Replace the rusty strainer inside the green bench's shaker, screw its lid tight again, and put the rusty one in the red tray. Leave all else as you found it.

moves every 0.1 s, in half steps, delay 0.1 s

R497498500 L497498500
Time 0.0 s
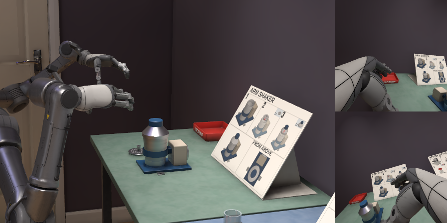C514 R454595640518553583597476495104t509490633i525612635m507613635r489613631e409657572 L444610808544566439410527465104t509510633i525388635m507387635r489387631e334640839

B503500495
B512500483
B524499466
B535498450
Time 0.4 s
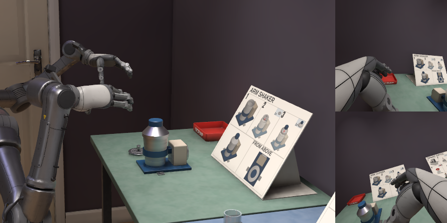C514 R454595637520552583597475492104t509490633i525612635m507613635r489613631e409657572 L449609805542566437409528468104t509510633i525388635m507387635r489387631e338640839

B542498439
L500500500 B547498432
B549497429
B546497433
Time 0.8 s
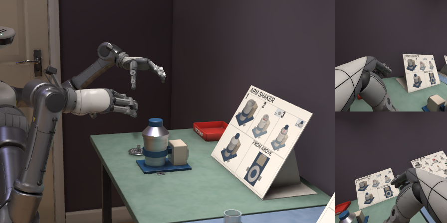C514 R459595622537553577593476472104t509490633i525612635m507613635r489613631e400657567 L489610788528566430405527487104t509510633i525388635m507387635r489387631e389640843

B541497440
B532498453
B521499468
B509500485
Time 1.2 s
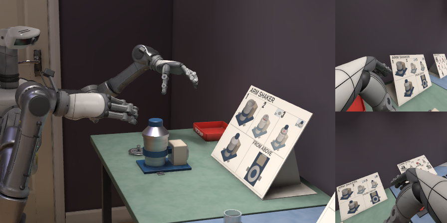C514 R460596611546553571589476460104t509490633i525612635m507613635r489613631e394657565 L511610771518566427404527500104t509510633i525388635m507387635r489387631e417640840

hold
hold
hold
hold
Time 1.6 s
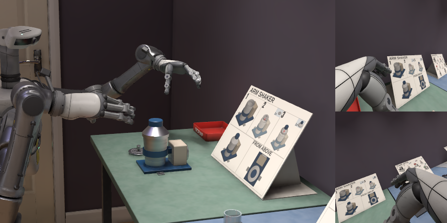C514 R459595610548552570588475459104t509490633i525612635m507613635r489613631e392657564 L512609769518566427404527502104t509510633i525388635m507387635r489387631e423640839

hold
hold
hold
Lm500501500
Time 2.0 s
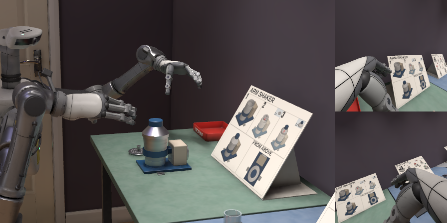C514 R459595610548553571588476459104t509490633i525612635m507613635r489613631e392657564 L513610769517566427404527501104t509510633i525388635m507387635r489387631e423640839

Li497500500m499516499r500509501
Li494500500m498543486r499540495
Li493500500m499559461r500566467
Li494500500m501546449r500557446
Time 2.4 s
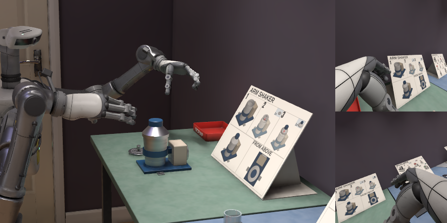C514 R459596610548553571588476459104t509490633i525612635m507613635r489613631e392657564 L513610769518566427404527501091t509510633i521388635m505419628r488413630e422640839

Lm502522461r502528451
Lm501505482r501506474
Lm501501494r501500490
Lm500500498r500500494
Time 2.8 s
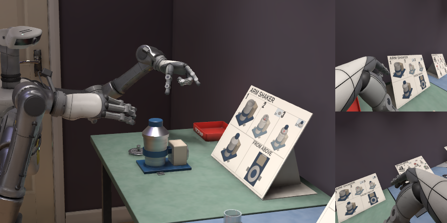C514 R459595610548553571588476459104t509490633i525612635m507613635r489613631e392657564 L513610769518566427404527501073t509510633i516388634m507453581r489457575e422640839

Lr500499496
hold
R500498503
R503500508501498502500
R510502513501496502500e520502503
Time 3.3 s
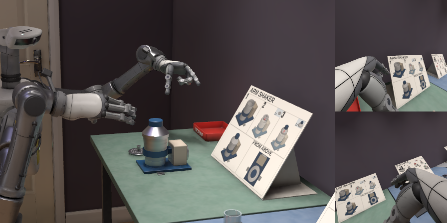C514 R459596610547553571588476459104t509490633i525612635m507613635r489613631e393657564 L513610769518566427404527501073t509510633i516388634m507453580r489457571e422640839

R516504518502492503500e531504505
R521504524504490505500e535504504
R525506531504488505500e539504506
R529506539504486505500e550504510
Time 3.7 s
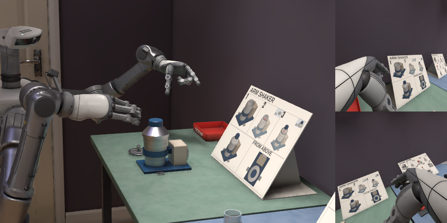C514 R463597614542552574590479463104t509490633i525612635m507613635r489613631e398657565 L513610769518566427404527501073t509510633i516388634m507453580r489457571e422640839

R532506546505484506500e557502513
R535506554504482509500e565500514
R538506561503482508500e570496517
R540506570502480509500e574492519
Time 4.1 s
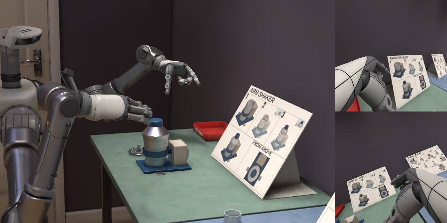C514 R469598623531552580595485473104t509490633i525612635m507613635r489613631e409658567 L513610769518566427404527501073t509510633i516388634m507453580r489457571e422640839

R537504577500478510500e580486523
R538502584498478511500e585480527
R535500591496478511500e587472530
R531500599493476510500e585466531
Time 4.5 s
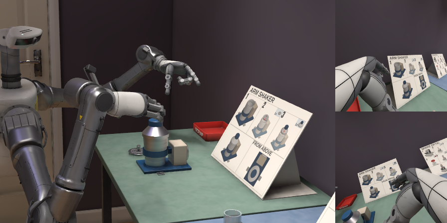C514 R478600641511554583599493491104t509490633i525612635m507613635r489613631e430653573 L513610769518566427404527501073t509510633i516388634m507453580r489457571e422640839

R526498602490476510500e586458536
R522498603486478511500e586450538
R516498602483480510500e584444542
R512500603482482509500e578438544
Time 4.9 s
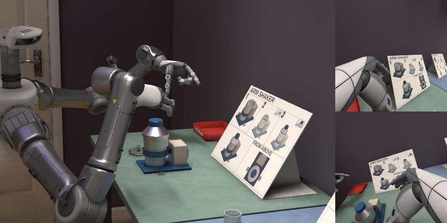C514 R483601660495560579600501506104t509490633i525612635m507613635r489613631e443646579 L513610769518566427404527501073t509510633i516388634m507453580r489457571e422640839

R507502600479486508500e571430545
R503504595476488508500e564428542
R501504589475490506500e557422543
R501506579474494505500e548414544
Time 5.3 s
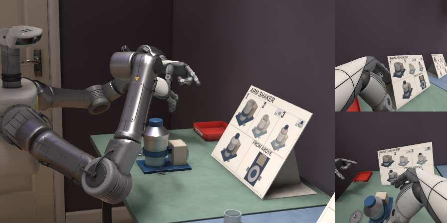C514 R484602680481572567598510517104t509490633i525612635m507613635r489613631e458631588 L513610769518566427404527501073t509510633i516388634m507453580r489457571e422640839

R501506569470498503500e538410541 Le503498498
R500508557468500501500e530406540
R503510548470504500500e521412534
R506508535472508499500e510410530
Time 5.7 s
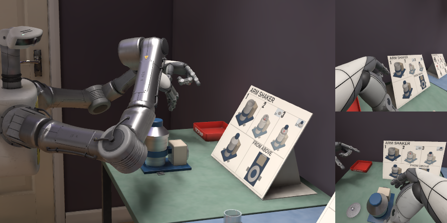C514 R485605695476585547597518517104t509490633i525612635m507613635r489613631e467607598 L513610770518566427404527501073t509510633i516388634m507453580r489457571e422640839

R510508523470512497500e502410526
R511504512472514496500e495410526
R514502502474516495500e490418523
R515498494475518494500e484422519
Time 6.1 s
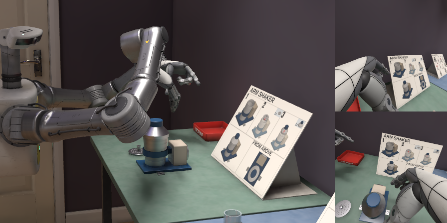C514 R488607699481593530598519505104t509490633i525612635m507613635r489613631e467589603 L513610770518566427404527501073t509510633i516388634m507453580r489457571e422640839

R518496484475518494500e480424517
R518492477478520494500e477430512
R517490472481520492500e473436510
R516488468483520490500e472444509
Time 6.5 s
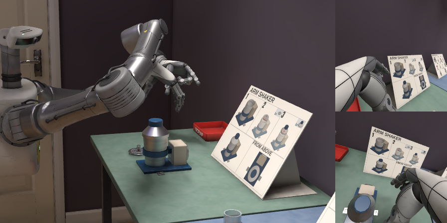C514 R492607695487598518598515490104t509490633i525612635m507613635r489613631e463577605 L513610770518566427404527501073t509510633i516388634m507453580r489457571e422640839

R517486465484520492500e473450508
R515484464485520494500e472454506
R514484465488520494500e474458505
R509484466491518494500e475466504
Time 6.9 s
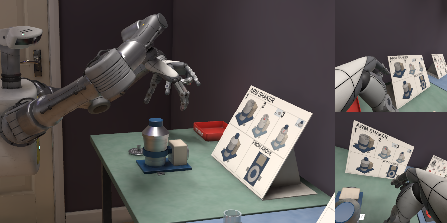C514 R496605687494600507596507473104t509490633i525612635m507613635r489613631e455564606 L513610770517566427404527501073t509510633i516388634m507453580r489457571e422640839

R509484468492516493500e477470502
R506486471494512495500e481476502
R504486475494510495500e484480502
R502490479495510496500e488484504
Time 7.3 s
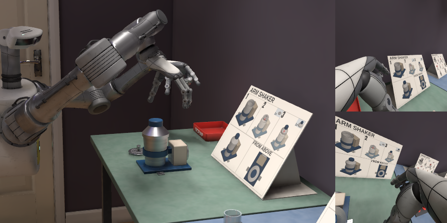C514 R499602681498600502593502463104t509490633i525612635m507613635r489613631e450558606 L513609770518566427404527501073t509510633i516388634m507453580r489457571e422640839

R501492484496508498500e492490503
R500494490e497494502
R499496496
R499498498
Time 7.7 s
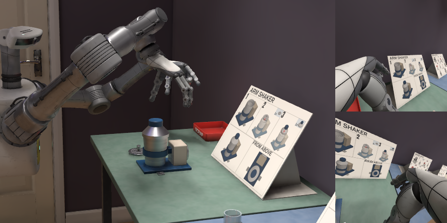C514 R499600677500600500591500458104t509490633i525612635m507613635r489613631e448557605 L513610770518566427404527501073t509510633i516388634m507453580r489457571e422640839

hold
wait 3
R494498499
hold
hold
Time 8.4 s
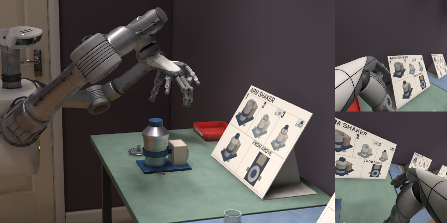C514 R499600677500600500591500459104t509490633i525612635m507613635r489613631e448557605 L513610770518566427404527501073t509510633i516388634m507453580r489457571e422640839

hold
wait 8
R494502512500508500500t500501500i500499500m500499500r500499500 L486502498498492501500t500497500i500505501
R491508524500518500500t501504501i500496501m500495500r500496500 L473506498498484504500t501494501i500509502
R487514542499528498500t501506501i500493501m500492500r500492500 L459512498498474507500t501491501i500512501
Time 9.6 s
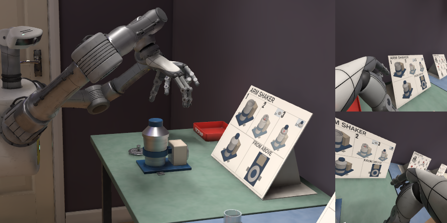C514 R499601680499600500588501453103t509492633i525610635m507611635r489612631e450556609 L511610769521565427404526496068t509507633i516393635m507453580r489457571e420640842

R482518553499534498500t501506500i500494500m500490500r500490500e530474577 L450514497497468510500t502490500i500511500
R481522559500538500500m500495500r500495500e522464590 L444516495496464511500t502489500i500510500
R483522560500540500500t501503500i500497500m500496500r500496500e511456599 L441514494496462511500t502490500i500510500
R481522559500540500500t500503500i500499500e502454603 L440516493496462511500t502490500i500511500
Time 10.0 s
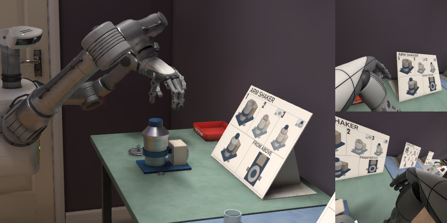C514 R496605690500600500575500434090t510498634i525604635m506603635r489603631e453551621 L502614769532565431405520474050t511496634i516405636m507453580r489457571e413638847

R481522559500540500500t500513501i500493501m500495500e498460604 L441516491497464512500t502490500i500511500e492482509
R483522558500540500500t500502500i500498500m500499500e506476598 L443516490497464512500t502490500i500511500
R483524558500538500500t500507500i500496500m500498500e507486597 L443514490497462512500t502490500i500511500
R485524556500538500500t499495499i500502499m500502500e503490595 L443514490497462512500t501491500i500505500
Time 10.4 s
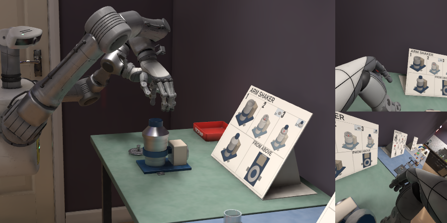C514 R492611704500600500550500413079t511504634i525600636m506600635r489602631e453542646 L489618768547565441417511446029t513482634i516421636m507453580r489457571e411632850

R484520552500536500500e506498585 L443516490497462512500t501493500i500505500
R485514541502528499500 L444514489497464512500t499501500i500504499
R490512527502518499500 L449514488497466512500t500491498i502516496m500500498r500500498e538458477
R496506511500510500500 L460510487498474511500t500499500i500501500m500501500r500500501e530452483
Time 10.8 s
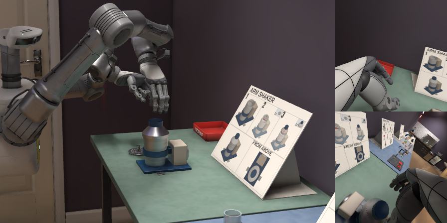C514 R489615713501600499531499405084t511501634i525601635m506601635r489601631e454542660 L478621767557567452433502425020t514477634i517428634m507453580r489456571e416626847

L473506490500482507500t500496500m500500501r500500501e520460487
L484502495502490506500t500492499i500504500m500500499r500500499
Lt500501500i499497500m500499500r501500500
Lt500501500r500500501
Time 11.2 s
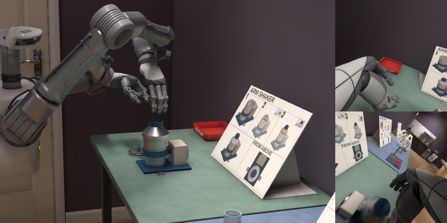C514 R489615714500600499529499404084t510501634i525601635m506601635r489601631e454542661 L475622766558569457440500420011t515469633i517432634m507453579r489456570e419620845

Lt499504501m500500501r500500501
hold
hold
R498498497 L499496496
R499498496 L498496494
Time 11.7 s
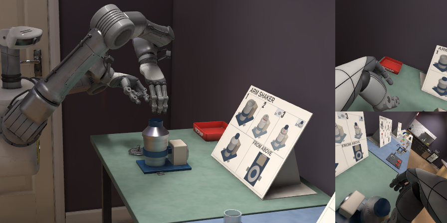C514 R489615714500600499529499404084t510501634i525601635m506601635r489601631e454542661 L475622766558569457440500420018t515474634i516425635m507453580r489456571e420620845

hold
hold
hold
R498504497503518500500m500501500r500501500
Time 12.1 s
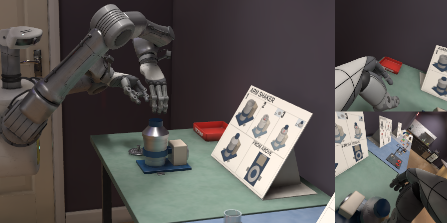C514 R489615713500600499529499404084t510501634i525601635m506601635r489601631e454542661 L475622766558569457440500420018t515474634i516425635m507453580r489456571e420620845

R496510495503540500500t499496500i500504500m500504500r500504500
R496518495503568500500t499494500i500506500m500507500r500507500e523522528
R495526496500590500500e527528530
R495534496500606500500m500503500r500503500e536538521
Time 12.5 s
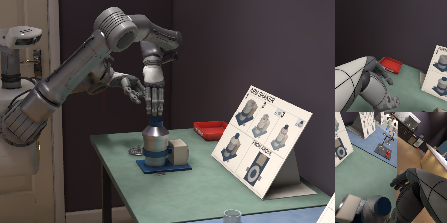C514 R489619713500600501484501401096t510495634i525607635m506607635r489608631e458546664 L475622766558569457440500420018t515474634i516425635m507453580r489456571e420619845

R494540495500614500500e538542504
R495542494501618502500e536540485
R496544495501618502500e539544459
R498542497503618500500e546556428
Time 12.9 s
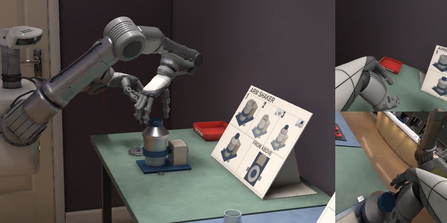C514 R488627713501600500416501445097t509495634i525607635m506608635r489608631e465553661 L475622766558569457440500420018t515474634i516425635m507453580r489456571e420619845

R498538497503618500500e543562403
R499532496503616500500e527552395
R498528497503612500500e511542394
R496522498503600500500
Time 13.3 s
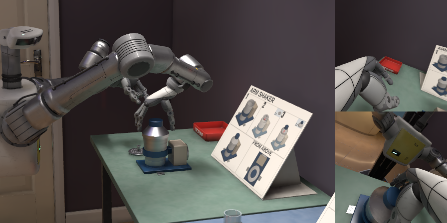C514 R488635713501600498403502525097t509495634i525607635m506608635r489608631e470563641 L475622765558569457440500420018t515474634i516425635m507453580r489456571e420620845

R498518497503586500500
R499512498503566500500
R497506500503544500500
R497502500504522499500e498510474
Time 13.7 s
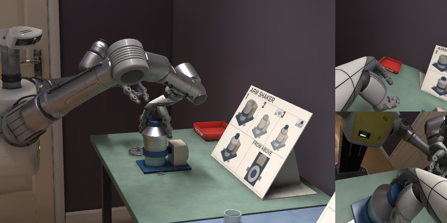C514 R488638712500600498427501568097t510495634i525607635m506608635r489608631e467563629 L475622765558569457440500420018t515474634i516425635m507453580r489456571e420620845

hold
hold
hold
R497498500500500500500
hold
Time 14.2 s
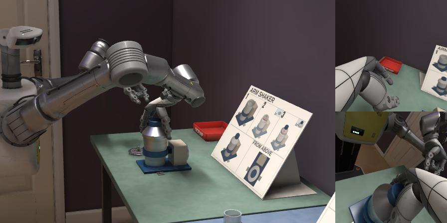C514 R488638712500600500429500570097t510495634i525607635m506608635r489608631e467564627 L475622765558569457440500420018t515474634i516425635m507453580r489456571e420619845

R498498501t501504500i500496500m500497500r500497500
Rt501506500i500494500m500495500r500495500
R498496501500498500500i500494500m500495500
Rt500500501i500499500m500495500r500495500
R497496500500496500500t500503501i500498501m500499500r500495500
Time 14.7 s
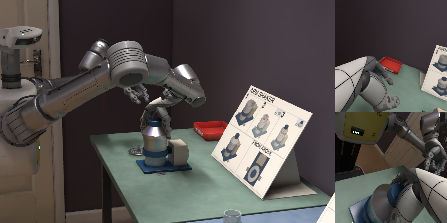C514 R488638713500600500428500570090t510498633i525603635m506604635r489604631e467564627 L475622765558569457440500420018t515474634i516425635m507453580r489456571e420619845

R499498498500494500500t501518501i500491501m500497500r500494500
R499498498500488500500t502533499i499483501m500493500
R498498501502480499500t503542496i499477500m500489499
R497498500500464500500t502539497i499476501m500488500
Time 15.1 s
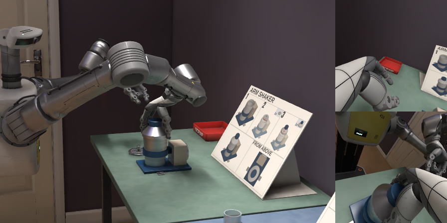C514 R488638712500600500425500566087t510501634i524603635m506603635r489598631e468564628 L475622765558569457440500420018t515474634i516425635m507453580r489456571e420619845

R496498501500446500500t502539497
R497498502500424500500t502538497i500475501r500494500
R496498501499402498500t501538496i500475500e530516587
R496498501499388498500t501538496
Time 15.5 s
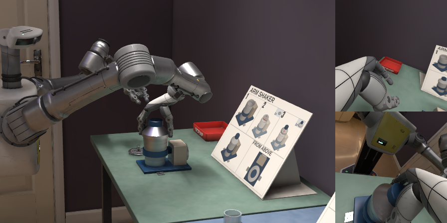C514 R488638713500600501402500519086t510501634i525603635m506603635r488597631e473568640 L475622765558569457440500420018t515473634i516425635m507453580r489456571e420619845

R496498501497384500500t501538496r500497500e517506597
R497498500497384500500t501539496r500499500
R497498500499384498500t501539496r501500500
R499498498499384498500t501539496r501499500e491484559
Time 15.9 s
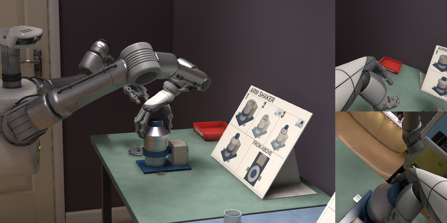C514 R488638713499600501414500449086t510501634i525603635m506603636r488596631e475568653 L475622766558569457440500420018t515474634i516425635m507453580r489456571e420619845

R499498498499384498500t501538496r501497500e474458552
R499498498500386497500t501538496i498475500r500496500e467452537
R500498497500386497500t501538496e461444521
R500498497500386497500t501538496r500497500
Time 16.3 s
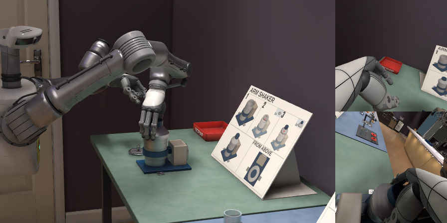C514 R488638713499600500490500401086t511501634i525603635m506603636r488596631e469558663 L474622766558569457440500420018t515474634i516425635m507453580r489456571e420620845

R500498497500388497500t501538497r501499500e473462478
R500498497502388499500t500538497
R502498499502386499500t500539496m501488499
R502498499503386500500t500538496r501498500
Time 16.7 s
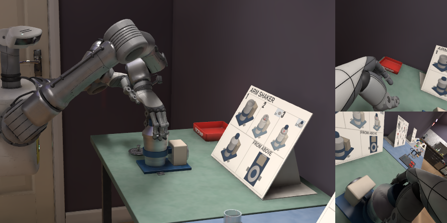C514 R488638713499600499558500418086t510501634i525603635m506603636r488597631e465553658 L474622766558569457440500420018t515474634i516425635m507453580r489456571e420620845

R502498499503388500500t500539497
R502498499503388500500t500539497
R501498502503386500500t500539497
R501498502503386500500t500539497i499477501m501489500e490546376
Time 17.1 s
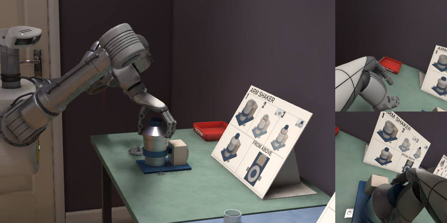C514 R488638712500600499600500497086t510500634i525602635m506602635r489596631e463556633 L475622765558569457440500420018t515474634i516425635m507453580r489456571e420620845

R500498500504386502500t500540497r500499500
R500498500504412502500t500540497r501500500
R501498502504456502500t500540496i498477500
Rt500540497
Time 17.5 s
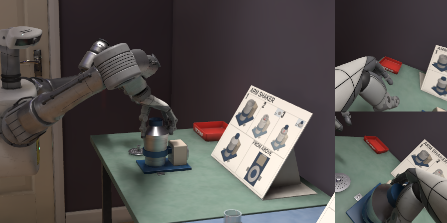C514 R488638712501600499584500555086t510500634i526602636m507602635r489596631e461565615 L475622765558569457440500420018t515473634i516425635m507453580r489456571e420620845

R500498503501500502500t500540497r500499500
Rt500540497
Rt500540496
Rt499520500i499489501m500495500
Rt500501500i500500501m500500501r501500500
R500494503501504502500t500499500i500501500m500501500r500501500
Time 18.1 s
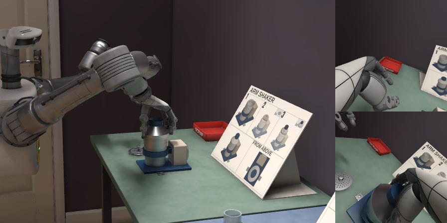C514 R488638712501600500583499555087t510499633i526602636m507602636r489596631e461565614 L475622765558569457440500420018t515473634i516425635m507453580r489456571e420620845

R498488504501506502500
R497484502500516503500t500501500i500501499m500501499r500502500
R497482500500532503500t500501501i500502500m500502500r500502500e499472528
R497484500501560502500t499497500i500505500m500505500r500506500e500458557
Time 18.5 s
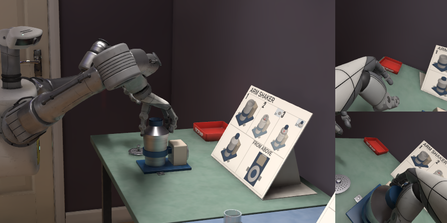C514 R488635712500600500589500545091t510497633i526604635m507604635r490598631e460562617 L475622765558569457440500420018t515474634i516425635m507453580r489456571e420619845

R497488502500594500500r500508500e506448595
R497494502498616501500t500498500r499509500e512450626
R498496501497624500500i499500500m499501500
R497498500497626500500e514476632
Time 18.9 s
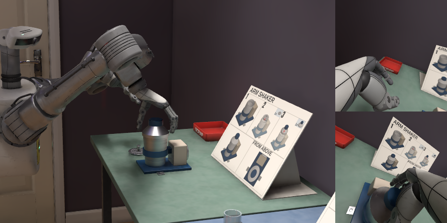C514 R488634713499600501599501483098t509494633i526608635m507608635r489607631e461554631 L475622765558569457440500420018t515474634i516425635m507453580r489456571e420620845

R497500500497626500500
R499500498497626500500
R498500497497626500500e519520583
R498500497498624501500
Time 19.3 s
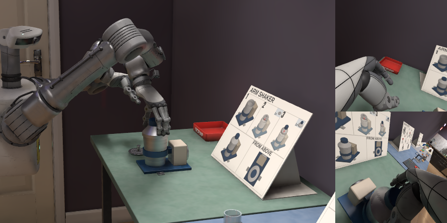C514 R488634713500600501538501407097t509494634i525608635m506608635r488608631e464553658 L475622766558569457440500420018t515474634i516425635m507453580r489456571e420619844

R498500497498626501500e522532543
R498500497498626501500
R499500498498624501500
R499500496501624502500e523530480
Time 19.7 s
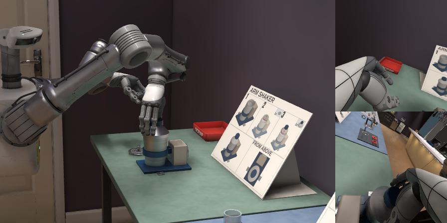C514 R488633713501600500461500408097t509494634i525608635m506608635r488608631e467557663 L475622766558569457440500420018t515474634i516425635m507453580r489456571e420619844

R499500496501624502500
R499498496501624502500
R499500496501626502500
R499502496501626502500e501516404
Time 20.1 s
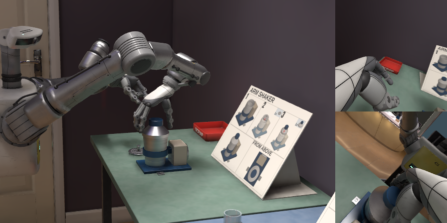C514 R488634713501600499404501471097t509494634i525608635m506608635r488608631e471561656 L475622766558569457440500420018t515473634i516425635m507453580r489456571e420619845

R498502497503626500500e492514392
R498504497503614500500e487516392
R498510497504592502500
R499514498504564502500
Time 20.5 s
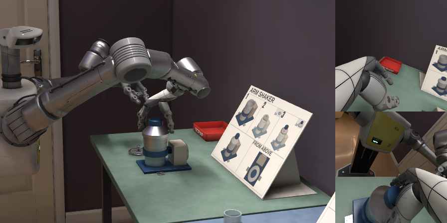C514 R488635713501600499418501558097t509494634i525608635m506608635r488608631e468563631 L475622765558569457440500420018t515474634i516425635m507453580r489456571e420619845

R497514500503536500500
R497510500
R499504498501504502500
hold
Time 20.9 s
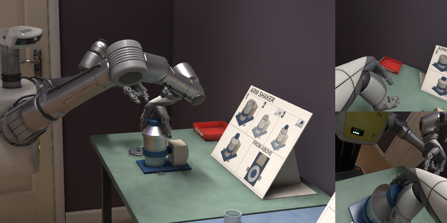C514 R488638713500600500429500570097t509494634i525608635m506608635r488608631e467564627 L475622765558569457440500420018t515473634i516425635m507453580r489456571e420619845

hold
hold
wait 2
R497500502
hold
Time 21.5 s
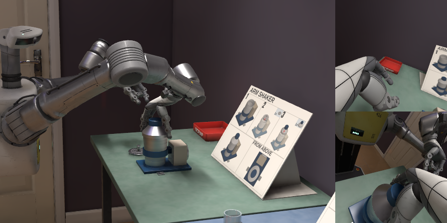C514 R488638713500600500429500570097t509494634i525608635m506608635r488608631e467564627 L475622765558569457440500420018t515473634i516425635m507453580r489456571e420619845

hold
hold
R499498498502500499500t500502500i500498500m500499500r500498500
Rt501505500i500495500m500495500r500495500
R499498498i500495500r500495500
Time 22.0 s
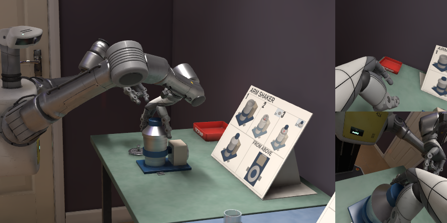C514 R488638713500600500429500570093t510496634i525605635m506607635r489606631e467564627 L475622765558569457440500420018t515474634i516425635m507453580r489456571e420619845

R499498498499498498500t500502500i500495500m500495500r500495500
R499498498499496498500t500499500i500499500m500495500r500495500
R497498500500492500500t500507501i500496501m500499500r500495500
R499498498500484500500t501523501i500488501m500495500
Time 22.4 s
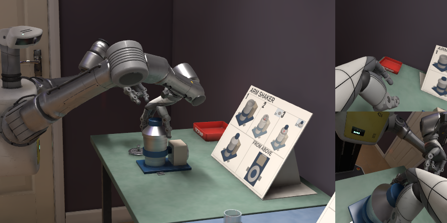C514 R488638713501600500427500569090t510497633i525604635m506603635r489601631e467564627 L475622766558569457440500420018t515474634i516425635m507453580r489456571e420619845

R499498498500474500500t502536499i499480501m500491500
R497498500500456500500t502539497i499477500m500488499
R497498500500438500500t502538497i499476500m500487499
R496498498500414500500t502537497r500499500e527514577
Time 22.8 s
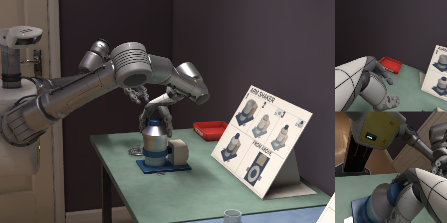C514 R489638713500600501410500543086t510501634i525603635m506603635r489598631e471566634 L475622765558569457440500420018t515474634i516425635m507453580r489456571e420619845

R496498498500396500500t501537497
R497498500499388498500t501537497
R499498498499388498500t501537497e513506588
R498498497497388500500t501537497
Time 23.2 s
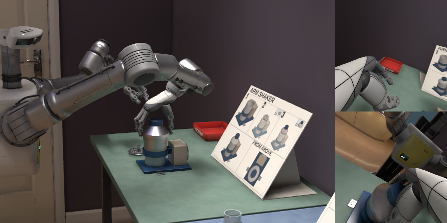C514 R488638713500600502405501468086t511502634i525603635m506603635r489598631e474568651 L475622766558569457440500420018t515473634i516425635m507453580r489456571e420619844

R498498497497386500500t501536497
R500498497499386498500t501537497e485472556
R500498497499386498500t501537497m501487500e472454546
R500498497500388497500t501537497i499475501m501486500e464446532
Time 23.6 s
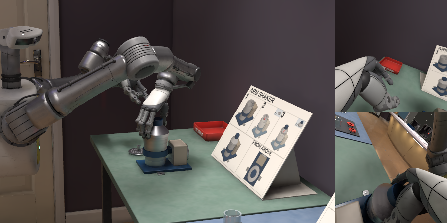C514 R488637713499600501460500409086t511501634i525603635m506603635r488598631e471562662 L474622766558569457440500420018t515473634i516425635m507453580r489456571e420619845

R502498496500388497500t500537497e461446511
R502498496500386497500t500536497
R503498498502386499500t500537497e478470467
R503498498502386499500t500537497m501487499
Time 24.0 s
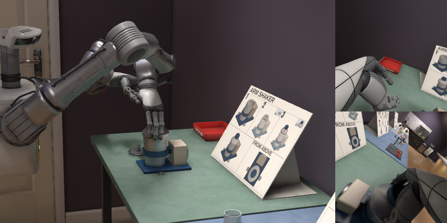C514 R488637713499600500540500408086t510501634i524603635m506603636r488598631e465553659 L474622766558569457440500420018t515473634i516425635m507453580r489456571e420620845

R504498499502388499500t500537497
R503498500503388500500t500538497i499477500
R503498500503386500500t500539497
R501498502503386500500t500539497
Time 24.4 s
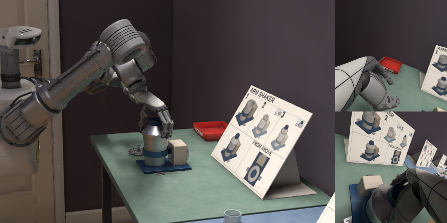C514 R488637712499600498594500466086t510499634i524601635m506601635r489597631e463553642 L475622765558569457440500420018t515473634i516425635m507453580r489456571e420620845

R500498503503386500500t500540497m501489500
R500498503504386502500t500540497
R500498503504394502500t500540497e489556388
R500498503506432501500t500540497
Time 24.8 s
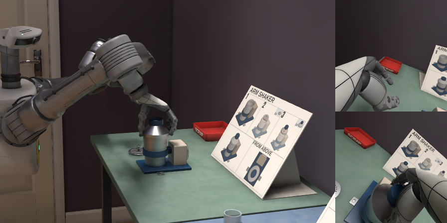C514 R488637712501600497590500544086t510499634i525601635m506601635r489597631e461562618 L475622765558569457440500420018t515474634i516425635m507453580r489456571e420620845

Rt500540497
R498498504502496503500t500540497
R498498504502500503500t500540497
Rt500540497
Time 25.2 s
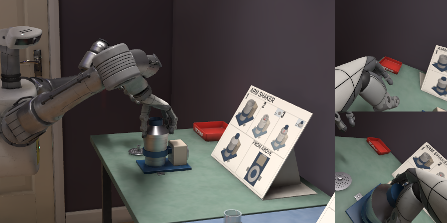C514 R488637712501600498584500555086t510499634i525601635m507601636r489597631e461564615 L475622765558569457440500420018t515473634i516425635m507453580r489456571e420620845

Rt500530499i499484501m500492500
Rt500510501i500495501m500497500
R498496504t500499500i500501500m500501500
R497492502501504502500r500501500
R497486502501510502500i500501500m500501500r500502500
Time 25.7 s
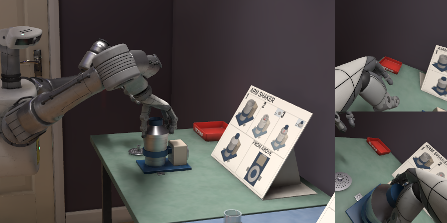C514 R489637712501600499584500555089t510496633i525602636m507602636r489597631e461564615 L475622765558569457440500420018t515473634i516425635m507453580r489456571e420620845

R496482501501524502500t500501500i500501500m500502500
R496480501501544502500t500499500i500503500m500503500r500504500
R497486502500576503500t499497500i500504500m500505500r500504500e505454576
R497492502498606501500t500498500i500504500r500506500e508444614
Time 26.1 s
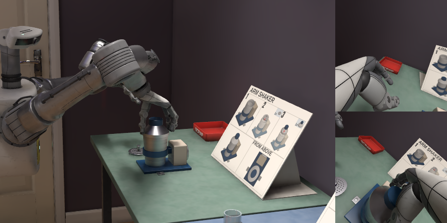C514 R489634712500600500594500533093t510496633i525605636m507604636r489601631e460558622 L475622765558569457440500420018t515473634i516425635m507453580r489456571e420620845

R497496502499622498500r500507500e510452634
R497498502499624498500r500505500
R497498500497624500500i499500500e513486625
R497500500497624500500
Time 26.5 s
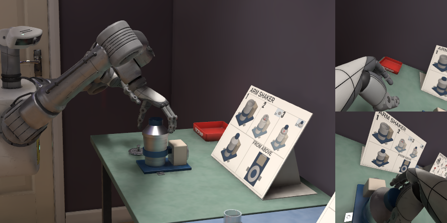C514 R488633713499600501587501451097t509494633i525608636m507607636r489608631e462551647 L475622766558569457440500420018t515473634i516425635m507453580r489456571e420620845

R497500500497626500500
R497500500498626501500e521524572
R498500497498626501500
R498500497500624500500
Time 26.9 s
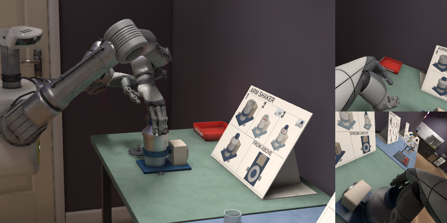C514 R488633713499600500526500404097t509494633i524608635m507607636r489608631e465553660 L475622766558569457440500420018t515474634i516425635m507453580r489456571e420619844

R498502497500624500500e526536508
R500502497501624502500
R500500497501626502500e519526471
R499500496501626502500
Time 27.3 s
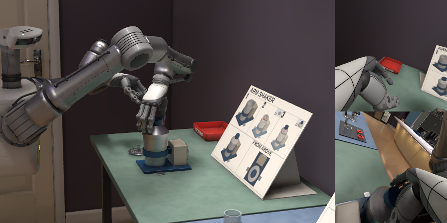C514 R488633713500600500433500425097t509494633i524608635m507607636r489608631e470560660 L475622766558569457440500420018t515474634i516425635m507453580r489456571e420619845

R498498497503626500500
R498500497503624500500e506516411
R499502496503624500500
R499504496501622502500e490520390
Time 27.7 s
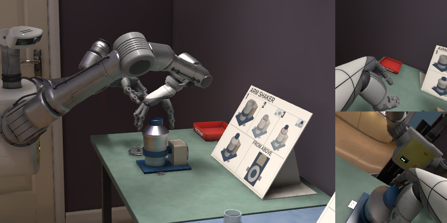C514 R488633713501600500400501505097t509494633i524608635m507607636r489608631e470561643 L475622766558569457440500420018t515474634i516425635m507453580r489456571e420619845

R499508498504604502500
R499512498504580502500
R499514498503548500500
R497512500503524500500
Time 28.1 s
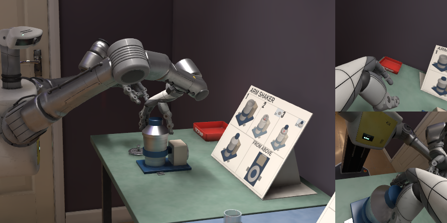C514 R488636712500600499425501566097t509494633i524608635m507607636r489608631e466563628 L475622765558569457440500420018t515473634i516425635m507453580r489456571e420620845

R498508501503510500500
hold
hold
hold
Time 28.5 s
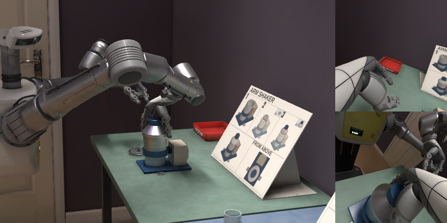C514 R489637713500600500429500571097t509494633i524608635m507607636r489608631e466563627 L475622765558569457440500420018t515473634i516425635m507453580r489456571e420620845

R497498500500498500500t501504501i500498500m500499500r500498500
R497498500t501507501i500495500m500496500r500495500
R497498500500498500500
R497498500500496500500t500499500i500496500m500496500r500495500
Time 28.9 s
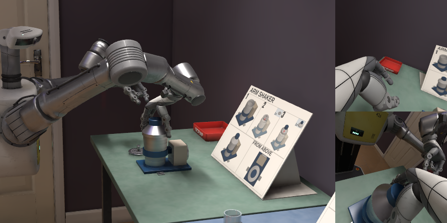C514 R488637713500600500429500570090t510498634i524604635m507605636r489604631e466563627 L475622765558569457440500420018t515473634i516425635m507453580r489456571e420620845

R497498500500494500500t500499500i500501500m500496500r500495500
R497498500500492500500t500508501i500496501m500499500
R497498500500486500500t501523501i500488501m500495500
R497498500500474500500t502537499i499480501m500491500
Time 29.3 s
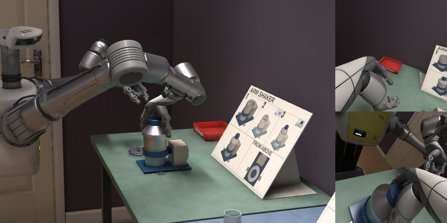C514 R488637713500600500424500565088t510499634i525603636m506603636r489599631e467564629 L475622765558569457440500420018t515474634i516425635m507453580r489456571e420620845

R497498500500456500500t502539498i499479501m500489500
R497498500500438500500t502538497i499478500m500488499r500499500
R497498500499414498500t501538497e530514577
R496498501499396498500t501537497
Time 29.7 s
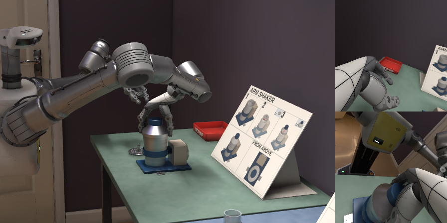C514 R489637713500600501404500528086t510501634i525603635m506603635r489598631e472566638 L475622765558569457440500420018t515473634i516425635m507453580r489456571e420619845

R496498501497388500500t501536497m500487499
R496498498497386500500t501537497e512504590
R496498498499384498500t501537497
R496498498499386498500t501537497i499477501
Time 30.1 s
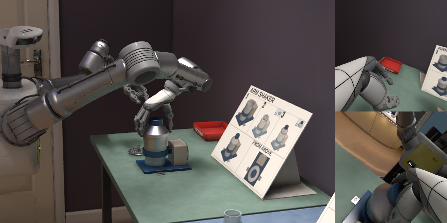C514 R488637713500600501414500449086t510501634i525603635m506603635r489598631e474567654 L475622766558569457440500420018t515473634i516425635m507453580r489456571e420619845

R499498498499386498500t501537497e483472558
R499498498498386497500t501537497e470456547
R499498498498386497500t501536497e461446531
R500498497499388498500t500536497m501487500e461448511
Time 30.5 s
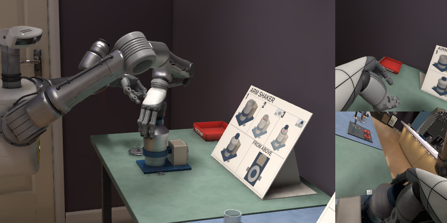C514 R488637713499600500479500402086t511502634i525603635m506604635r489598631e469559663 L474622766558569457440500420018t515473634i516425635m507453580r489456571e420620845

R500498497500386500500t500536497i498476501
R500498497502386499500t500536498e478470464
R502498496502388499500t500536498
R500498497502388499500t500536498
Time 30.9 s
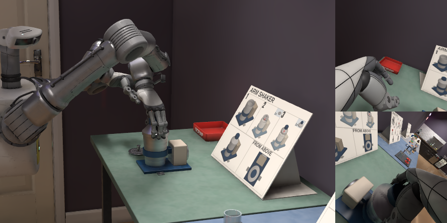C514 R488637713499600500558500418086t510501634i525603635m506603635r489598631e464552656 L474622766558569457440500420018t515473634i516425635m507453580r489456571e420620845

R502498499502388499500t500537497i499478501
R500498500503386500500t500538497m501488500
R500498500503386500500t500538497
R500498500503390500500t500538497
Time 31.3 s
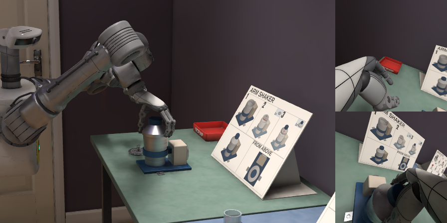C514 R488637712500600499599500487086t510500634i525602636m506603635r489598631e462554635 L475622765558569457440500420018t515474634i516425635m507453580r489456571e420620845

R500498500503404500500t500538497
R500498500503420500500t500538497e491540417
R500494503503442500500t500538497
R500492503504460502500t500538497
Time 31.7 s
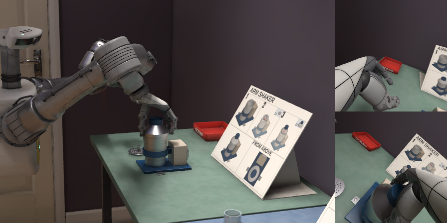C514 R488637712501600499591500541086t510500634i526602636m507603636r489598631e461560620 L475622765558569457440500420018t515473634i516425635m507453580r489456571e420620845

R500490503502476503500t500538497
R498490501502488503500t500538497
Rt500537497
Rt500537497
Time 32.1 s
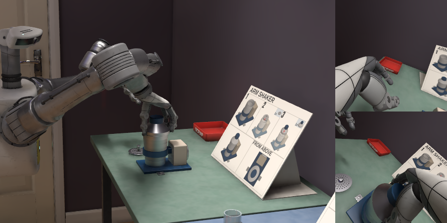C514 R488635713500600500583500555086t510501634i526603636m507603636r489598631e460564614 L475622766558569457440500420018t515473634i516425635m507453580r489456571e420620845

Rt500537497i497477500
Rt500537497
R498494501t500537497
R498478501t500537497
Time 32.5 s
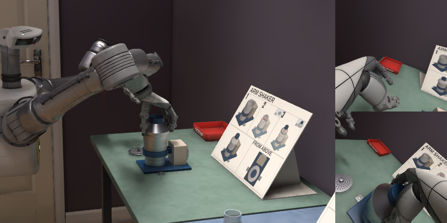C514 R488635713500600500584500555086t510501634i525603635m507603636r489598631e460564614 L475622765558569457440500420018t515473634i516425635m507453580r489456571e420620845

R496458498t500537497
R499438488t500537497
R501430474500502500500t500537497 L496498495
R501448444500504500500t500537497 L499498478499502498500e510488493
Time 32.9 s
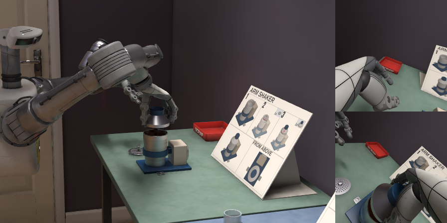C514 R488624710500600500584500555086t510501634i525603635m507603636r489598631e456562610 L475622765558569457440500420018t515473634i516425635m507453580r489456571e420619844

R504470415500508500500t500537497 L502498459500506500500
R505488396500510500500t500537497 L503498430500512500500e530444470
R504494392500508500500t500537497e440538420 L506500408500514500500e539422459
R505492396500508500500t500537497e441536427 L508498400500516500500e542418446
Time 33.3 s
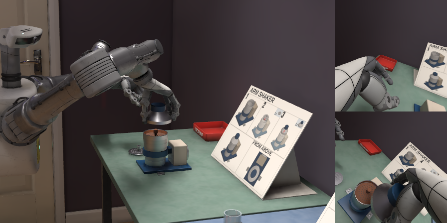C514 R490620691500600501587500550086t510501634i525603635m507603636r489598631e445567593 L476623752555569453435500424018t515473634i516425635m507453580r489456571e427609838

R504492408498508501500t500537497e446532438 L506498398500516500500e554448435
R502496429498506501500t500537497e461528457 L504500402500516500500
R501496454t500537497e474520472 L505500409498516501500
R500496480497502500500t500537497e489506488 L505498429498512501500
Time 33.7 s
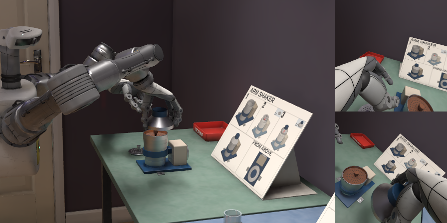C514 R491620675500600501589500546086t510501634i525603635m507603636r489598631e436573583 L478623731549569447427500432018t515473634i516425635m507453580r489456571e438602824

Rt500537497 L503500453499508498500
R497496502t500537497 L499498478499504498500
Rt500537497
Rt500537497
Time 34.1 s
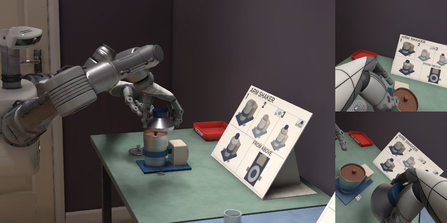C514 R491620674500600500589500546086t510501634i525603635m507603636r489598631e435573582 L478623724547569445424500434018t515473634i516425635m507453580r489456571e442602818

Rt500537497
Rt500537497
Rt500537497
Rt500537497 L495498504
R498496504t500537497 L495498506
Rt500537497
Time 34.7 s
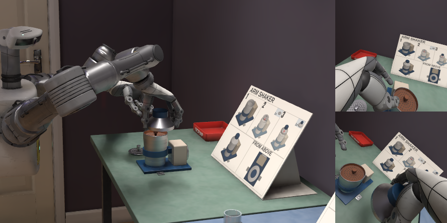C514 R491620674500600500589500546086t510501634i525603635m507603636r489598631e435573582 L478623724547569445424500435018t515473634i516425635m507453580r489456571e442602819

Rt500537497
Rt500537497
Rt500537497
Rt500537497 L500502497t500499500i500501500
Rt500537497 L509514488t500496500i500503500
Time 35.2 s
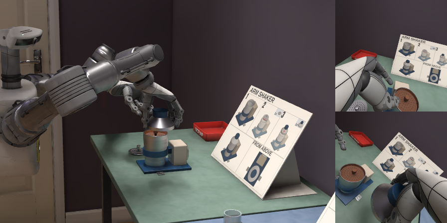C514 R491619674500600500589500546086t510501634i525603635m507603636r489598631e435573583 L478623725547569445424500435018t515473634i516425635m507453580r489456571e441602819

Rt500537497 L518528477t500499500i500499500
Rt500537497 L526540468i500499500
Rt500537497 L528544464i500499500
Rt500537497 L525538469i500501500
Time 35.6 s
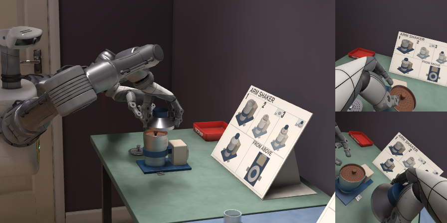C514 R491619674500600500589500546086t510501634i525603635m507603636r489598631e435573583 L482628720547569445424500435016t515472634i516426635m507453580r489456571e444605815

Rt500537497 L518528477
Rt500537497 L511522482
Rt500537497 L509518486
Rt500537497
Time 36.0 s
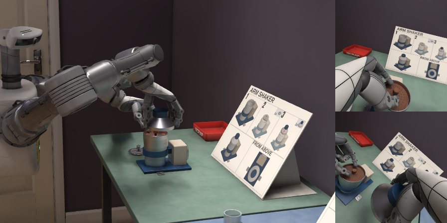C514 R491619674500600500589500546086t510501634i525603635m507603636r489598631e435573583 L487636714547569445424500435016t515472634i517426635m507453580r489456571e448610809

Rt500537497
Rt500537497 L497498502
Rt500537497
Rt500537497 L498498501500502500500t500498500
Rt499537497 Lt501495500i500504500
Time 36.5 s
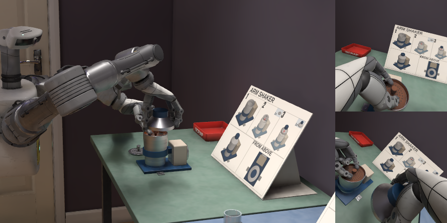C514 R491619674500600500589500546086t510501634i525603635m507603636r489598631e435573583 L487637714547569445424500435016t515472634i517426635m507453580r489456571e448610809

Rt499537497
Rt499537497 Lt501496500
Rt499537497 L497498502502500499500t501496500i500504500
Rt499537497
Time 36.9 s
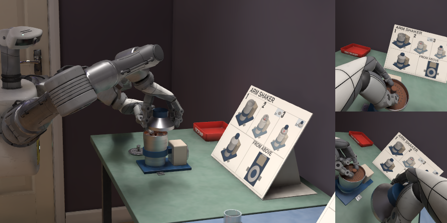C514 R491619674500600500589500546086t510501634i525603635m507603636r489598631e435573583 L487637714547569445424500435009t516466634i517430635m507453580r489456571e448610809

Rt499537497 L498498501500500500500t501497500i500504500
Rt499537497 Lt500496500i500504500
Rt499536497 L498492501i500504500
Rt499536497 L497474502t500501500i500504500
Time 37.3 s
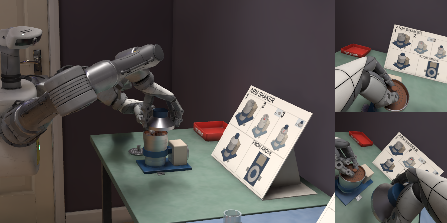C514 R491619674500600500589500546086t510501634i525603635m507603636r489598631e435573583 L488637714547569445424500435004t516464634i517435635m507453580r489456571e448610809

Rt499537497 L497456502t500499500i500501500
Rt499537497 L496450501t501495499i501504499r500500499
Rt499537497 L497456500t501489497i501508497m500500497r500500497
Rt499537497 L498476501t501488496i502511496r500500497
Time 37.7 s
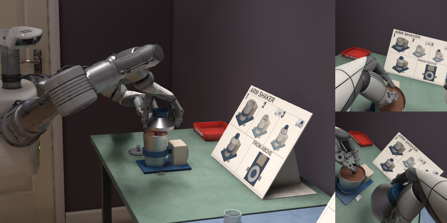C514 R491619674500600500589500546086t510501634i525603635m507603636r489598631e435573583 L487628714547569445424500435000t517460634i518439635m507453579r489456570e447604809

R497498502t499537497 L498490501t500501501i500499501m500500501r500500501
Rt499537497 Lt499502502i499498502
Rt499537497
Rt499536497 Lt500497501i500503501
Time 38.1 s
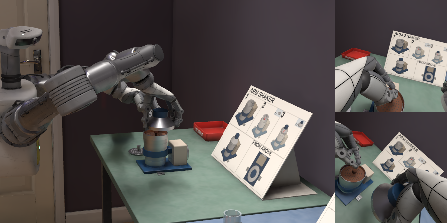C514 R491620675500600500589500546086t510501634i525603635m507603636r489598631e435573583 L488626714547569445424500435000t517459634i517440635m507453580r489456571e447604809

Rt499536497 Lt499504500i499497500
Rt499537497 L497500502t499508500i499493500
Rt499537497 L497504502500498500500t498511499i499489499
Rt499537497 L498508501t498510500i499489500
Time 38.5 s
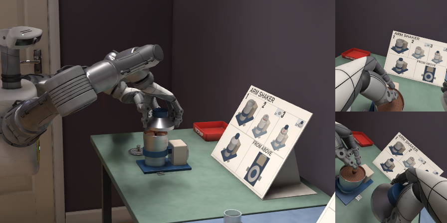C514 R491620674500600500589500546086t510501634i525603635m507603636r489598631e435573583 L487627714547569445424500435002t516463635i517437636m507453580r489456571e447604809

Rt499536497 L497514500
Rt499536497 L497520500
Rt499537497 L497526502
Rt499537497 L497530502
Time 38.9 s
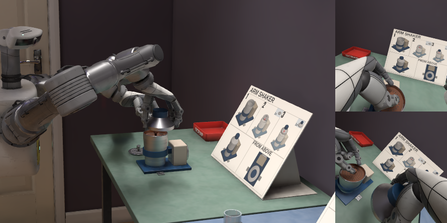C514 R491620674500600500589500546086t510501634i525603635m507603636r489598631e435573583 L488631713547569446424500435014t515471635i516428636m507453580r489456571e448606808

Rt499537497 L497530502e503532500
Rt499536497 L497522500e503528500
Rt499536497 L497514500e501516502
Rt499536497 Le500504503
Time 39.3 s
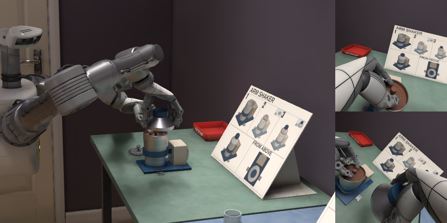C514 R491620675500600500589500546086t510501634i525603635m507603636r489598631e435573583 L488637713547569445424500435014t515471635i516428636m507453580r489456571e448611808

Rt499537497 L497500502
Rt499537497
Rt499536497
Rt499536497 Lt501496500i500503500
Rt499536497 Lt501493500i500505500
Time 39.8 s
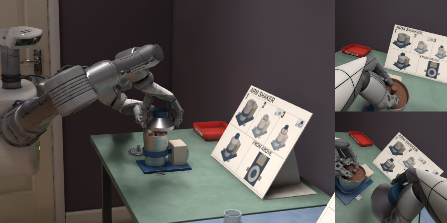C514 R491619674500600500589500546086t510501634i525603635m507603636r489598631e435573583 L487637713547569446424500435014t515471635i516428636m507453580r489456571e448611809

Rt499537497 Li500505500
Rt499536497 Lt501494500i500506500
Rt499536497 Lt501495500i501506500
Rt499536497 Lt500499500i501506500
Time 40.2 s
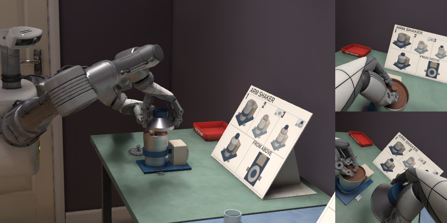C514 R491619674500600500589500546086t510501634i525603635m507603636r489598631e435573583 L487637713547569446424500435004t516464635i517434636m507453580r489456571e448611809

Rt499536497 Lt500498499i500502499
Rt499536497 Lt501493498i501506498m500500499r500500499
Rt499536497 Lt501488497i501509497m500500496r500500497
Rt499536497 Lt501486496i502511496
Rt499536497 Lt501487496i502511496m500500496r500500497
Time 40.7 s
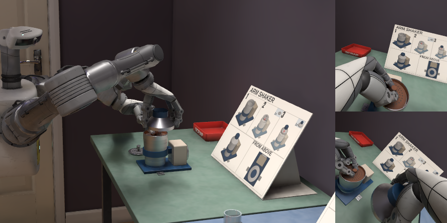C514 R491620674500600500589500546086t510501634i525603635m507603636r489598631e435573583 L487637713547569446424500435002t516463635i517436636m507453578r489456569e448611809

Rt499536497 Lt501487496i502512496m500500497r500500497
Rt499536497 Lt501488496m500500497r500500497
Rt499536497 Lt501488496m500500497r500500497
Rt499536497
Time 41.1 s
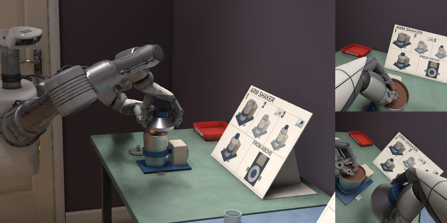C514 R491619674500600500589500546086t510501634i525603635m507603636r489598631e435573583 L487637713547569446424500435001t516462634i517436635m507452574r489456565e448611809

Rt499536497 L498496501t501488496m500500497r500499497
Rt499536497 L498492501
Rt499536497 L497484500t501488496m500500497r500499497
Rt499536497 L497476502
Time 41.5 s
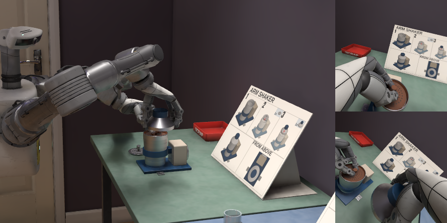C514 R491620675500600500589500546086t510501634i525603635m507603636r489598631e435573583 L488636713547569446424500435002t516462634i517436635m507452571r489455562e448610808

Rt499536497 L497470502t501488496m500499497r500499498
Rt499536497 L497466502
Rt499536497 L497464500
Rt499536497 L498470501
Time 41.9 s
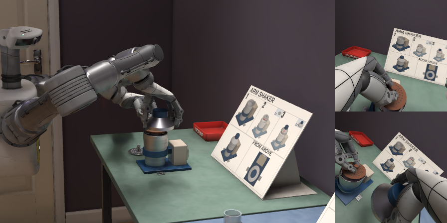C514 R491619675500600500589500546086t510501634i525603635m507603636r489598631e435573583 L488629713547569446424500435002t516462634i517436635m507451568r489454560e448606808

Rt499536497 L497480502
Rt499536497m501488499
Rt499536497
Rt499536497 L497498500
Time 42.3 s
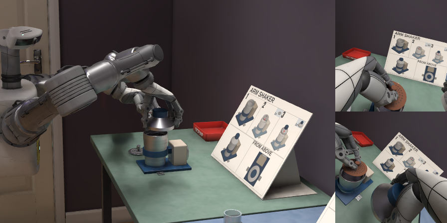C514 R491619675500600500589500546086t510501634i525603635m508603636r489598631e435573583 L487627714547569446424500435002t516462634i517436635m507451568r489454560e448604808

Rt499536497
Rt499536497
Rt499536497
Rt499536497 L505498514
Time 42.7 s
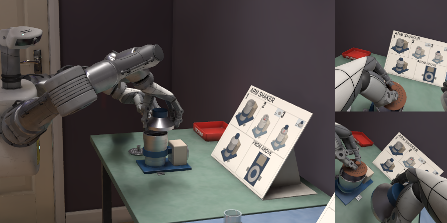C514 R491620674500600500589500546086t510501634i525603635m508603635r489598631e435573583 L487627713547569446424500435002t516462634i517436635m507451568r489454560e448604808

Rt499536497 L515498531500496500500
Rt499536497 L531498555500492500500
Rt499536497 L543496575499490498500
Rt499536497 L550498587499488498500
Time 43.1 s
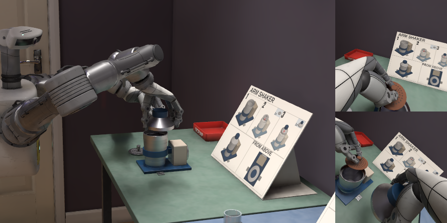C514 R491620674500600500589500546086t510501634i525603635m508603635r489598631e435573583 L494627723550569448427500431002t516462634i517436635m507451568r489454560e444605816

Rt499536497 L551498592500488500500
Rt499536497 L552500591500488500500
Rt499536497 L552502591500488500500
Rt499536497 L552506591500486500500
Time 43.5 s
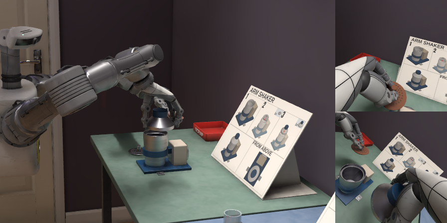C514 R491619674500600500589500546086t510501634i525603635m508603635r489598631e435573582 L506627742554569452433500425002t516462634i517436635m507451568r489454560e436607828

Rt499536497 L554508592499486498500e470522540
Rt499536497 L554512589500486497500e472524536
Rt499536497 L554516589500486497500e478522527
Rt499536497m500488499 L551518589500486500500
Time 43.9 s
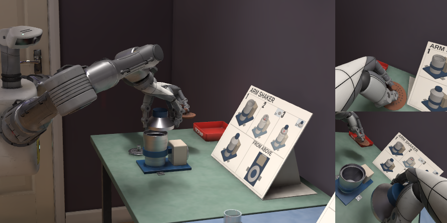C514 R491620675500600500589500546086t510501634i525603635m508603635r489598631e435573582 L518630761558569457441500419002t516462634i517436635m507451568r489454560e430611835

Rt499536497 L551520589500488500500
Rt499536498 L550524587499488498500
Rt499536498 L550526587500486497500
Rt499536498 L552530586502486499500
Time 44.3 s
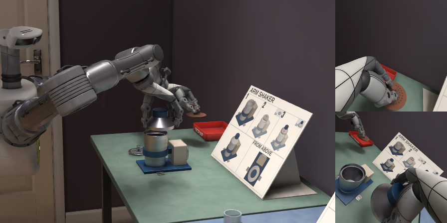C514 R491619675500600500589500546086t510501634i525603635m507603635r489598631e435573582 L529636780562569463448500414002t516462634i517436635m507451568r489454560e426614839

Rt499537498 L550532585500488500500
Rt500537498 L549536583499488498500
Rt500537498 L549536583500486497500
Rt500537498 L549536579500486497500
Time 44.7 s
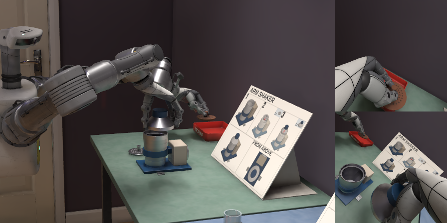C514 R491619675500600500589500546086t510500634i525602635m507603635r489598631e435573582 L539642795564569467455500411002t516462634i517436635m507451568r489454560e425617840

Rt500537498m500488500 L546534575499488498500
Rt500537498 L537528563500490500500
Rt500537497 L525518544502492499500
Rt500537497 L514508522
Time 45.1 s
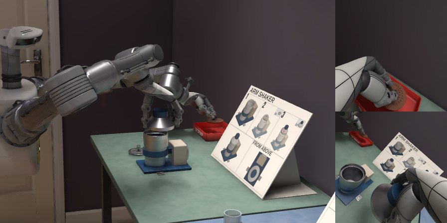C514 R491620675500600500589500546086t510501634i525602635m507603635r489598631e435573582 L549650811567570473462500407002t516462634i517436635m507451568r489454560e427621839

Rt500537497
Rt500536497
Rt500536497
Rt499536497 L497498500
Rt500536497
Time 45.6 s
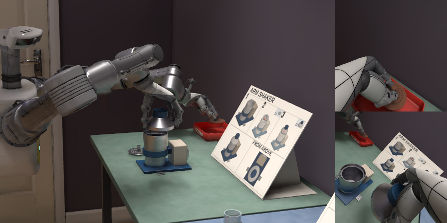C514 R491619675500600500589500546086t510501634i525603635m507603636r489598631e435573582 L549650812567569474463500407002t516462634i517436635m507451568r489454560e427622839

Rt500536498 L497498500
Rt500536498
Rt500536498 L498496497
Rt500536497
Rt500536497 L497498500
Rt500536497
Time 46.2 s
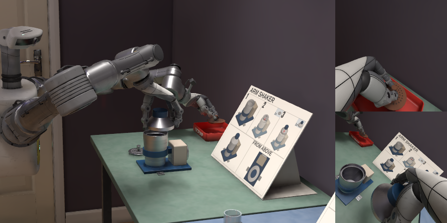C514 R491619675500600500589500546086t510501634i525603635m507603636r489598631e435573582 L550650812567569474463500407002t516462634i517436635m507451568r489454560e427622838

Rt500536498 L496504501
Rt500536498 L493520498
Rt500536498 L491538494
Rt500536497 L492548496
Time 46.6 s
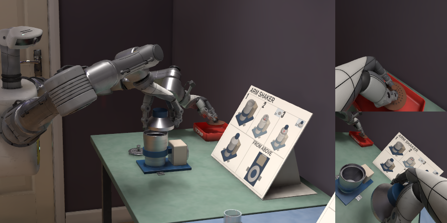C514 R491619675500600500589500546086t510501634i525603635m507603636r489598631e435573582 L549655811567569474463500407002t516462634i517436635m507451568r489454560e427624839

Rt500536497 L494546499
Rt500536497 L497536502
Rt500536498 L498524501
Rt500536498 L497510500
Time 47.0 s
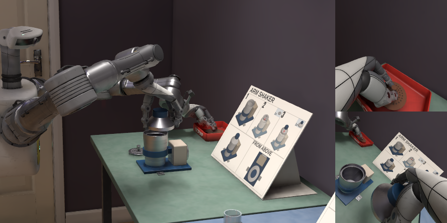C514 R491619675500600500589500546086t510501634i525603635m507603636r489598631e435573582 L548663811567569474463500407002t516462634i517436635m507451568r489454560e426628839

Rt500536498
Rt500536497
Rt500536497
Rt500536498 Lt501492498i501508497r500499500
Rt500536498 Lt500498500i500502500r500499500
Rt500536498 Lt500501500i500499500r500501500
Rt500536497 Lr500501500
Rt500536497 Lt500501500i500499500
Rt500536498 Li500499500
Rt500536498 Lt499504500i499496500
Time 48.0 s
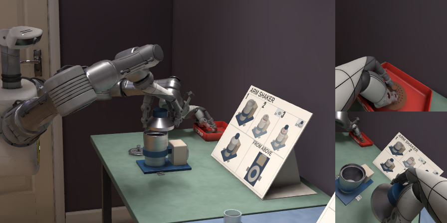C514 R491620675500600500589500546086t510501634i525603635m507603636r489598631e435573582 L548663811567569474463500407005t516464634i517434636m507451568r489455560e426628839

Rt500536498 Lt499508499i499493499m500502503r500501504
Rt500536498 Lt498511499i499493499m500503505r500501506
Rt500536498 Lt499510499i500495500m500501509r500502508
Rt500536497 Lt499507500r500501506
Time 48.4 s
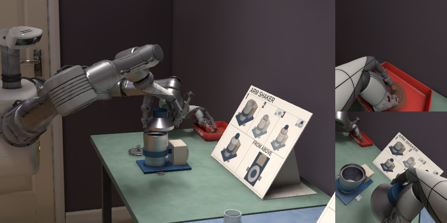C514 R491619675500600500589500546086t510501634i525603635m507603636r489598631e435573582 L548663811567569474463500407016t515473633i516427635m507454573r489456566e426628839

Rt500536497 Lm500500504r500500505
Rt500536498 Lm499500502r500500503
Rt500536498 Lt500501501m499500502
Rt500536498 Lt500500501m500500502
Rt500536497 Lt500499501m500499502
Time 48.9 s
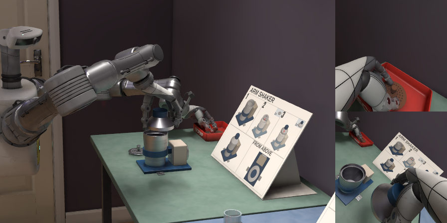C514 R491619675500600500589500546086t510501634i525603635m507603636r489598631e435573582 L548663811567569474463500407020t514476634i517426636m507454578r489457571e426628839

Rt500536497 L497492500m500499502
Rt500536498 L492474496t500498500
Rt500536498 L483452490
Rt500536498i498476501 L467434482t501498500
R496496501502500499500t500536497 L451432474500506500500
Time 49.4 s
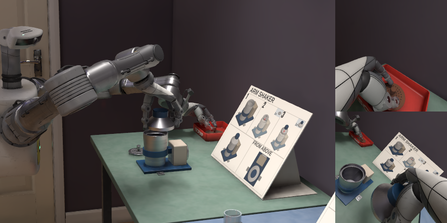C514 R491620675500600500589500546086t510501634i525603635m507603636r489598631e435573582 L546657810567569474463500407018t515474634i517426636m507453580r489457571e425624840

Rt500536497 L429452461501520502500
Rt500536497 L413474453501530502500
Rt500536497 L405490449500534503500
Rt500536497 L403498447500534503500
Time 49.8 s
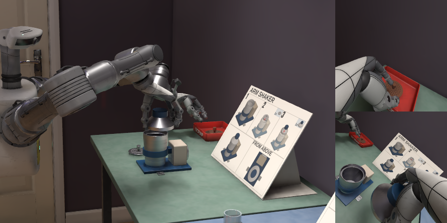C514 R491619675500600500589500546086t510501634i525603636m507603636r489598631e435573582 L531648801563570465451501413017t515473634i517426636m507453580r489457571e415620849

Rt500536497 L402500446502534503500
Rt500536497 L402500446502534503500
Rt500536497 L401498444500534503500
Rt500536497 L402498446500534503500
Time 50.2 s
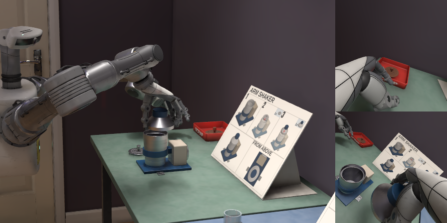C514 R491619675500600500589500546086t510501634i525603636m507603636r489598631e435573582 L513648791554571455434502425017t515473634i517426636m507453580r489457571e406618854

Rt500536497 L402500446500534503500
Rt500536497 L404500444501534504500
Rt500536497 L403500443501534504500
Rt500536497 L404498444501534502500
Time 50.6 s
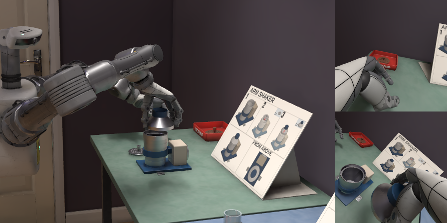C514 R491619675500600500589500546086t510501634i525603636m507603636r489598631e435573582 L491649777539572443417501444017t515473634i517426636m507453580r489457571e393615859

Rt500536497 L405500446501534502500
Rt500536497 L413500450500530503500
Rt500536497 L433500460500524503500
Rt500536497 L455500473500518503500
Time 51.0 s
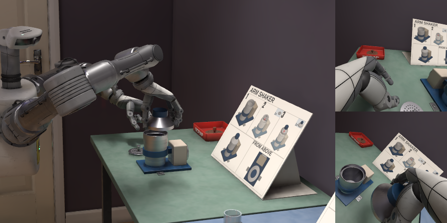C514 R491619675500600500589500546086t510501634i525603636m507603636r489598631e435573582 L474649767527573438408501461017t515473634i517426636m507453580r489457571e388613861

Rt500536497 L478498487
Rt500536497 L492498496
Rt500536497
Rt500536497
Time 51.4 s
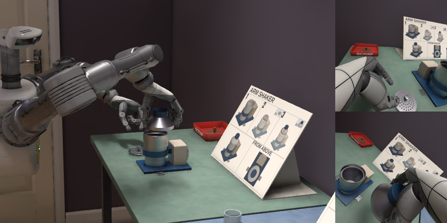C514 R491619675500600500589500546086t510501634i525603636m507603636r489598631e435573582 L468649764521573436405499468017t515473634i517426636m507453580r489457571e386613862

Rt500536497 L499502496t501498500i500503500
Rt500536497 L504516485t500495499i500505499m500500499
Rt500536497 L507530472t500499500i500501500m500501500
Rt500536497 L510544460500500497500m500500501
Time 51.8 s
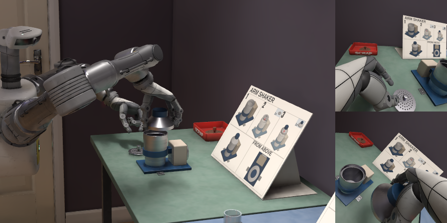C514 R491619675500600500589500546086t510501634i525603636m507603636r489598631e435573582 L469652761521573435405499468012t515470634i517429635m507453580r489457571e390616861

Rt500536497 L511548454t500501500i500499500m500500501
Rt500536497 L509542461
Rt500536497 L506530471
Rt500536497 L505524476500500500500
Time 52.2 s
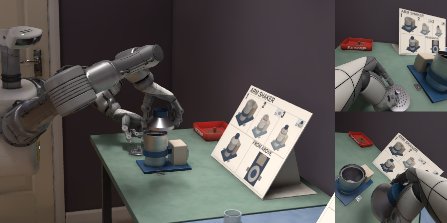C514 R491619675500600500589500546086t510501634i525603636m507603636r489598631e435573582 L471661753522573435405500468014t515470634i517428635m507453581r489457571e400625857

Rt500536497 L504520482i499500500
Rt500536497 L501510492
Rt500536497 L498502497
Rt500536497
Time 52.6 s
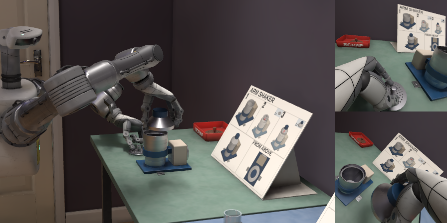C514 R491619675500600500589500546086t510501634i525603636m507603636r489598631e435573582 L472664751522573435405500468014t515470634i516428635m507453581r489457571e402628855

Rt500536497
Rt500536497 L498498501t500499500i500502500
Rt500536497 Lt500496500i500504500
Rt500536497
Rt500536497 Li500504500
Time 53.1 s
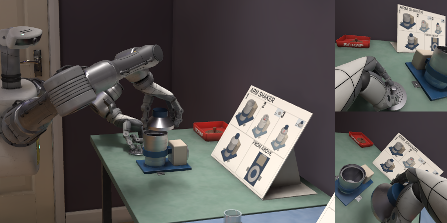C514 R491619675500600500589500546086t510501634i525603636m507603636r489598631e435573582 L472664751522573435405500468009t516468634i516431635m507453581r489457571e402628855

Rt500536498 Lt500497500i500504500
Rt500536498 Lt500497500i500504500
Rt500536497 Lt501497500i501505500
Rt501536497 Lt501497500i501505500
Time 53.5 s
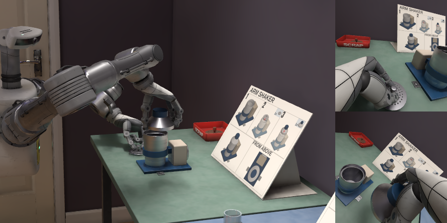C514 R491619675500600500589500546086t510501634i525603636m507603636r489598631e435573582 L472664751522573435405500468004t516465634i517435636m507453581r489457571e402628855

Rt501536497 Lt500501500i500501500
Rt501536497 Lt500496499i500504498m500500499
Rt501536497 Lt501492498i501508497m500500497r500500497
Rt501536497 Lt501488496i502510496m500500496
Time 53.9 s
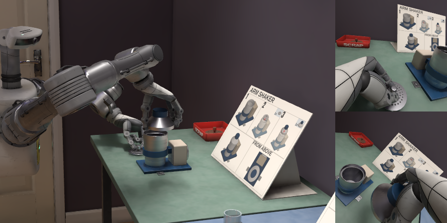C514 R491619675500600500589500546086t510501634i525603636m507603636r489598631e435573582 L472664751522573436405500468004t516465634i517437635m507453580r489457571e402628855

Rt501536497 Lt501489497r500500497
Rt501536498 Lt501489497i502510497m500500497r500500497
Rt501536498 Lt501490497i501510497m500500497r500500497
Rt501536497 Lt501490497m500500497r500500497
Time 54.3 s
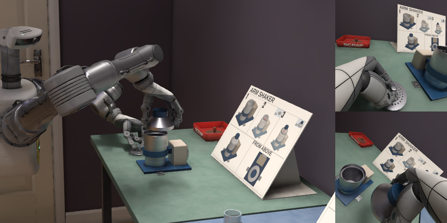C514 R491619675500600500589500546086t510501634i525603636m507603636r489598631e435573582 L472664751522573436405500468002t516463634i518437635m507453575r489457566e402628855

Rt501536497 Lt501490497m500500497r500499497
Rt501536497 L497496500
Rt501536498 L497490500t501490497m500500497r500499497
Rt501536498 L498480501
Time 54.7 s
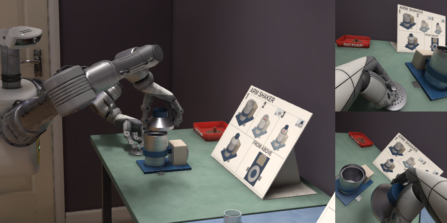C514 R491619675500600500589500546086t510501634i525603636m507603636r489598631e435573582 L472663751522573435405500468002t516463634i517437635m507453572r489456563e403628855

Rt501536497 L498470501t501490497m500500497r500499498
Rt501536497 L497466500
Rt501536497 L497466500t501490497m500499497r500499499
Rt501536498 L497470500
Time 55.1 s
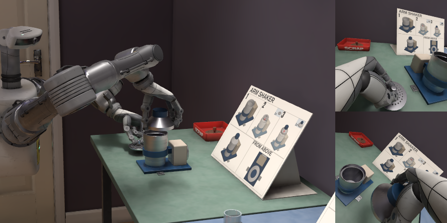C514 R491619675500600500589500546086t510501634i525603636m507603636r489598631e435573582 L472657751522573436405500468002t516463634i517437635m507452569r489455561e403624855

Rt501536498
Rt501536498
Rt501536497i497476500 L498498501
Rt501536497
Rt501536497 L499492498
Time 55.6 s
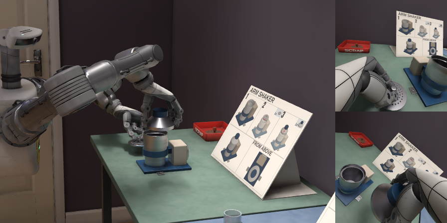C514 R491619675500600500589500546086t510501634i525603636m507603636r489598631e435573582 L472655751522573436405500468003t516463634i517437635m507451568r489454561e403623855

Rt501536498 L499472498503496500500
Rt501536498 L499446496504492502500
Rt501536498 L500416490505488504500e539440476
Rt501536498 L503400480507484502500e554422462
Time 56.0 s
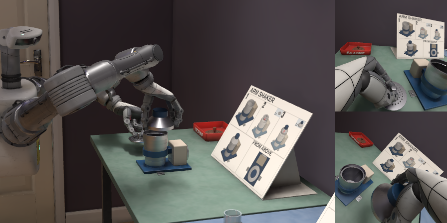C514 R491619675500600500589500546086t510501634i525603635m507603636r489598631e435573582 L472650750523574437406500466003t516463634i517437635m507451568r489454561e405619854

Rt501536498 L511394464508480504500e577418440
Rt501537498 L519406446509478506500
Rt501537498 L527426422509478506500
Rt501537498i498477501 L534452405509480506500
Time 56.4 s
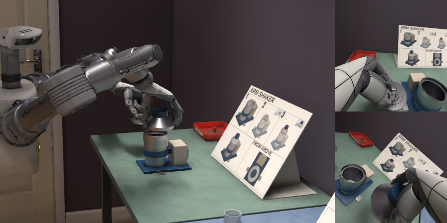C514 R491619675500600500589500546086t510500634i525602636m507603636r489598631e435573582 L476628742529579446413499451003t516463634i517437635m507451568r489454561e425599838

Rt501537497 L540474396508480504500
Rt501537497 L540490396507482502500
Rt501536497 L535502407508484501500
Rt501536497 L527512425506486501500
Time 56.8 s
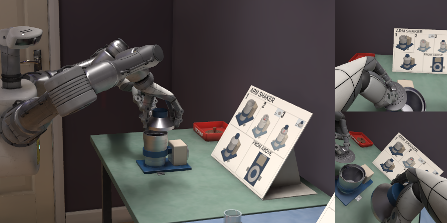C514 R491620674500600500589500546086t510501634i525603636m507603636r489598631e435573582 L485624721533583454420499440003t516463634i517437635m507451568r489454561e443591811

R497496502t501536497i498476500 L514524455503490500500
Rt501536497 L504528482502494499500
Rt501536497 L499518498
Rt501536497 L498504501500498500500
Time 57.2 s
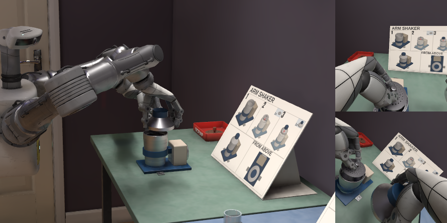C514 R491619675500600500589500546086t510501634i525602636m507603636r489598631e435573582 L488629713536584459424500435003t516463634i517437635m507451568r489454561e448592802

Rt501536498
Rt501536498
Rt501536498 L497500502
Rt501537498 L495504504
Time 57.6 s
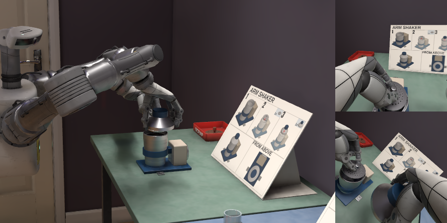C514 R491619674500600500589500546086t510501634i525602636m507603636r489598631e435573582 L488629713535584459424500435003t516463634i517437635m507451568r489454561e448592802

Rt501537498 L495508504
Rt501537497 L496512501
Rt501537497 L497514500
Rt501537497 L499514498
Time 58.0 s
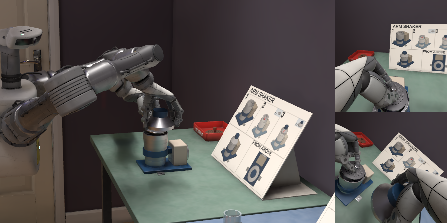C514 R491619675500600500589500546086t510501634i525602636m507603636r489598631e435573582 L488631713535584459424500435003t516463634i517437635m507451568r489454561e448593802

Rt501536497 L500514497
Rt501536497 L500512497498500497500
Rt501536498 L498510501494500495500
Rt501536498 L494510505487500490500
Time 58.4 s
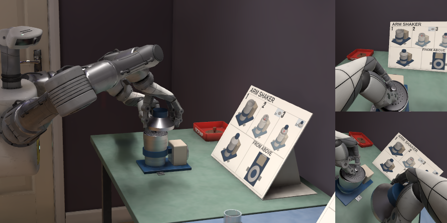C514 R491619674500600500589500546086t510501634i525602635m507603636r489598631e435573582 L488634712536583458424500435003t516463634i517437635m507451568r489454561e449596802

Rt501536498 L493512508485500486500
Rt501537497 L493512508485500486500
Rt501537497 L495508506487500490500
Rt501537498 L495504504492500493500
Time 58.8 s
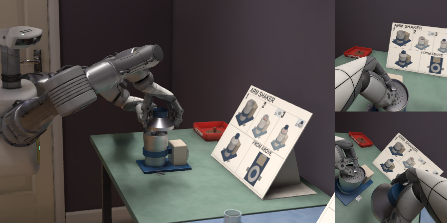C514 R491619675500600500589500546086t510501634i525602635m507603636r489598631e435573582 L488637713543575450424500435003t516463634i517437635m507451568r489454561e448600807

Rt501536498
Rt501536498
Rt501537497
Rt501537497 Lt501493498i501506498r500499500
Rt501537498 Lt500498500i500502500r500499500
Rt501536498 Lt500501500i500499500r500501500
Rt501536498 Lr500501500
Rt501537497 Lt500501500i500499500
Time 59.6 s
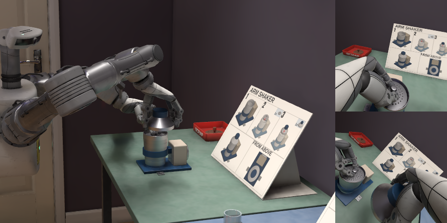C514 R491619675500600500589500546086t510500634i525602636m507603636r489598631e435573582 L488637713545573449424500435005t516465634i517435635m507451568r489455561e448601807

Rt501537498 Lt500501500i500499500
Rt501537498 Lt499504500i499496500
Rt501536498 Lt498509500i499492500m500501504r500501504
Rt501537497 Lt498511500i499492500r500501506
Rt501537497 Lt498511500i500494500m500501508r500502507
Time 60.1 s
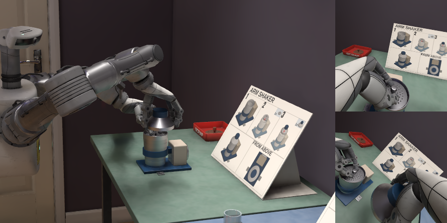C514 R491619675500600500589500546086t510501634i525602636m507603636r489598631e435573582 L488637713545573449424500435012t515469634i516430635m507452570r489455563e448601807

Rt501537497 Lt499508500m500500505r500501506
Rt501536498 Lt499506500m500500505r500501505
Rt501536498 Lr500500503
Rt501536498 Lm499500502
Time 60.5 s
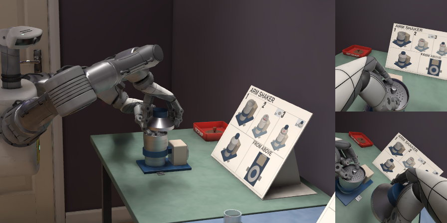C514 R491619675500600500589500546086t510501634i525602635m507603636r489598631e435573582 L488637713545573449424500435021t514477633i517425635m507453577r489457571e447601807

Rt501537497 Lt500502501m499500502
Rt501537497 Lm500500502
Rt501537497 L495494504t500501501m500500502
Rt501536498 L488482511t500501501m500500502
Rt501536498 L480464523t500499500
Rt501536498 L472448536t501496500
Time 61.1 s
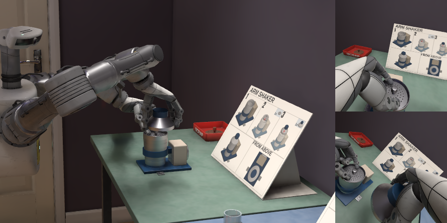C514 R491620674500600500589500546086t510501634i525602635m507603636r489598631e435573582 L486635715544573449424500435022t514478635i517425635m507453580r489457571e446599809

R494496509t501537497 L467442549
R495500526500498500500t501537497 L469450568499496498500
R494504552500496500500t501537497 L472464583497490500500
R494506582498494501500t501536498 L476482595497486500500
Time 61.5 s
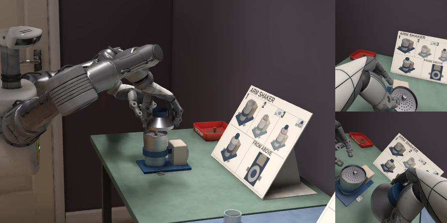C514 R491620678500600501589500546086t510501634i525602635m507603636r489598631e439571586 L480624726546573449426501433018t515474634i517425635m507453580r489457571e438593821

R491508602500492500500t501536498 L479490603498486497500
R491510612500492500500t501536498e564460587 L480494607498486497500
R488510608500492500500t501537497e560462590 L479494603498486497500
R490512597499492498500t501537497e554472587 L480494597499486498500
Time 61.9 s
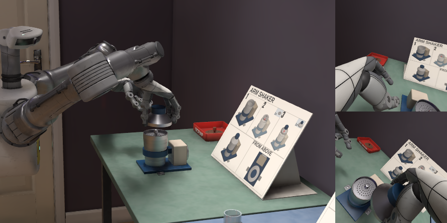C514 R489622699499600499586501551086t510501634i525602635m507603636r489598631e451563603 L477622747552571452433500426018t515474634i517425635m507453580r489457571e423594838

R491518579502492499500t501537497e544484572 L482494586499488498500
R493528548t501536498 L486498565499490498500
R497528520t501536498 L490496540499494498500
R498518501t501536498 L495498516
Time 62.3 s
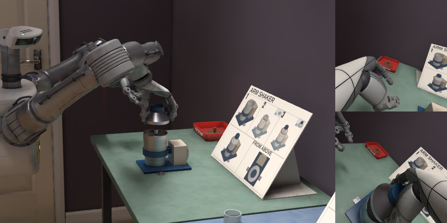C514 R488626712499600499584501555086t510501634i525602635m507603636r489598631e457561613 L474622763557569455438500421018t515474634i517425635m507453580r489457571e412594847

Rt501537497
Rt501537497
Rt501537497
Rt501536498
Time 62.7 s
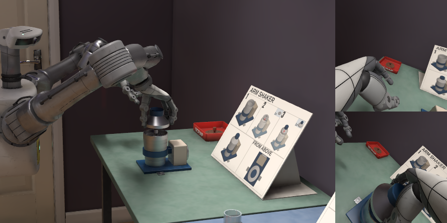C514 R488629713500600500584500555086t510501634i525602635m507603636r489598631e458562613 L474622765557569456439500421018t515474634i517425635m507453580r489457571e409594849

Rt501536498
R499498498t501536498
R498498497t502537497
Rt502537497
Rt502537497m499488499
Rt502536498
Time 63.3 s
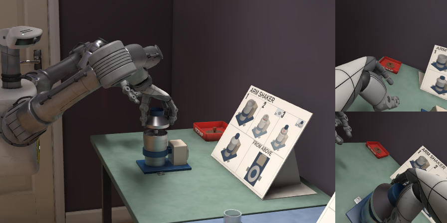C514 R488629712500600500584500555086t510501634i525602635m507603636r489598631e458562613 L474622765557569456439500421018t515474634i517425635m507453580r489457571e409594849

Rt502536498
R499504498t502536498
R496512498t502537498
R496522498t501537498
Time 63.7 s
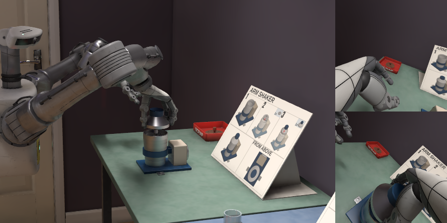C514 R488630712500600500584500555086t510500634i525602635m507603635r489598631e458562613 L474622765557569456439500421018t515474634i517425635m507453580r489457571e409594849

R496526498499500498500t501537498
R499526498t501537498
R499520498t501537498
R497514500t501537498m501488500
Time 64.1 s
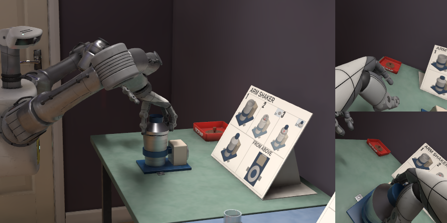C514 R488635712500600499584500555086t510500634i525602635m507603635r489598631e460563614 L474622765557569456439500421018t515474634i517425635m507453580r489457571e409594849

R497508500t501537498
R498504501502508499500t501537498
R500500503500520500500t501537497
R500500503498538501500t501537497
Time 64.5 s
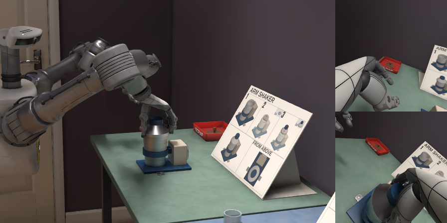C514 R488637712501600500587499549086t510500634i525602635m507603636r489598631e461563615 L473622765557569456439500421018t515474634i517425635m507453580r489457571e409594849

R500500503498556501500t501537497e508466561
R500500503500580500500t501537498i498478501
R500500503498600501500t501537498e514458612
R500500503498612501500t501537498
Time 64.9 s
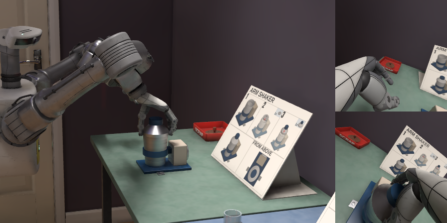C514 R488637712500600501600500498086t510500634i525602636m507602636r489598631e462556631 L473622765557569456439500421018t515474634i517425635m507453580r489457571e409595849

R500500503498616501500t501538497e514478626
R501500502498616501500t501538497
R501500502498616501500t501538497
R501500502498616501500t501538497e519518586
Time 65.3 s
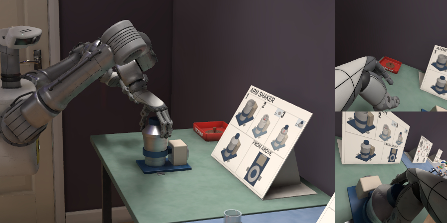C514 R488637712500600500567500425086t510500634i525602636m507602636r489598631e465553653 L473622765557569456439500421018t515474634i517425635m507453580r489457571e409594849

R503500500498618501500t501537497
R503500500500618503500t501537497e521530549
R503500498501616502500t501536497i498477500m500488499
R503500498502616499500t501536497
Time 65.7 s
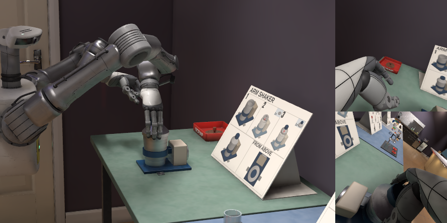C514 R488637713500600499489499401086t510501634i525603636m507603636r489598631e468558663 L473622765557569456439500421018t515474634i517425635m507453580r489457571e409594849

R503500498500616500500t501536497e522534493
R500500497501616502500t501536498
R500500497503616500500t501536498
R500500497503616500500t501536498e509514446
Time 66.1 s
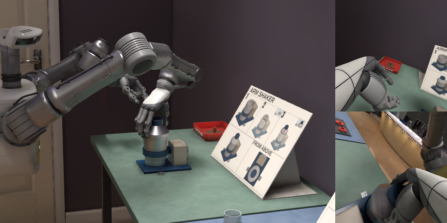C514 R488637713500600499419500441086t510501634i525603635m507603635r489598631e472563659 L474622765557569456439500421018t515474634i517425635m507453580r489457571e409594849

R499500496503616500500t501536498
R500500497502616499500t501536498e498512414
R500498497502618499500t501536498
R499498496503618500500t501537498
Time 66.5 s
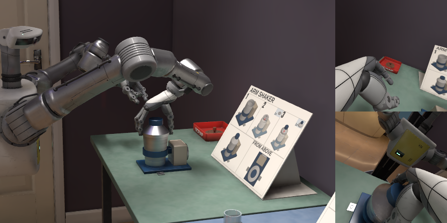C514 R488637713500600499402501519086t510500634i525602635m507603635r489598631e471564643 L473622765557569456439500421018t515474634i517425635m507453580r489457571e409595849

R498498497503616500500t501536498e473502393
R499498498503582500500t501537498e482510419
R499498498504538499500t501537497
R497498500502510499500t501537497
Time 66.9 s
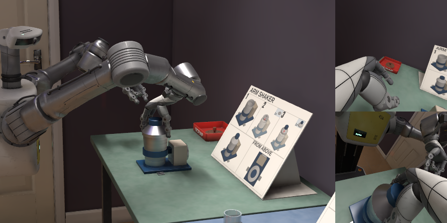C514 R488637713499600500428500569086t510500634i525602635m507603635r489598631e468564628 L473622765557569456439500421018t515474634i517425635m507453580r489457571e409594849

Rt501537497m500488500
Rt501537498
R497498500t501533498i498480501m500489500
Rt500515501i499491501m500495500
R497494500t500499500i500501500m500500499
R497490500500498500500m500501500r500501500
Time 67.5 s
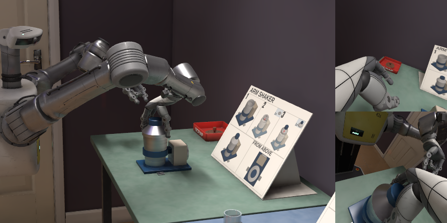C514 R488637713500600500429500570087t510500634i525603635m507603635r489598631e467564626 L474622765557569456439500421018t515474634i517425635m507453580r489457571e409594849

R499486498500494500500i500501500
R499482498502482499500t500501500m500501500r500502500
R497480500500466500500t500499500i500501500m500502500r500503500
R498486501499434498500t499496500i500503500m500504500r500505500
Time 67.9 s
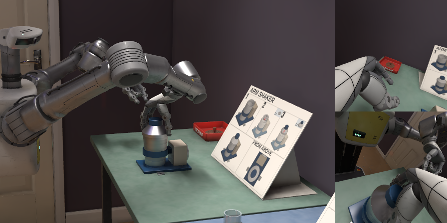C514 R488635712500600501425499566091t510498634i525605635m507605635r489599631e467564627 L473622765557569456439500421018t515474634i517425635m507453580r489457571e409594849

R498492501499400498500m500503500r500507500
R498496501500382500500r500507500e535518604
R498498501498376501500r500504500
R497498500497376500500
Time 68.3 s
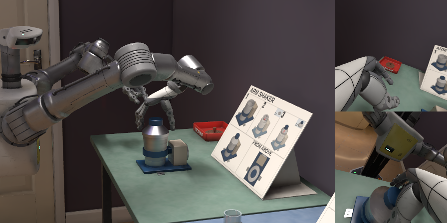C514 R489633713500600502400500498098t509494634i525608635m507608635r489608631e474567646 L474622765557569456439500421018t515474634i517425635m507453580r489457571e409594849

R497500500496376498500t500501500e503496585
R497500500496376498500m499500500e485470576
R496498501497376500500e463444567
R497496500499376498500e457438547
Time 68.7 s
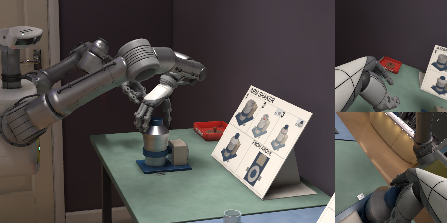C514 R488633713499600501439501421097t509495634i525608635m507608635r489608631e471561660 L474622765557569456439500421018t515474634i517425635m507453580r489457571e409594849

R496496498499374498500e454438525
R498498497499376498500e460448497
R499498496499376498500
R499498496499374498500e479476446
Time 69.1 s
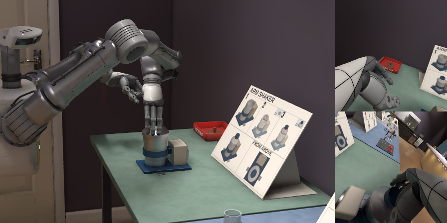C514 R488633713499600500523501403097t509495634i525608635m506608635r489608631e463551660 L473622765557569456439500421018t515474634i517425635m507453580r489457571e409594849

R498498497500374497500
R498498497502376499500
R498498497502376499500
R498500497502374499500
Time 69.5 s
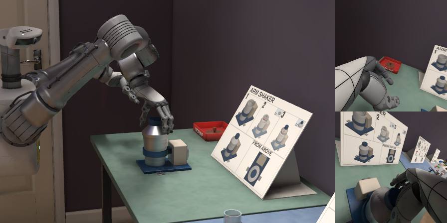C514 R488633713499600499591501458097t509495634i525608635m506608635r489608631e461550641 L473622765557569456439500421018t515474634i517425635m507453580r489457571e409595849

R498502497502376499500
R499508496502392499500
R498514497503414500500e498552414
R499516498503444500500
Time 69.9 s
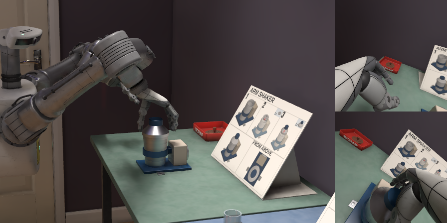C514 R488634713500600498595500530097t509495634i525608635m506608635r489608631e460558622 L473622765557569456439500421018t515474634i517425635m507453580r489457571e409595849

R497514500503472500500
R497510500503490500500
R497504500503496500500
hold
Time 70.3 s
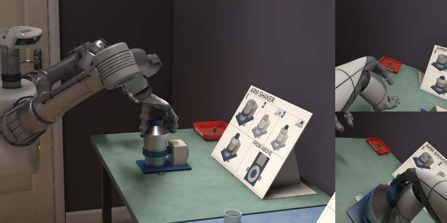C514 R488637713500600499584500555097t509495634i525608635m506608635r489608631e460564614 L474622765557569456439500421018t515474634i517425635m507453580r489457571e409594849

hold
R497500500500502500500t500501500i500499500m500499500
Rt501504500i500495500m500495500r500496500
R497500500500502500500t501505500i500494500m500494500r500495500
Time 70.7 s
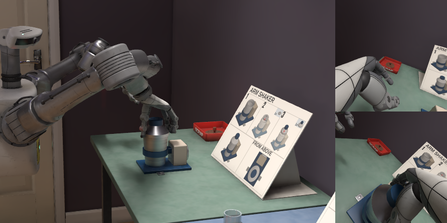C514 R488637713500600500584500554096t510495634i525607635m506607635r489608631e460564614 L474622765557569456439500421018t515474634i517425635m507453580r489457571e409594849

R497498500500504500500t500501500i500495500m500494500r500495500
R499498498500506500500i500498500m500494500r500495500
R498498501500508500500t500508501i500496500m500498500r500494500
R497498500500516500500t501524501i499489501m500495500r500495500
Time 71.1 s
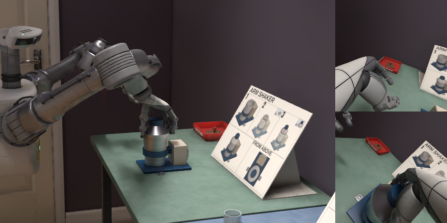C514 R488637713500600500585500552090t510496633i525602635m506602635r489601631e461563615 L474622765557569456439500421018t515474634i517425635m507453580r489457571e409594849

R497498500500526500500t502538499i499481501m500491500
R497498500500544500500t502541498i499479501m500489500
R498498501500562500500t502540497i498477500m500487500r500499500e506466565
R500498503500584500500t502539497
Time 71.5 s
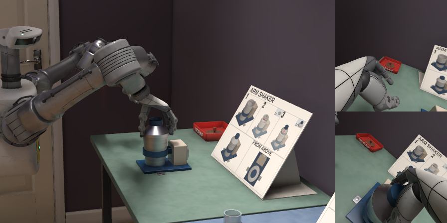C514 R488637712500600500593500536086t510500634i526602635m506602635r489597631e461561620 L473622765557569456439500421018t515474634i517425635m507453580r489457571e409594849

R500498503497604500500t502539497r500499500
R500498503497614500500t502539497e514470626
R501498502497614500500t502539496
R500498500497614500500t502539496
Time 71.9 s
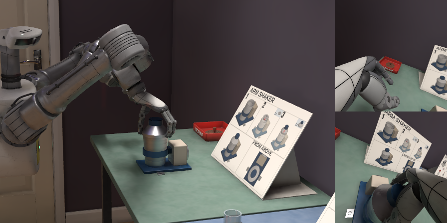C514 R488637712500600501591501458086t510500634i525602635m506602635r489597631e463553646 L474622765557569456439500421018t515474634i517425635m507453580r489457571e409595849

R500500500498614501500t502540497e516510592
R500498500500616500500t502539497
R500498500500616500500t502539497r500495500
R502500499500614500500t502539497m500487499e523532540
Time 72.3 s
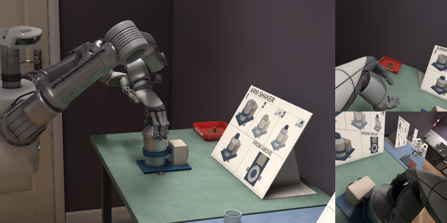C514 R488637713500600500541500409086t510500634i525602635m506602635r489597631e466554658 L473622765557569456439500421018t515474634i517425635m507453580r489457571e409594849

R502498499500614500500t502539497r500495500
R500498500500614500500t502539497r501497500
R502500499501614502500t502539497e522532489
R502498499501614502500t502539497
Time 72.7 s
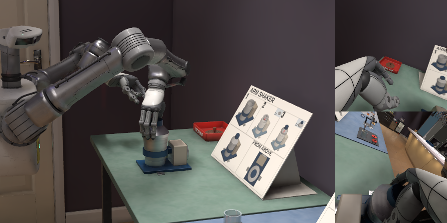C514 R488637713501600499461500408086t510500634i525602635m506602635r488596631e470560663 L473622765557569456439500421018t515474634i517425635m507453580r489457571e409594849

R500498497503614500500t502539497i498476500r500496500
R500498497503616500500t502539497e509514441
R500498497503616500500t502539497
R500498497502614499500t502539497r500497500e499514411
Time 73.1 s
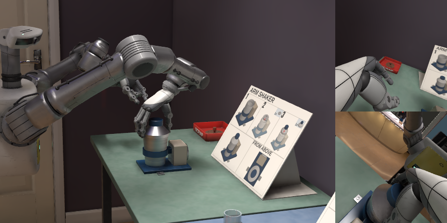C514 R488638713500600499406500466086t510500634i525602635m506602635r489596631e472563654 L474622765557569456439500421018t515474634i517425635m507453580r489457571e409594849

R500498497503614500500t501539497
R499498498503616500500t501539497r501498500
R499498498503608500500t501539497e474504402
R499498498503570500500t501539497
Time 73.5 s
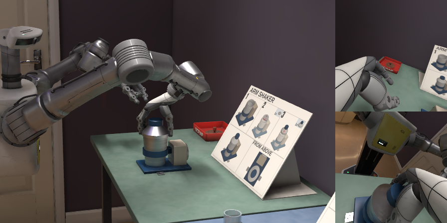C514 R488638713500600499416501554086t510500634i526602635m506602635r489595631e468564631 L474622765557569456439500421018t515474634i517425635m507453580r489457571e409594849

R499498498503528500500t501540497r500498500
Rt501539497r500497500
Rt501539497
Rt501530499i498482501m500490500r500498500
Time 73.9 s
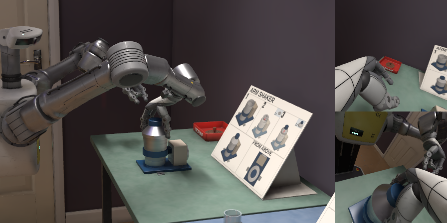C514 R488638713499600500429500571086t510500634i526602635m506602635r489595631e467564627 L474622765557569456439500421018t515474634i517425635m507453580r489457571e409594849

Rt500510501i499494501m500497500r500499500
R497496500t500499500i500501500m500501500r500501500
R497490500500496500500
R499484498500492500500i500501500m500501500r500501500
R499482498502478499500t500500501m500501500r500502500
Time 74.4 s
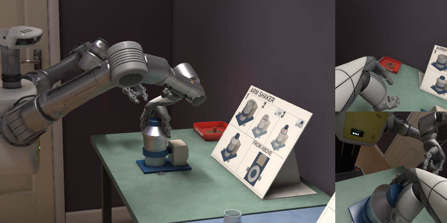C514 R488636713499600500427500569090t510498633i526604635m506604635r488597631e467564627 L474622765557569456439500421018t515474634i517425635m507453580r489457571e409594849

R497482500502458499500t500498500i500502500m500503500r500504500
R497488500499426498500t499496500i500504500m500504500r500507500
R498494501497398500500m500503500r500509500
R498498501497384500500i499502500r500508500e532516603
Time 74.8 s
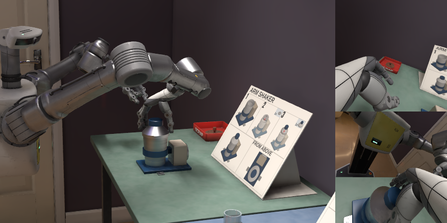C514 R488634712500600501404500526097t509494634i526608635m506608635r488604631e472566638 L474622765557569456439500421018t515474634i517425635m507453580r489457571e409594849

R498498501498382501500i499500500
R497498500497384500500t500501500
R497498500497382500500e504498579
R497498500499384498500e485472574
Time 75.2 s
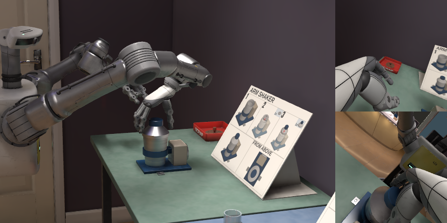C514 R489634712500600501416501445097t509495634i525608635m506608635r488608631e474567654 L474622765557569456439500421018t515474634i517425635m507453580r489457571e409594849

R496500501499382498500e466448565
R496498501498382497500e462444546
R496496498498382497500
R499498496499382498500e476466495
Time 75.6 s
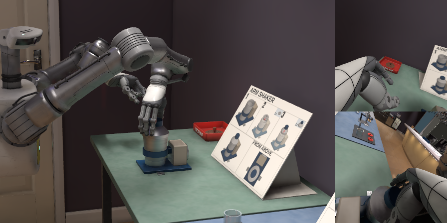C514 R488634713500600501485501401097t509495634i525608635m506608635r488608631e468557662 L473622765557569456439500421018t515474634i517425635m507453580r489457571e409594849

R499500496499382498500
R499498498499382498500
R499496498499382498500e483482438
R498498497500384500500
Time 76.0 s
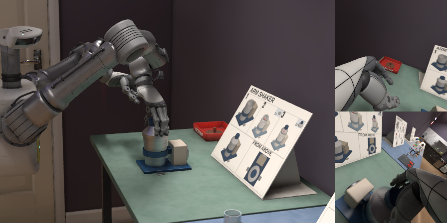C514 R488634713499600500564500423097t509495634i525608635m506608635r488608631e464552653 L473622765557569456439500421018t515474634i517425635m507453580r489457571e409594849

R498498497502384499500
R498500497502382499500
R498504497502384499500
R498510497502402499500
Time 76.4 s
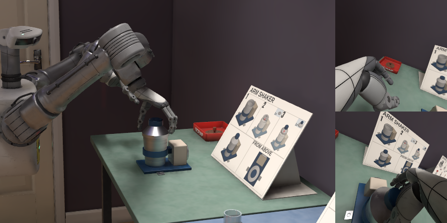C514 R488634713499600499600501496097t509495634i525608635m506608635r488608631e462556631 L473622765557569456439500421018t515474634i517425635m507453580r489457571e409594849

R498514497503426500500
R499514498503454500500
R497514500503476500500
hold
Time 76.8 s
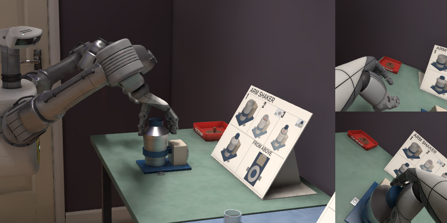C514 R488637712500600499594500534097t509495634i525608635m506608635r488608631e463562620 L474622765557569456439500421018t515474634i517425635m507453580r489457571e409594849

hold
hold
R497500500502500499500t501504500i500495500m500496500r500497500
Rt501505500i500494500m500495500r500495500
R499498498502502499500t501505500i500494500m500495500
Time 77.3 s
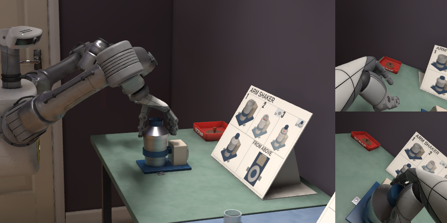C514 R488638713500600500594500534095t510496634i525607635m506607635r488608631e463563619 L474622765557569456439500421018t515474634i517425635m507453580r489457571e409594849

Rt500499500i500498500m500495500r500495500
R500498500500504500500i500499500m500495500r500495500
R497498500500508500500t500504500i500498500m501500500r500495500
R497498500500516500500t501519501i500491501m500498500r500495500
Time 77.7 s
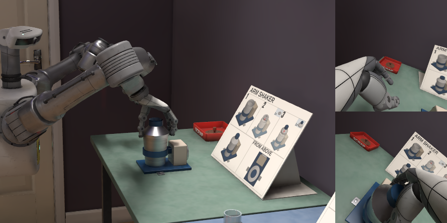C514 R489638713500600501595500532091t510495633i525602635m506601635r488600631e463562620 L474622765557569456439500421018t515474634i517425635m507453580r489457571e409594849

R497498500500526500500t502533500i499483501m500494500
R498498501500544500500t502541498i499477501m499488500e507476552
R498498501499562498500t502540498
R500498503497582500500t502540497i498476500m499487499r500499500
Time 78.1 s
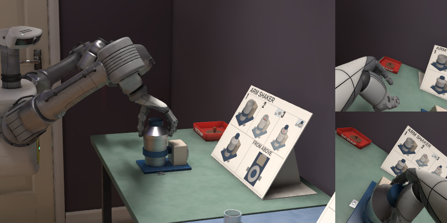C514 R488638712500600501599500514087t510499634i525602635m507602635r488597631e463560625 L473622765557569456439500421018t515474634i517425635m507453580r489457571e409594849

R500500503498598501500t502540497e514480609
R501500502498608501500t502540497
R500500500497608500500t502540497r500495500
R500500500497608500500t502540497e516508588
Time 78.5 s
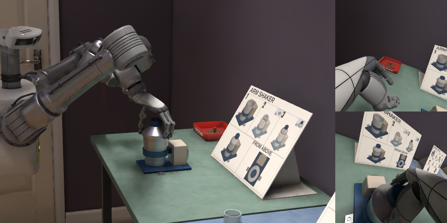C514 R488638712500600501582500442086t510499634i525601635m506601635r488596631e466555649 L473622765557569456439500421018t515474634i517425635m507453580r489457571e409595849

R500500500500608500500t502540497e512510576
R500500500500608500500t502540497r501495500e503504568
R500498500500608500500t502540497
R501498502500608500500t502540497e515524534
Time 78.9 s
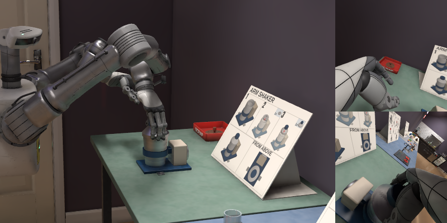C514 R488638712501600500528500404086t510499634i525601635m506602635r488595631e467556660 L474622765557569456439500421018t515474634i517425635m507453580r489457571e409594849

R502500499501606502500t502540497
R500500500500606500500t502540497i499475500
R502500499500608500500t502540497e521530484
R502500499501608502500t501539497
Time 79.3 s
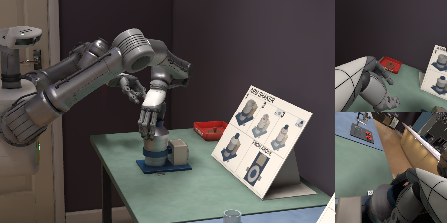C514 R488638713501600499445499416086t510500634i526602635m506602635r489596631e471562662 L473622765557569456439500421018t515474634i517425635m507453580r489457571e409594849

R502500499501608502500t501539497
R502500499503608500500t501539497
R500500497503608500500t501539497i497475500
R500500497503608500500t501539497
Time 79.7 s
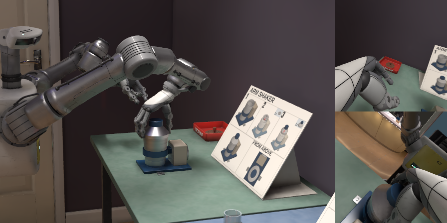C514 R488638713500600499405500469086t510500634i526602635m507602635r489595631e473564654 L473622765557569456439500421018t515474634i517425635m507453580r489457571e409594849

R500500497501606502500t501540497
R500498497503598500500t501539497m500487500e484502415
R500498497502586499500t502540497r500496500e485512416
R499498498502568499500t502540497
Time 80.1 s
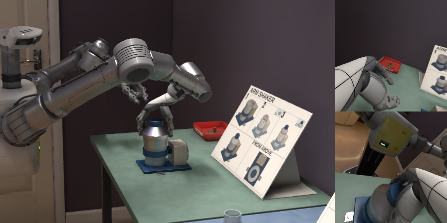C514 R488638712499600499411500546086t510500634i529601636m508602635r489596631e470565634 L473622765557569456439500421018t515474634i517425635m507453580r489457571e409594849

R500498500503552500500t502540497m498486499
R501498502503532500500t502540497
R501498502502518499500t502540497i493477499
Rt503540497
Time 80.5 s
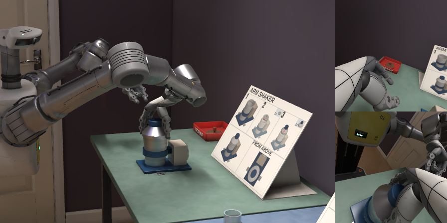C514 R488638712499600499426499567086t510500634i530600636m508602635r489597631e468565628 L473622765557569456439500421018t515474634i517425635m507453580r489457571e409595849

Rt503540497
Rt502530499i495483500m499490499r500496500
R502498503502508499500t501510501i498494501m500496500r500499500
Rt500499500i500501500m500501500r500501500
R501498502502506499500
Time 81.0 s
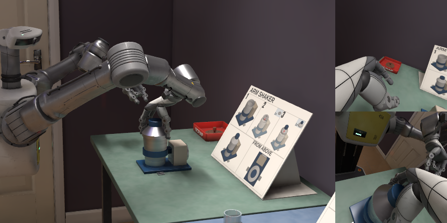C514 R488638712499600500427499568088t510498634i531601636m509603635r489597631e468565628 L473622765557569456439500421018t515474634i517425635m507453580r489457571e409595849

R500494500i499501500m500501500r500502500
R499478498500496500500t500500501m500501500
R499460498500490500500t500498500i500502500m500503500r500504500
R497438500500482500500t499496500i500503500m500505500r500504500
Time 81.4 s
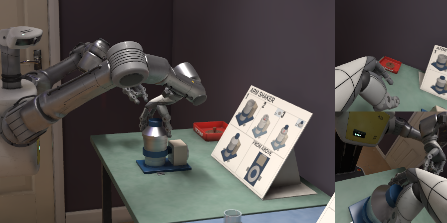C514 R488634713499600500425499566091t510497634i530603635m508605635r489599631e467564628 L474622765557569456439500421018t515474634i517425635m507453580r489457571e409594849

R499426498500476500500t500497500i498504500m499503500r500506500
R498422491500472500500t500499500i496503500r500507500
R497422482500470500500m499499500
R497428462498468501500i497500500m499499500
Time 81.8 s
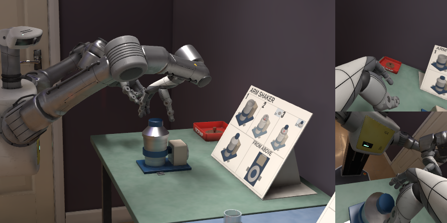C514 R488619711499600501414499551097t509494634i527607635m508608635r489607632e465560631 L474622765557569456439500421018t515474634i517425635m507453580r489457571e409594849

R497434445497466500500i498500500e490484500
R498442437497466500500m499500500e488486494
R496450438498470501500e488490491
R497462450498476501500
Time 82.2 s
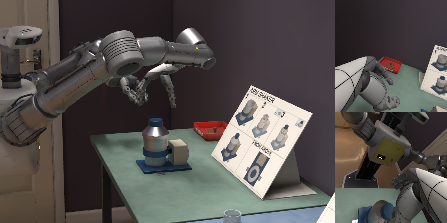C514 R488606699499600501404499530097t509494634i525607635m506608635r489608632e462557628 L473622765557569456439500421018t515474634i517425635m507453580r489457571e409594849

R498474464497484500500
R498488481497492500500
hold
hold
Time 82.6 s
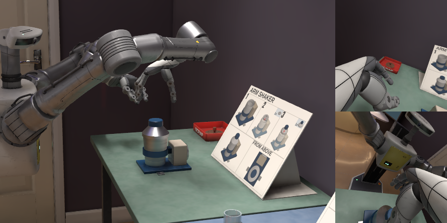C514 R488603694500600500403500522097t509494634i525607635m506608635r489608632e461557627 L474622765557569456439500421018t515474634i517425635m507453580r489457571e409594849

R497498500
R497498500
hold
hold
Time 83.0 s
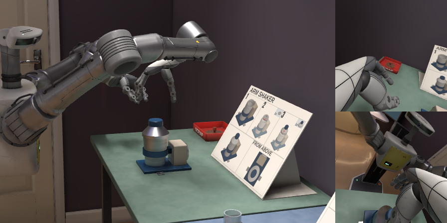C514 R488603694500600500403500522097t509494634i525607635m506608635r489608632e461556627 L474622765557569456439500421018t515474634i517425635m507453580r489457571e409594849

hold
hold
hold
hold
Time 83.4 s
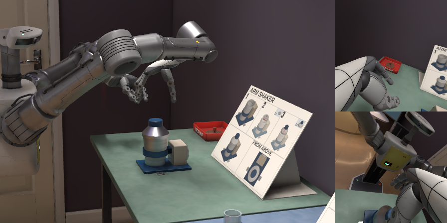C514 R488603694500600500403500522097t509494634i525607635m506608635r489608632e461556627 L474622765557569456439500421018t515474634i517425635m507453580r489457571e409594849

done
